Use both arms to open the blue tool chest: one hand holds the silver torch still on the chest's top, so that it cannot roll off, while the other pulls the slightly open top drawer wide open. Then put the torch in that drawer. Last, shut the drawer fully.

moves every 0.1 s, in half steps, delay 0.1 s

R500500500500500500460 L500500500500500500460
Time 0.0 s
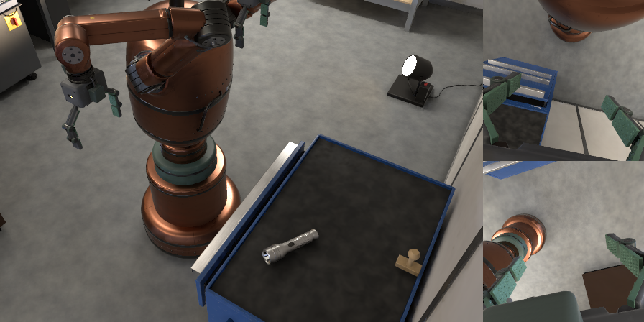C547 R405719474500600500447500415138e482664518 L511702566500600500553500585138e559676626

R512502496501496498460 L503506497500496500460e500496506
R531508486500490494460 L509516493500490500460e498488518
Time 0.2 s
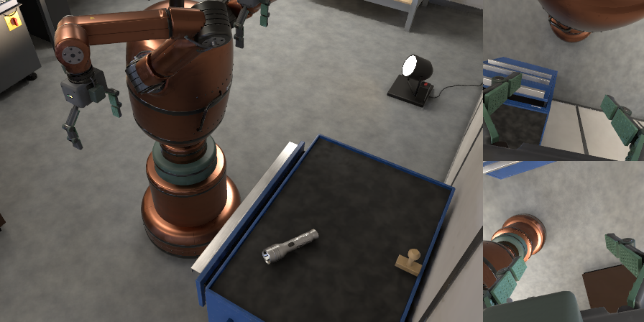C547 R405719474500600500447500415132e482664518 L511702566500600500553500585130e559676626

R555514473500482489460 L517528487500482500460e498484529
R574520465501476485460 L523536483500474500460e497484531
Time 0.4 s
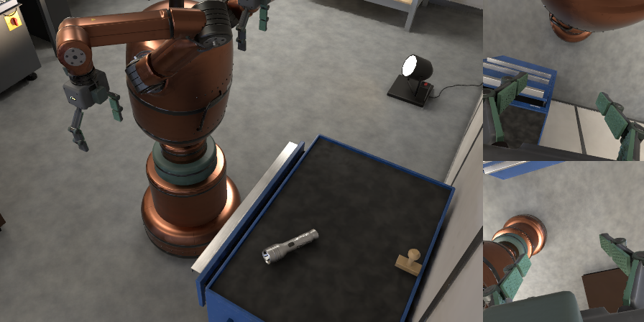C547 R409720472503600500451502413115e482665519 L512705565500600500549500587113e559675628

R592522459502470484460 L530544477500468500460e495482530
R603526452501466481460 L531550473500464500460e495484526
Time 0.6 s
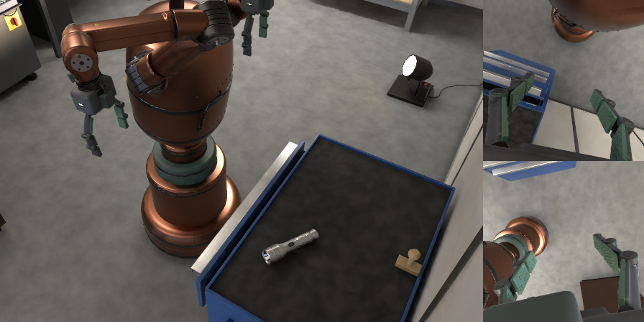C547 R417722468508600502459505409097e484665520 L515708563500600500540500592095e558673631

R608528448499464478464 L534556470498462499467e501494515
R613530448500464477500 L535558468498462499500e508508503
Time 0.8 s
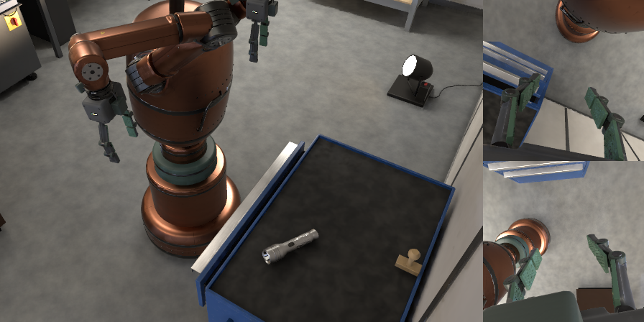C547 R427725464513599503470507405079e485666521 L518713560500600501529499596077e558672632

R613530448500464477500 L534558466498462499500e510514495
R613530448500464477500e498500495 L533556463500462500500
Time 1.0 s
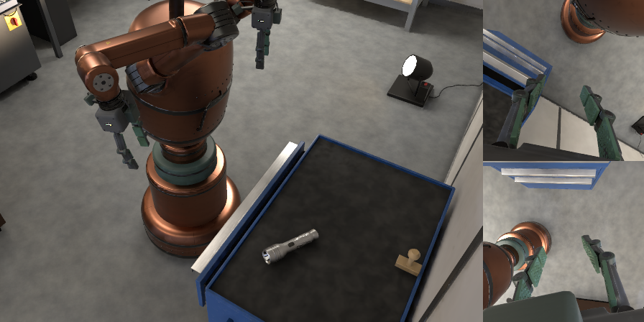C547 R437728459519598506482510402061e485666520 L521719557500600500517500599062e559673632

R611528447499464478500e479480499 L532556460500460500500
R611528447500462477500e475480493 L530554460498460499500
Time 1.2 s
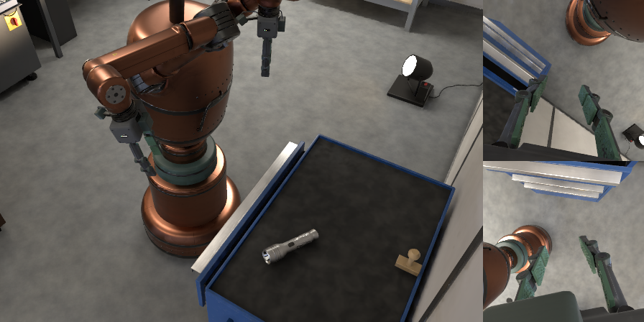C547 R447730454524597509494511401061e485666520 L524724553500600501505499600062e560675630

R613526448500462477500e479490482 L528554459498460499500
R613528448500464477500e488508468 L529554455498462499500
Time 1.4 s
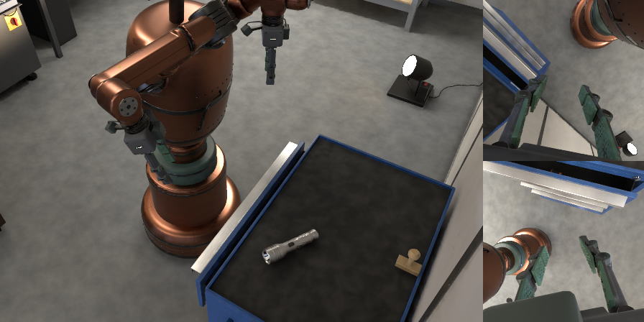C547 R457733450529595513506512401061e482665518 L526729550500600500492500600062e560676628

R614528446500464477500e490514462 L530554453500462500500
R612530445498464476500e491520454 L525554454500460500500
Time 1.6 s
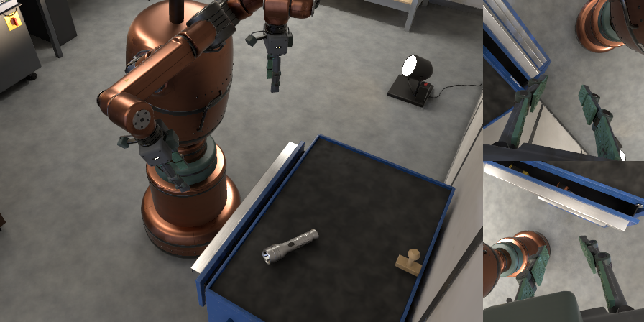C547 R467735445534593517518512402061e482666515 L529734545500600501481499598062e560678626

R611528447498464476500e491524450 L524550451498460499500
R610528449500464477500e490530445 L522550451498460499500
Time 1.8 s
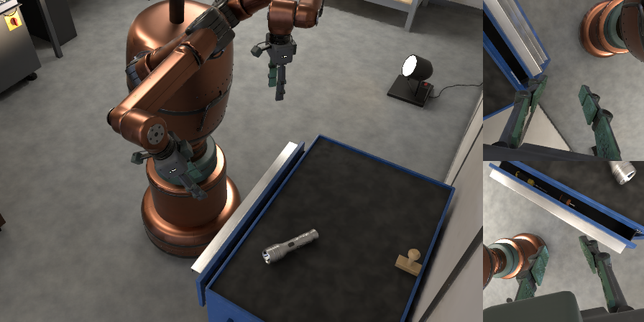C547 R477738440538590522530510405061e481668510 L531738541500600501468499595062e560679622

R611528447499466478500e492538442 L523550449498462499500
R612530445499470480500e492546440 L521550448498462499500e501532458
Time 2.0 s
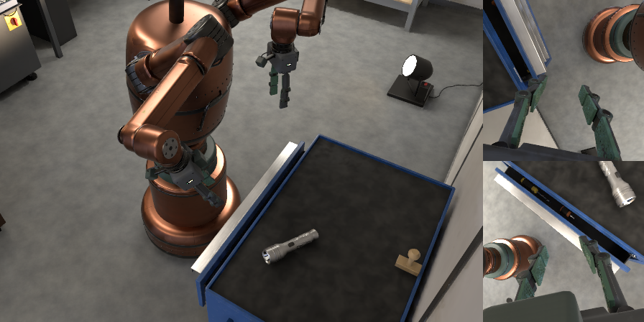C547 R487741436540587527541509409061e480672505 L533743536500600501457499590062e560681619

R612530445499480485500e499552444 L520548446498462499500
R611528447499490491500 L518546445498460499500
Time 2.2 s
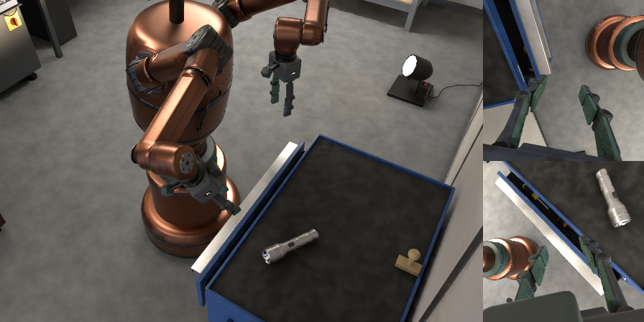C547 R497744431542585530549507413061e480676500 L535748532500600501446499584062e560685615

R608528448 L518544445498462499500
R607528447 L515542448498462499500
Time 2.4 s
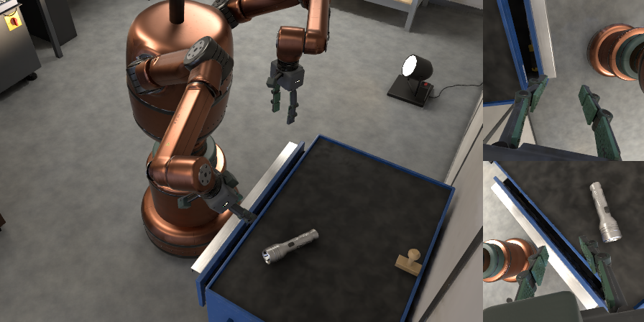C547 R507746427542585531551507414061e481682495 L537751526500600500436499577062e559687611

R601528450 L513538452498466499500
R594524453 L512534455500470500500
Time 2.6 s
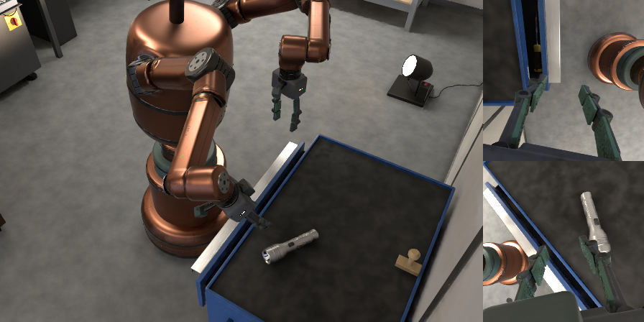C547 R517749422542585531551507414061e482688491 L538755522500600500428500569062e558689607

R581522459 L511530459500474500500
R571518464 L509526465498476499500
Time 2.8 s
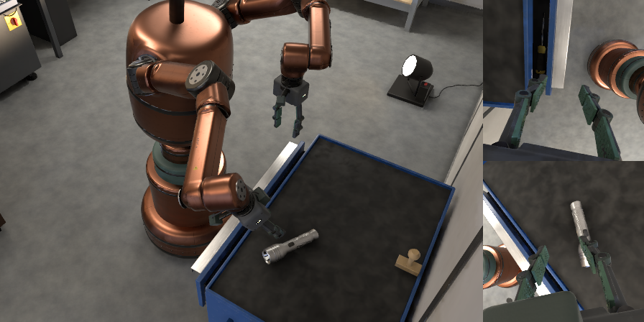C547 R525751418542585531551507414061e481694486 L539758518499600501422499563062e556691603

R559516468 L507522470499480497500
R550512474 L504518476499484497500
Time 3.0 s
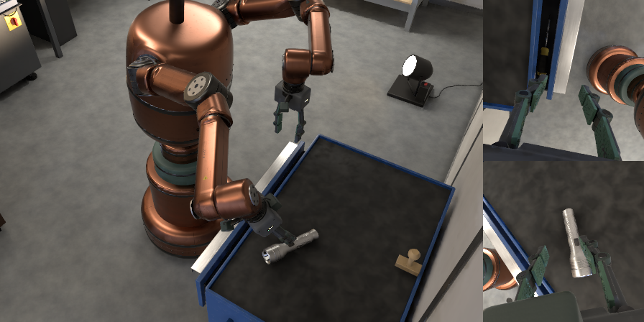C547 R530752416542585531551506414061e479700482 L540760515500600500418499557062e555692601

R532508482 L504510484498488499500
R517502489 L501506492
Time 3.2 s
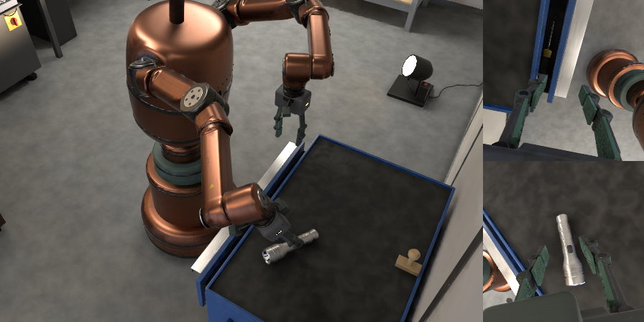C547 R534754414542585531550506414061e476705478 L541762513500600500416500554062e555693599

hold
L499498502500500500500
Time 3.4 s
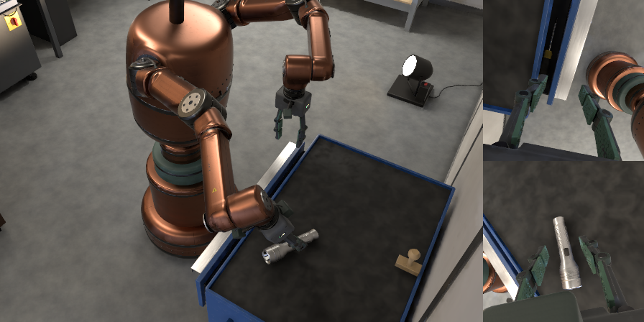C547 R535753413543585531550506414061e476705477 L541762513500600500415500553062e555693599

hold
hold
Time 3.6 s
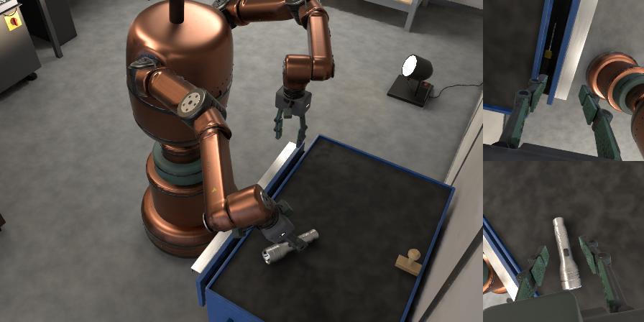C547 R535753413543585530550505414061e476705477 L541762513500600500415500553062e555693599

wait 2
R499498502
R499498502
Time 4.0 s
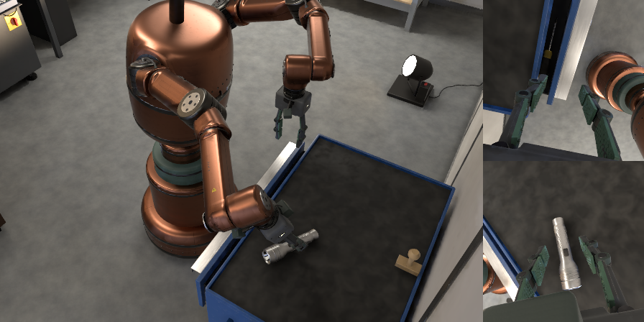C547 R535753413543585530550505414061e476705477 L541762513500600500415500553062e554693599

L499498502
hold
R499498502
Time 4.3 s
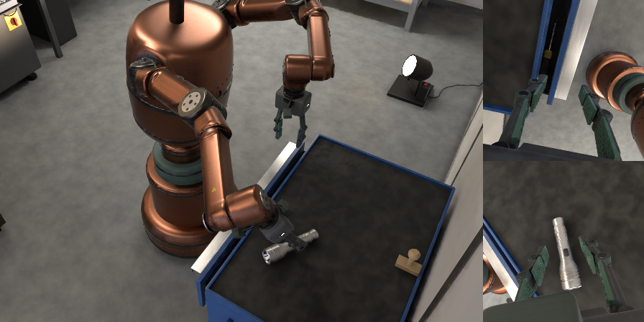C547 R535753413543585530550505413061e476705478 L541762513500600500415500553062e555693599

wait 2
R504512508 L498518499
R505528515 L495540496
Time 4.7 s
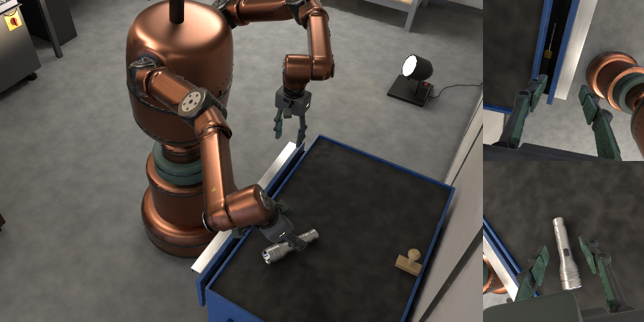C547 R535753413543585530550505414061e477705478 L541762513500600500415500553062e555694599

R510544521500502500500 L493564495
R514550520 L497572497
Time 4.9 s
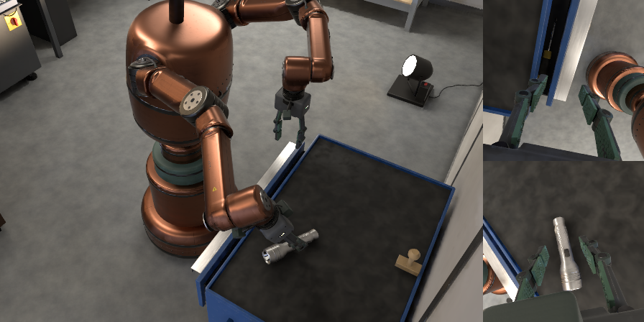C547 R535756415544585530550505413061e480704481 L540766512500600500415500553062e555696598

R515548518500502500500 L497574501
R512546513 L497568501
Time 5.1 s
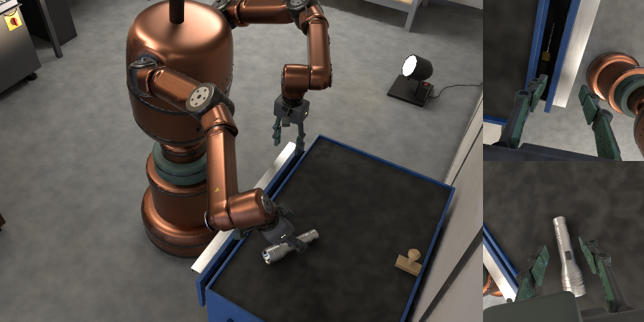C547 R537761417544585530549505413061e483704483 L540773512500600500415500553062e556699597

R509540512 L497558501
R507534509 L500548500
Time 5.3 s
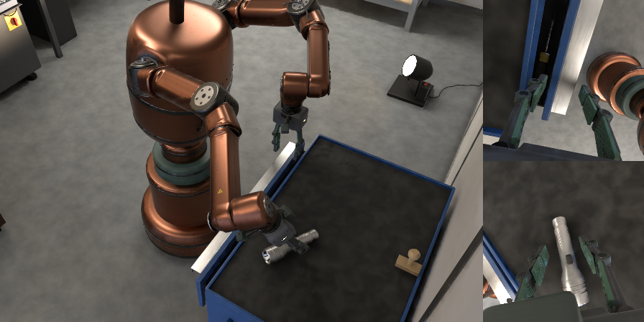C547 R538765418544585530549505413061e485706485 L540779512500600500415500553062e557702596

R506524507 L500536500
R504518506 L499526502
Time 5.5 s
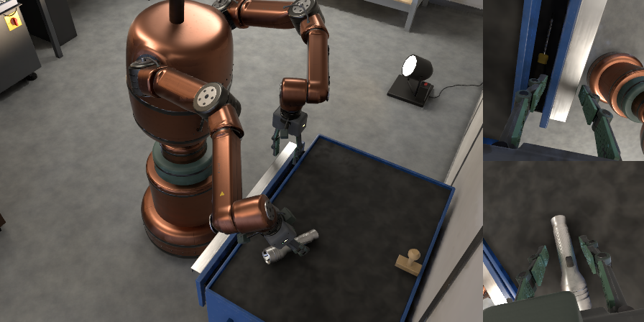C547 R538768418544585530549505413061e486707485 L540783512500600500415500553062e557704596

L499514502
hold
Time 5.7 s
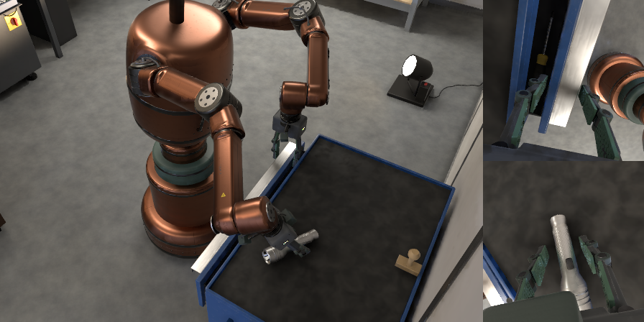C547 R539770419544585530549505413061e487707486 L540785512500600500415500553062e558705596

hold
hold
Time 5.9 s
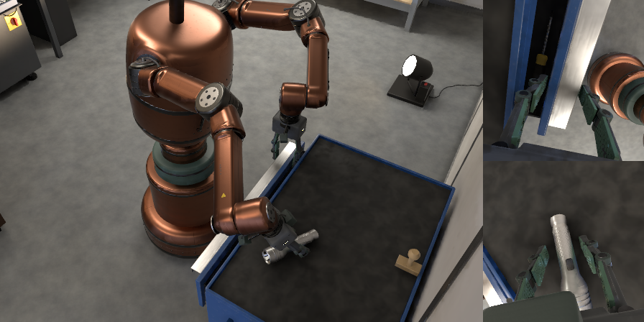C547 R539770419544585530549505413061e487707486 L540786512500600500415500553062e558705596

R500502500500500500460 L500500500500500500482
R500502500500500500460
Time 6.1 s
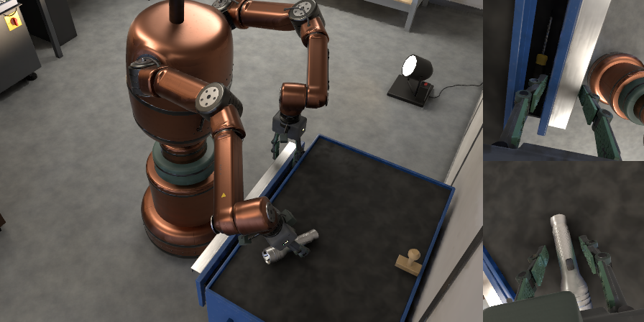C547 R539770419544585530549505413060e487707486 L540786512500600500415500553061e558705596

R499502502500500500460
R499502502502500501460
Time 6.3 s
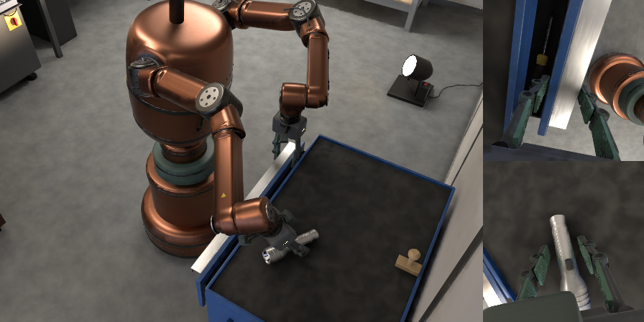C547 R539770418544585529549504413047e487707486 L540786512500600500415500553051e558705596

R499502504502500501460
R499502502502500501462
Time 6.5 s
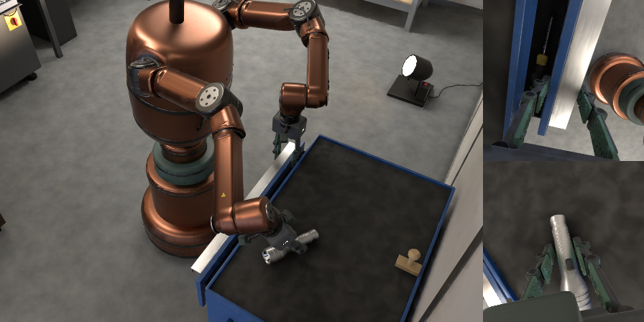C547 R539770419544585530549505413030e487707485 L540786512500600500415500553050e558705596

hold
L499500502500500500493
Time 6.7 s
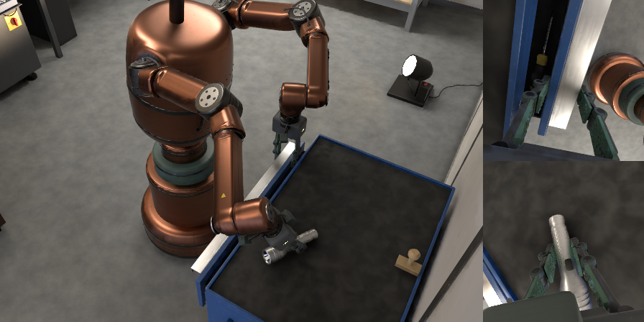C547 R539770419544585530549505413029e487707485 L540786512500600500415500553050e558705596

L499500502500500500504
hold
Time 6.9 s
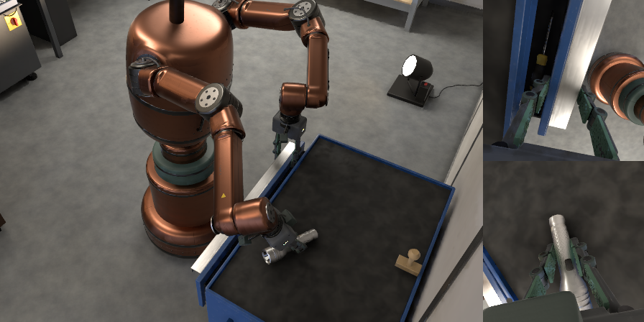C547 R539770419544585530549505413029e487707485 L540786512500600500415500553050e558705596

L497500503
L486500510
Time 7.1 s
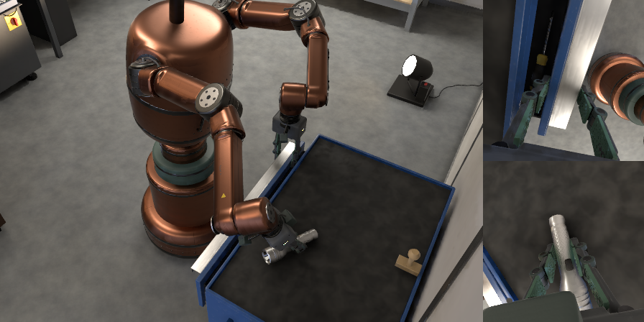C547 R539770419544585530549505413029e487707485 L540786512500600500415500553050e558705596

L471502521
L446502536e500476513
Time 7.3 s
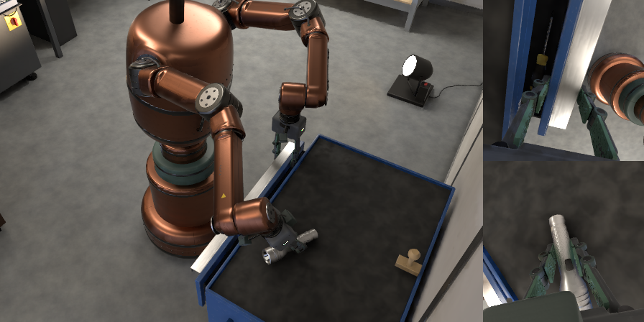C547 R539770419544585530549505413029e487707485 L538786513500600500415500553050e558704597

L430502547
L410500559503500503500
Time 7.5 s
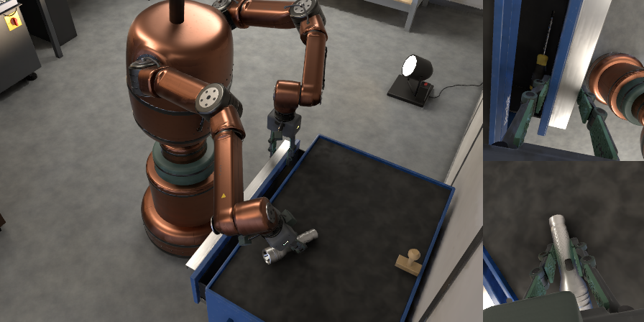C547 R539770419544585530549505413029e487707485 L533786516501600499415501553050e558701598

L399500565
L390500573507500509500
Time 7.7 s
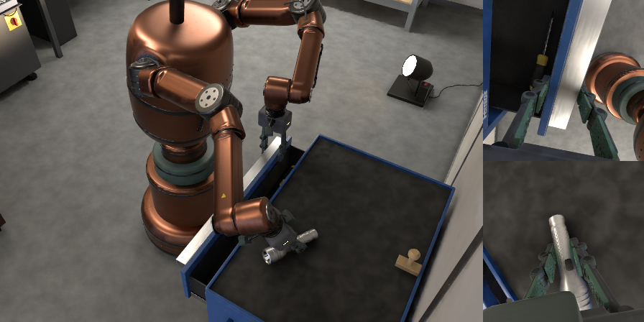C547 R539770419544585530549505413029e487707485 L525786522501600499415501553050e558699600

L386498573510502514500
L386496573513502517500
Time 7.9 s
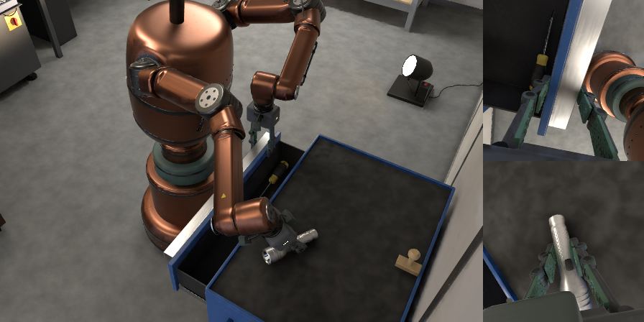C547 R539770419544585530549505413029e487707485 L515786528499600500415499553050e558697600

L388496572514500520500e495496496
L394496570514500520500e498502495
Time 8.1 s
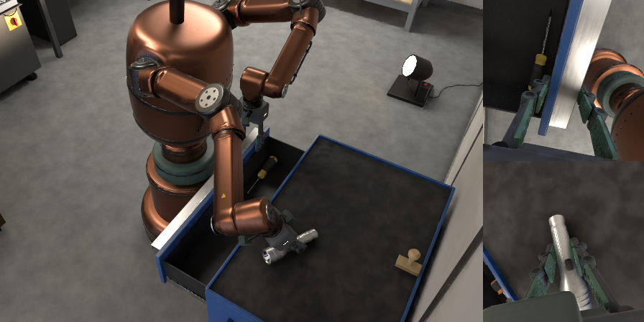C547 R539770419544585530549505413029e487707485 L505785534496600502415495553050e557695600

L399496565514500520500e498508493
L410496559514500520500e503516492
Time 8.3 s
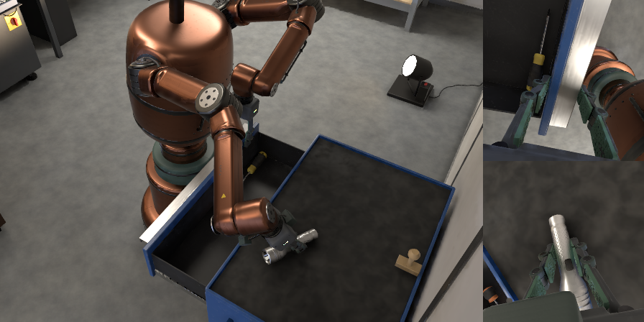C547 R539770419544585530549505413029e486707485 L497785539493600504416491553051e556694600

L421496552514500520490e503518492
L435496544512500519500
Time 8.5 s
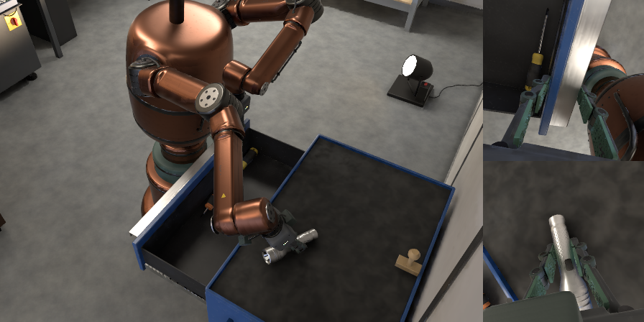C547 R539770419544585530549505413029e487707485 L490785543490599506416488553052e555694599

L443498539511500517500
L452498532511500517500
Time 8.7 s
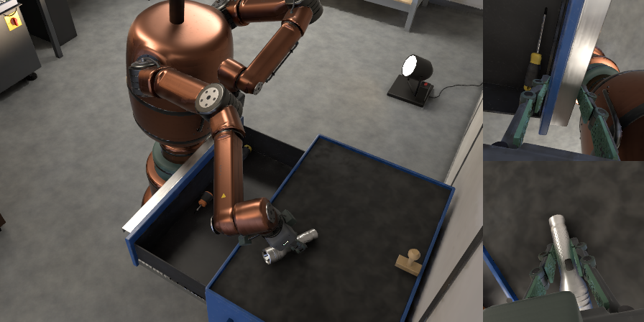C547 R539770419544585530549505413029e487707485 L485785546488599507416486553052e554693598

L463498525
L476498519510500514500
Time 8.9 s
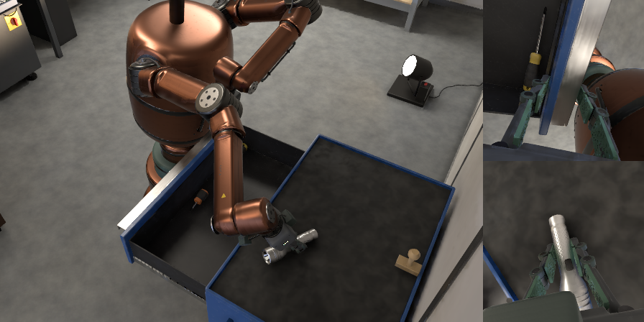C547 R539770419544585530549505413029e487707485 L482785548487599508416484552053e553693597

L485498512
hold
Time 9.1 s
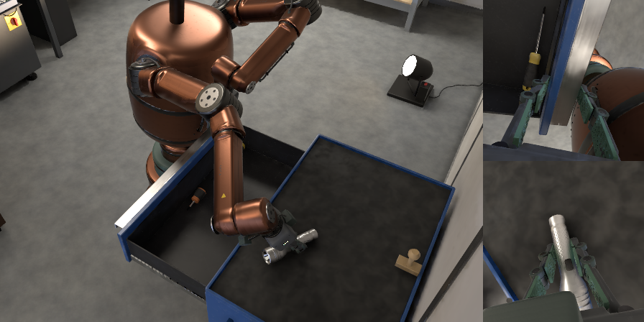C547 R539770419544585530549505413029e487707485 L481785549486599508416484552053e553693597

hold
hold
R497482503 L499498504509500512515
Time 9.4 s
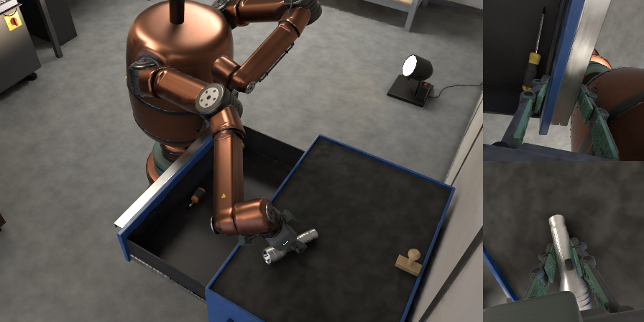C547 R539770419544585530549505413029e487707485 L481785549486599509416483552053e553693597

R491460507 L501494503509500512512
R481432517 L511476506
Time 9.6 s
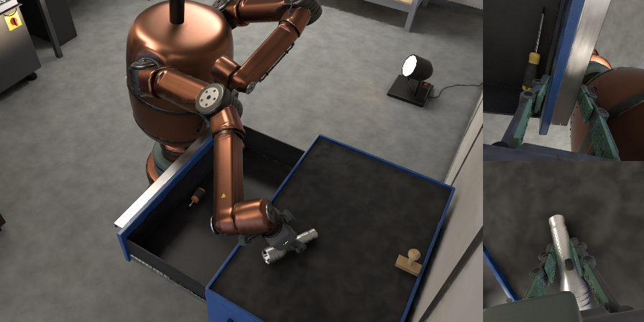C547 R538768419544584530549506413029e487706486 L480784549484598510417481552058e554694598

R466418528 L527454508
R444424543 L552438515
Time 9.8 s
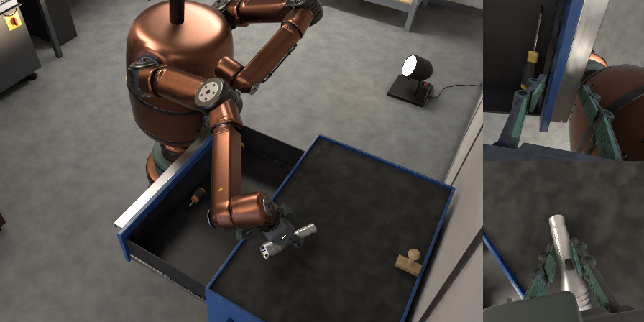C547 R536761421545584530549505413029e487700489 L482781550482598512417478552065e556695600

R422438557 L574434519
R406460570 L598448523
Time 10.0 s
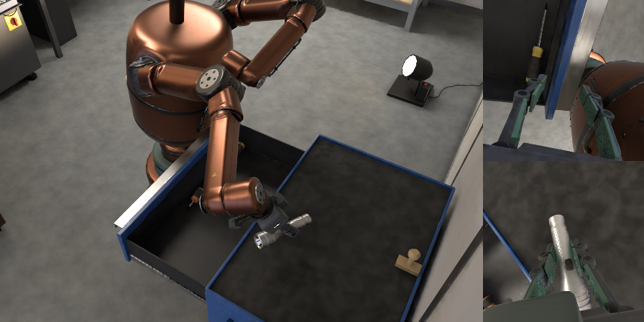C547 R530755425545584529548505413029e488693495 L488775551481597512417478552065e559693606

R400478576 L613462529e549496588
R395494577 L616476544e549498599
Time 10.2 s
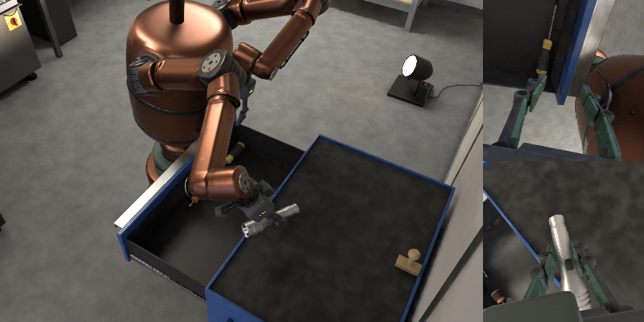C547 R521753432545584529548504412029e490686502 L498771554481597512417477552065e564693614

R393506576 L610484561e544498606
R397524573 L596490576
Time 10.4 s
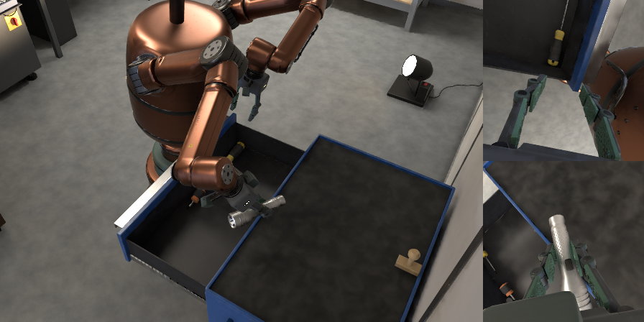C547 R511753438545584529548504413029e490681507 L508770559480597512418477552065e568693623

R404542569 L583492577
R418568562 L568496572
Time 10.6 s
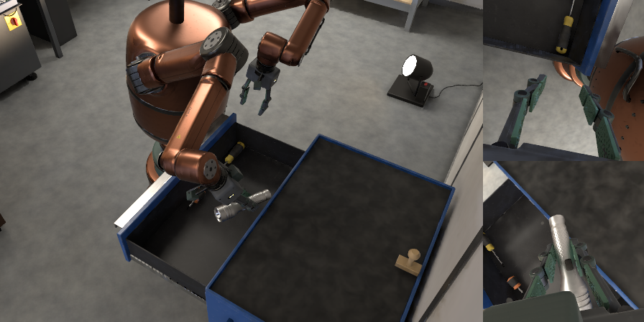C547 R503756445545584529548504413029e491679510 L516769566480597512417477552065e572693633

R430590551e510512502 L556496561
R446608536e513528488 L543498550
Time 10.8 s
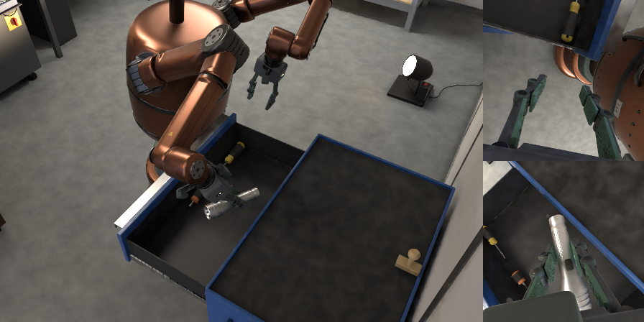C547 R496764449545584530549505413029e492679511 L522769572480597511417477552065e574694641

R463618525e515540478 L533498538
R477622515499500502500 L520498522
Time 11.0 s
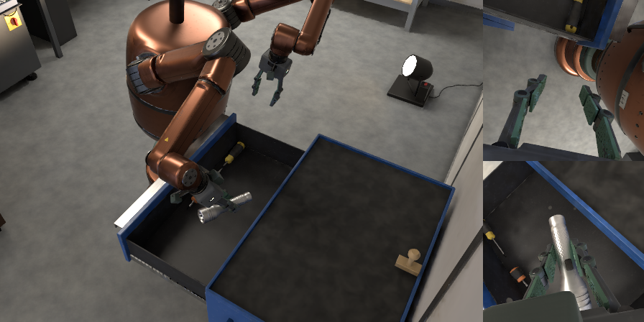C547 R492774452545584530549505413029e493683509 L525768575481597512417477552065e574695646

R488620509
R492612504 L501500503
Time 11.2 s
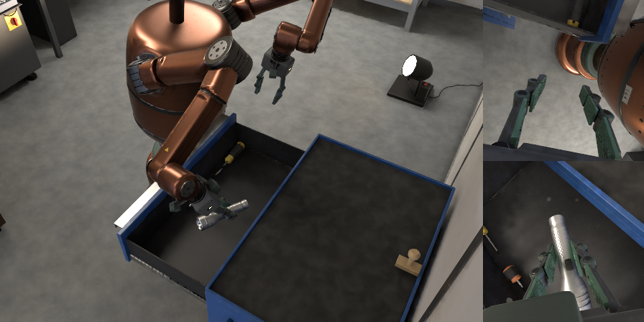C547 R491785453544584530549506413029e494688506 L526768577481597512417477552065e574695648

R496602501
R497590501
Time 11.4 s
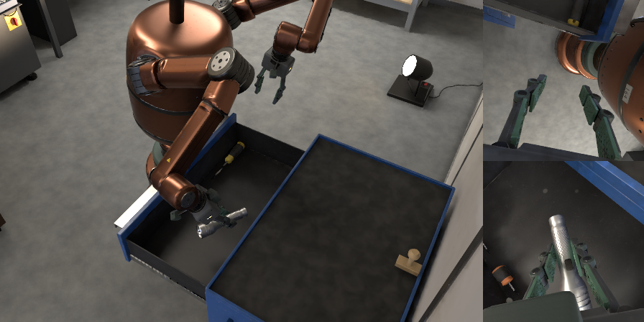C547 R491795453544584530549506413029e495694503 L526768577481597512417477552065e574695648

R499578502e518560485
R497564501e525566494 Le500500500
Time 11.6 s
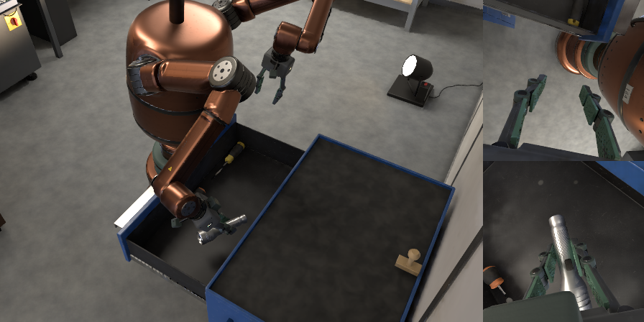C547 R491803453544584530549505413029e496699501 L526768577481597512417477552065e574695648

R497550501e520558497
R497536501e517548500
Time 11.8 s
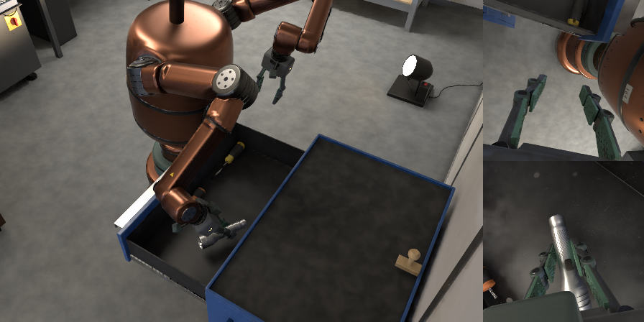C547 R490808453544585530549505413029e499705500 L526768577481597512417477552065e574695648

R499524502e514536503 L499498502
hold
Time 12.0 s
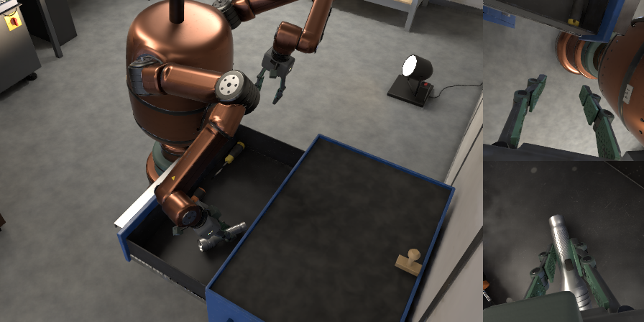C547 R490811453544584530549505413029e500709500 L526768577481597512417477552065e574695648

hold
hold
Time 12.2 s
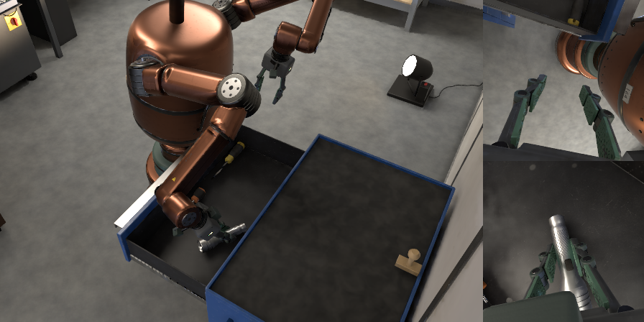C547 R491811453544585530549505413029e500710500 L526768577481597512417477552065e574695648

hold
L500500500
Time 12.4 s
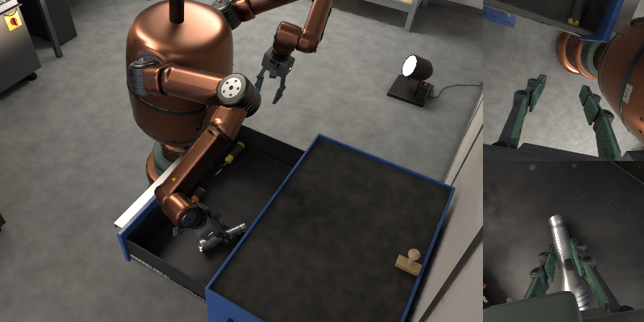C547 R490811453544585530549505413029e500710500 L526768577481597512417477552065e574694648

R500500500
L501500498
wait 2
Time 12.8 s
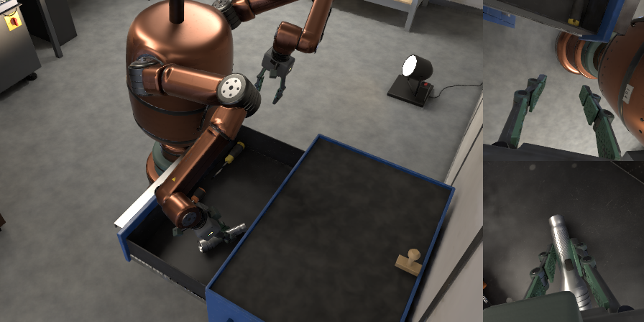C547 R490811453544585530549505413029e500710500 L526768576481597512417477552065e574695647

hold
R500502500500500500524
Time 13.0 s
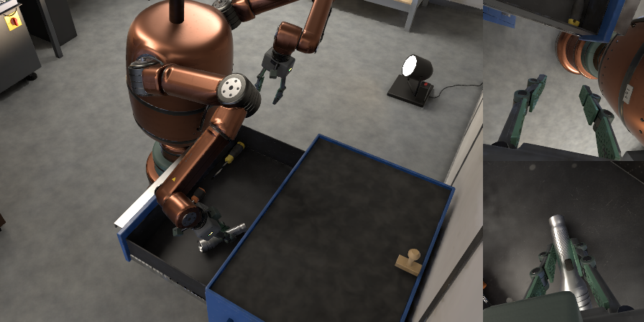C547 R490811453544585530549505413029e500710500 L526768576481597512417477552065e574695647

hold
hold
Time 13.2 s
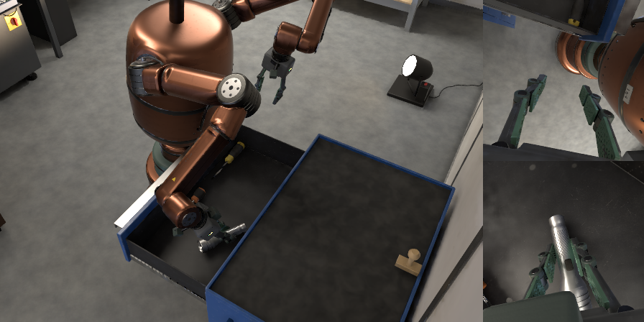C547 R490811453544584530549505413036e500710500 L526768577481597512417477552065e574695647

hold
hold
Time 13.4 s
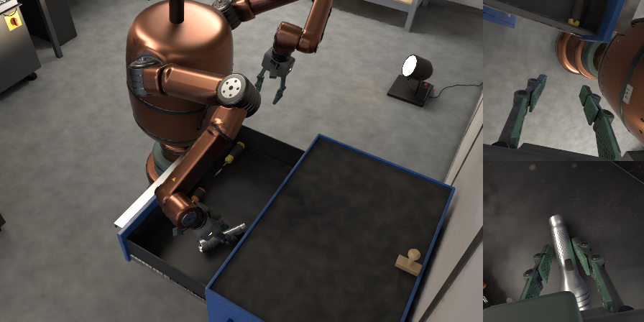C547 R491811453544584530549505413052e500710500 L526768576481597512417477552065e574695647

hold
R500496500 L499500502
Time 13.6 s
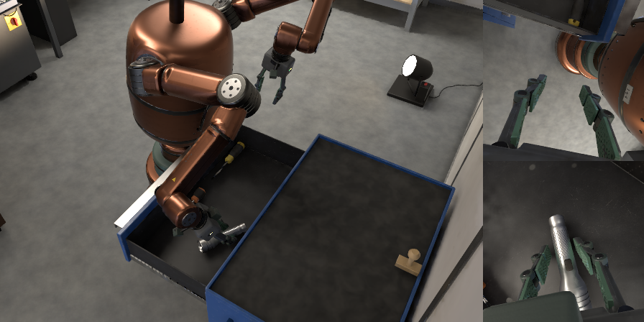C547 R491811453544584530549505413052e500710500 L526768576481597512417477552065e574695647

R500474500
R500446500
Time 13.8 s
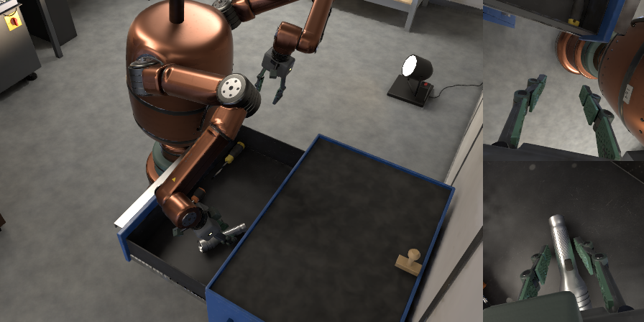C547 R491810453544585530549505413053e500709501 L526768577481597512417477552065e574695648

R499414502
R499392502
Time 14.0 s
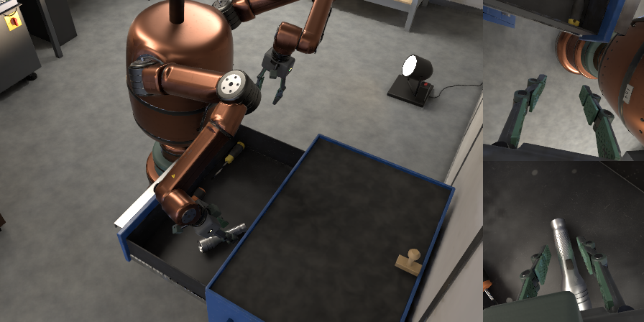C547 R491804453544585530549505413053e500705502 L526768577481597512417477552065e574695648

R497380501 L500500500
R493376502501502503500
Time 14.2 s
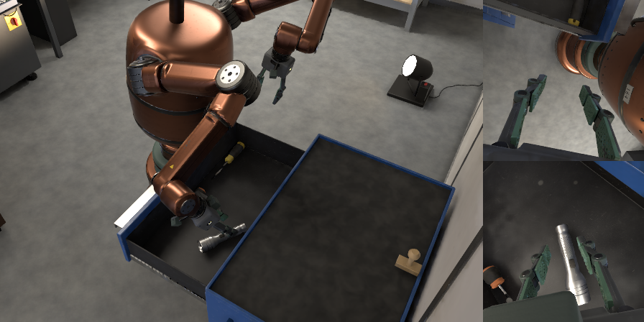C547 R491793453544585529548505413053e499699505 L526768577481597512417477552065e574695648

R477378504503514510500
R457386508505526517500
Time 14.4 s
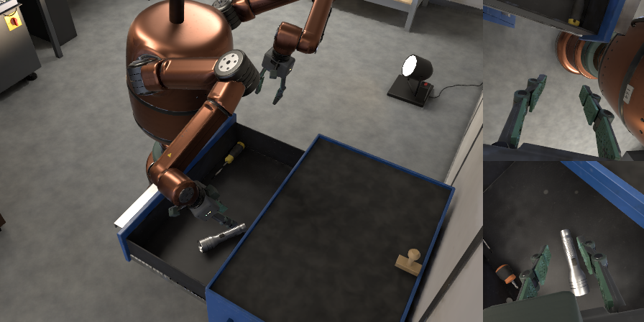C547 R489782453543586528546506411053e499693509 L526769576481597512417477552065e574695647

R429408513506534519500
R407432515505538521500e488460521
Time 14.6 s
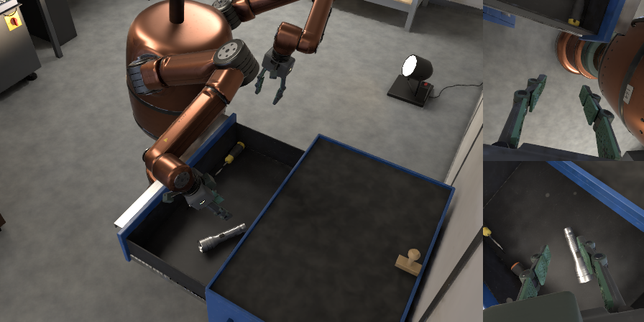C547 R484773454541588525536509407053e498688513 L526768577481597512417477552065e574695647

R388462516505538521500
R379480517506538524500
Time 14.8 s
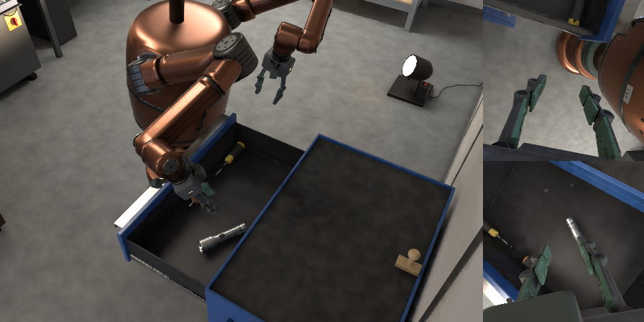C547 R474768455538590521524512404053e497685514 L526769577481597512417477552065e574695647

R374496520506538524500
R374500520506538524500
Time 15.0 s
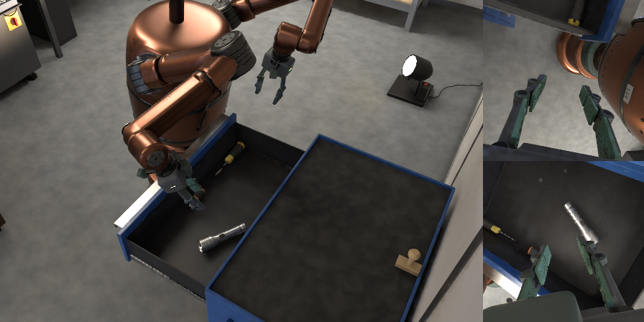C547 R463767457534592518511515402053e496685512 L526768577481597512417477552065e574695647

R373502522506538524500e486506469
R373502522506538524500e483508464
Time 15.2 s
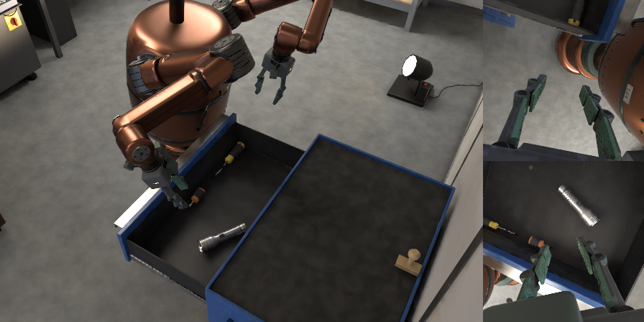C547 R452767459530594515498517401053e495685510 L526769577481597512417477552065e574695647

R371502521506538525500e481512459
R372502519506538525500e479520452
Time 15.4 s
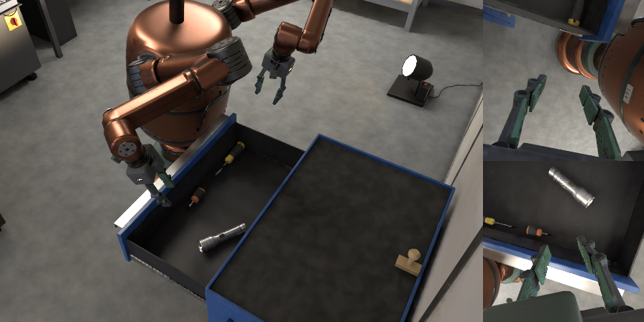C547 R441767461525596513485518403053e493686506 L526768577481597512417477552065e574695648

R372502519506536525500e474520448
R371504521506538525500
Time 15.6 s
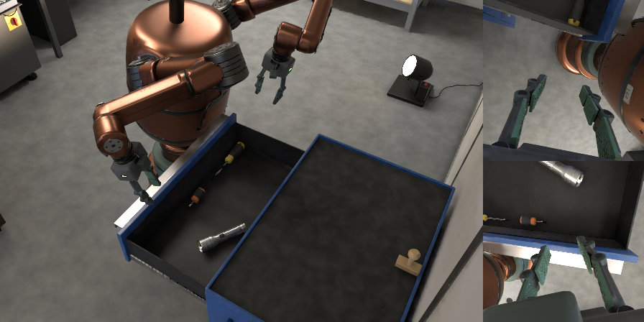C547 R430767462520597512473518405053e491687502 L526769577481597512417477552065e574695648

R371510521504538525500
R378522519504536523500
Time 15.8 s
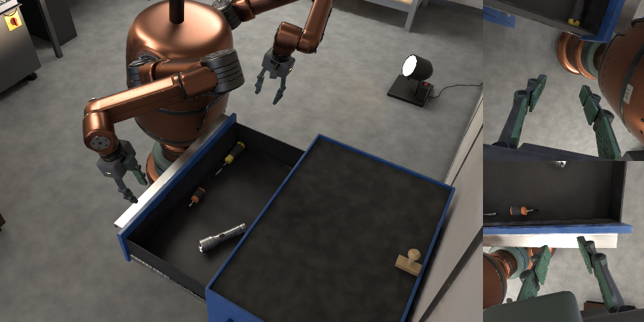C547 R418768464514598511460516410053e488689496 L526768577481597512417477552065e574695648

R408552513504528518500
R443580505504518512500e482552451
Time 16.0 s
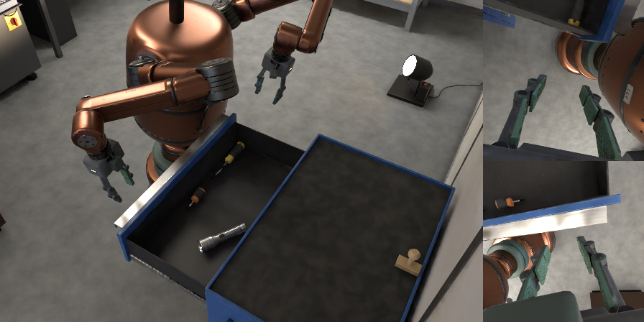C547 R409771465510599511451515414053e485693491 L526768577481597512417477552065e574695648

R485590495e501548473
R516578485
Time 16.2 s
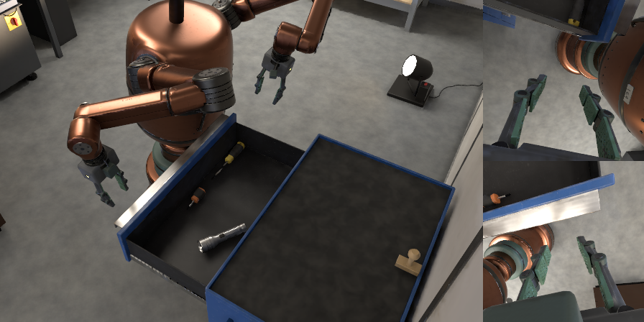C547 R406779465508599512447515416053e484697487 L526769576481597512417477552065e574695648

R537550475
R544524472
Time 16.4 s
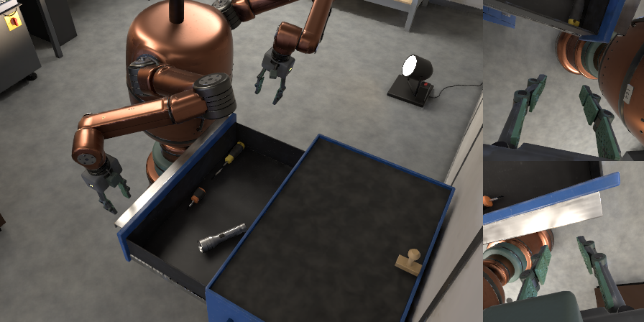C547 R409785463508599513447515416053e485700487 L526768576481597512417477552065e574695648

R550506469
R552500468
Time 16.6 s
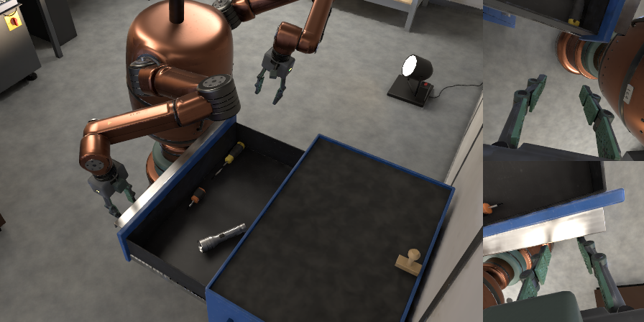C547 R414786460507599512447514416053e488702489 L526768576481597512417477552065e574695647

R561500461
R577500452
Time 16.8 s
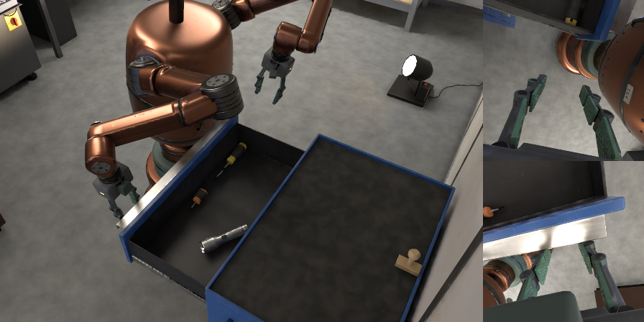C547 R418786458507599512447514416053e491703491 L526768577481597512417477552065e574695647

R592500442
R600500436e534508534 L500500500
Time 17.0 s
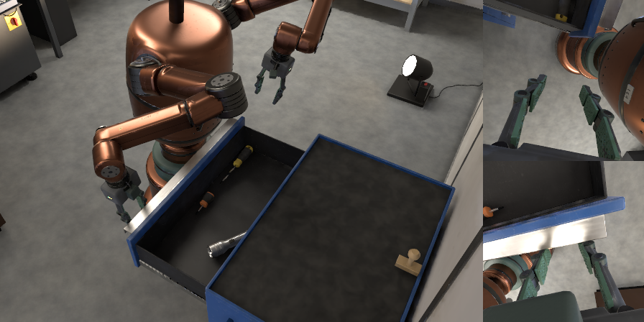C547 R425786453507599512447514416053e494704494 L526768577481597512417477552065e574695647

R606500432
R608500431
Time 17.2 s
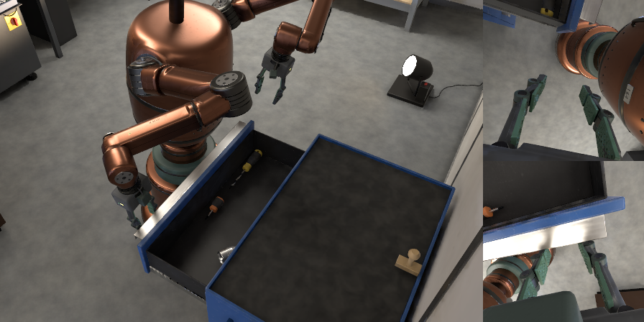C547 R434786447507599512447514416053e496705497 L526769577481597512417477552065e574695647

R608500431
R608500433498500499500
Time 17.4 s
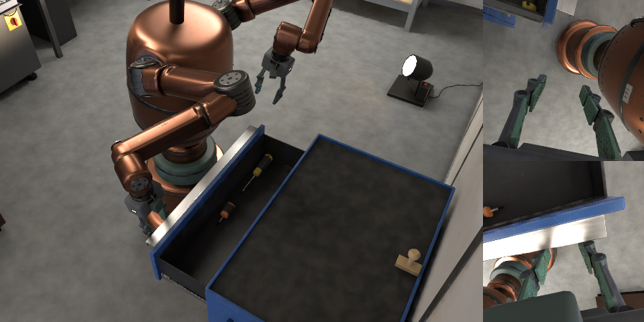C547 R444786441507599512447514416053e498707499 L526768577481597512417477552065e574695647

R606500432
R605500434e507512505
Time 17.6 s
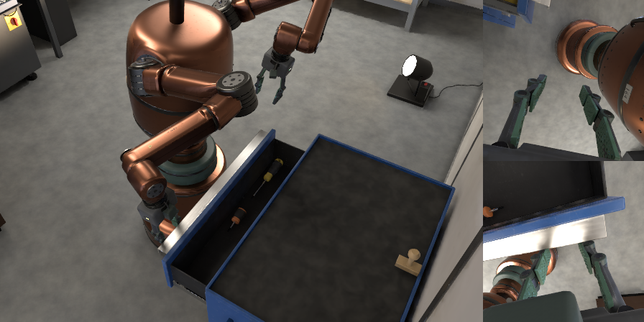C547 R453786436507599512447514416053e500709500 L526768577481597512417477552065e574695647

R602500437
R594500441
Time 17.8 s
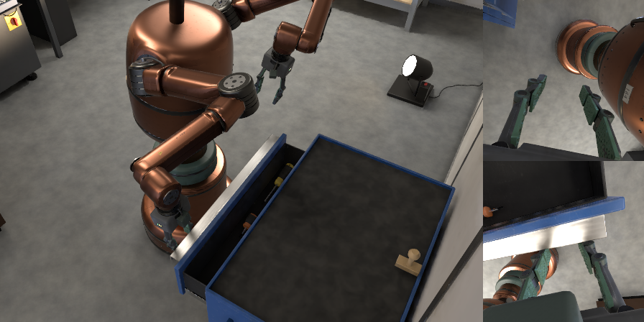C547 R462786430507599512447514416053e500710500 L526768577481597512417477552065e574695647

R586500446
R575500451
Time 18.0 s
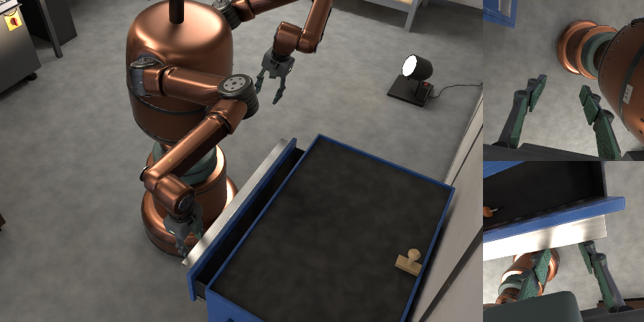C547 R470786425507599512447514416053e500711499 L526768577481597512417477552065e574695647

R566500458
R555500465
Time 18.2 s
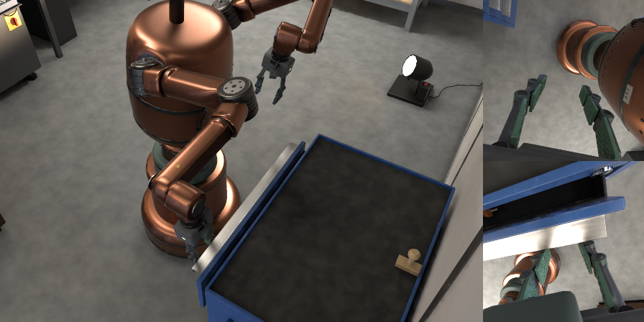C547 R477786421507599512447514416053e499713498 L526768577481597512417477552065e574695647

R544500472
R536500477
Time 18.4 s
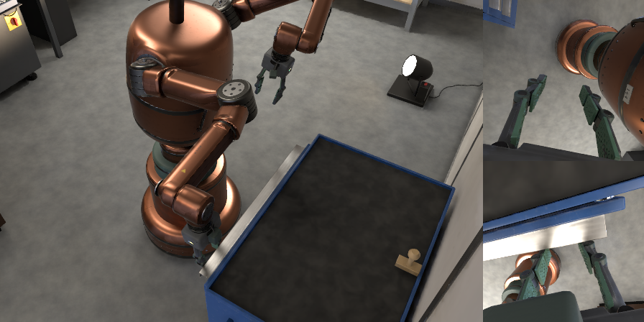C547 R481786418507599512447514416053e499714497 L526768577481597512417477552065e574695647

R525500484
R514500490
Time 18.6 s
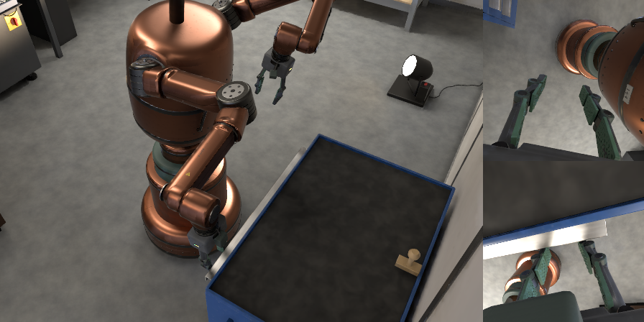C547 R484786417507599512447514416053e498714496 L526769576481597512417477552065e574695647

R508498495
hold
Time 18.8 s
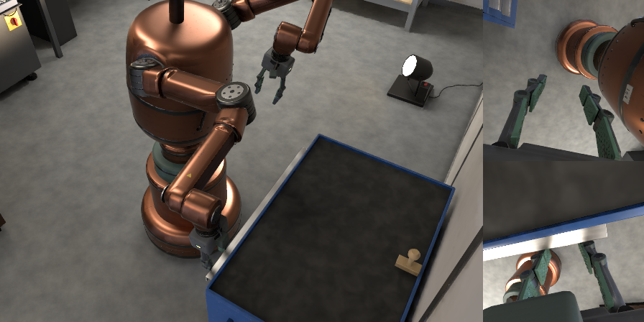C547 R484786417507599512447514416053e498715496 L526768577481597512417477552065e574695647

hold
R490498505498500499516
R470498517
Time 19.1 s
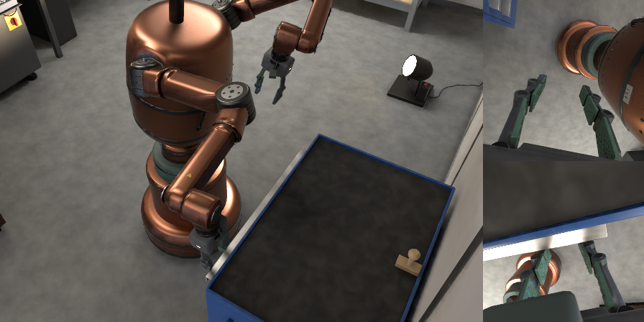C547 R484786417507599512447514416053e498714496 L526768577481597512417477552065e574695647

R445492533500500500500
R431482543e505472517
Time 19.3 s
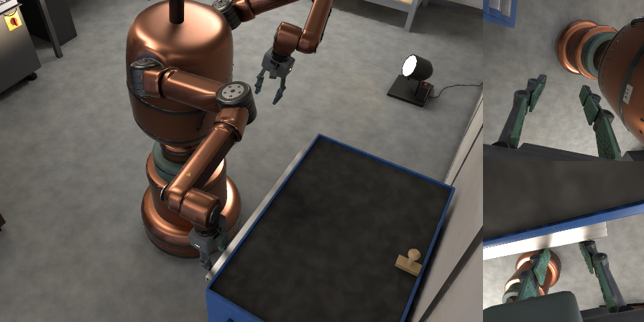C547 R481786418507599512447514416062e499714497 L526769576481597512417477552065e574695647

R431468543
R439462539
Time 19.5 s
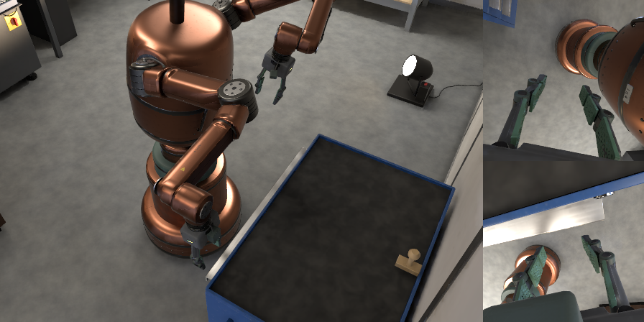C547 R475784422508599511447514416069e500710499 L526768577481597512417477552065e574695647

R449460535
R455462530
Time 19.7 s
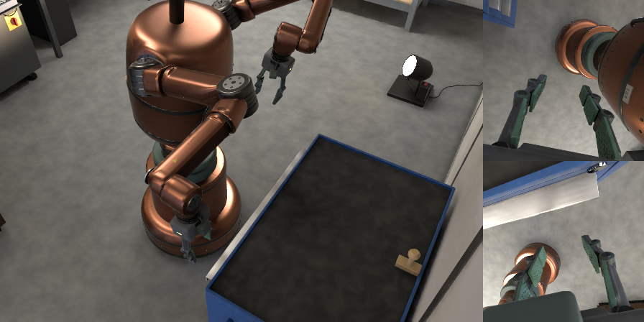C547 R470781425508599511447514416069e500707500 L526768576481597512417477552065e574695647

R463466525
R470474519
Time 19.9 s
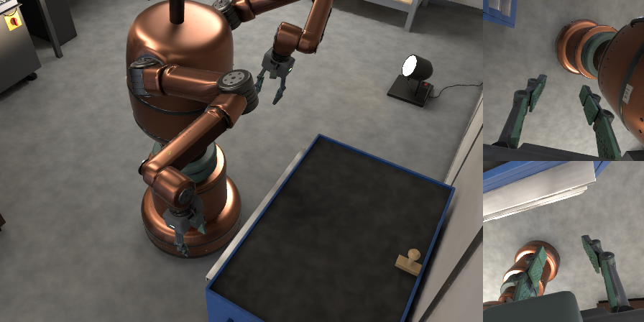C547 R466777428508599511447514416069e499705501 L526768576481597512417477552065e574695647

R481484512
hold
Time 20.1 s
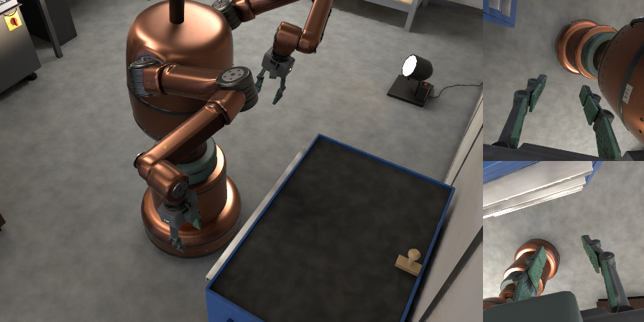C547 R463775429507599511447514416069e499704501 L526768576481597512417477552065e574695647

hold
hold
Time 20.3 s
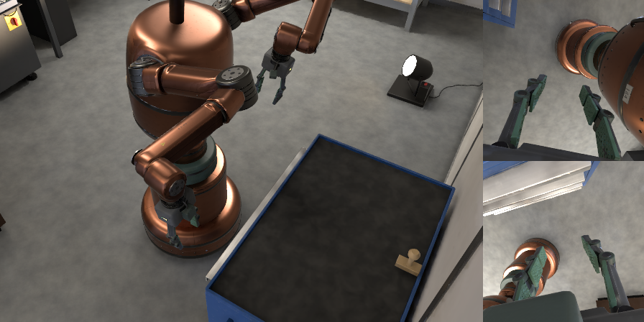C547 R462775430507599512447514416069e499704501 L526768576481597512417477552065e574695647

hold
hold
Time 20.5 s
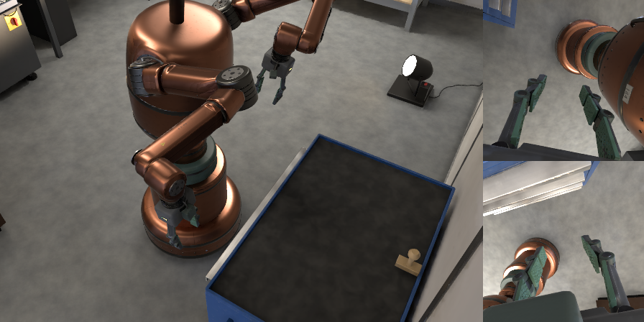C547 R463775430507599512447514416069e499704501 L526768576481597512417477552065e574695647

hold
hold
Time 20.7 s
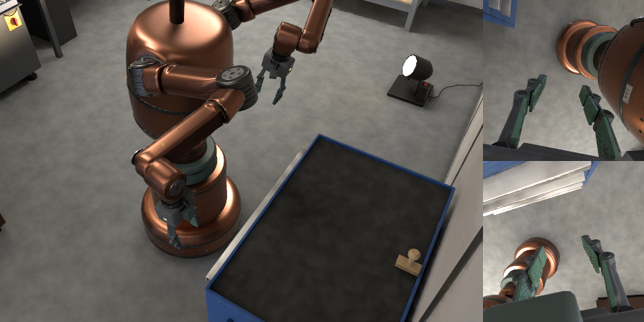C547 R463775430507599512447514416069e499704501 L526768576481597512417477552065e574695647

hold
hold
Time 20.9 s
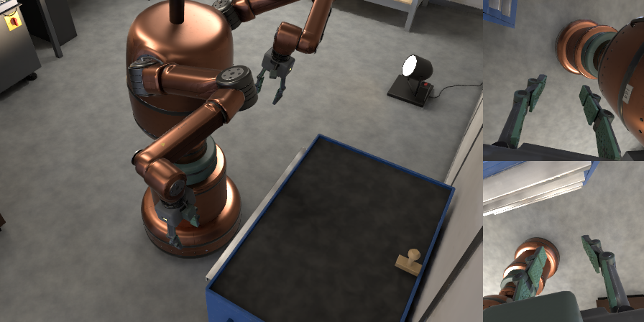C547 R463775430507599512447514416069e499704501 L526768576481597512417477552065e574695647

hold
hold
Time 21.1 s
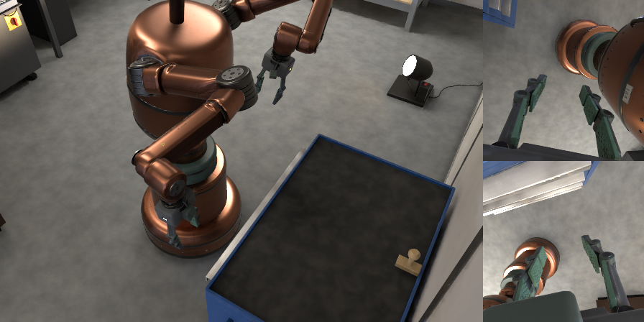C547 R463775430507599512447514416069e499704501 L526768576481597512417477552065e574695647

done
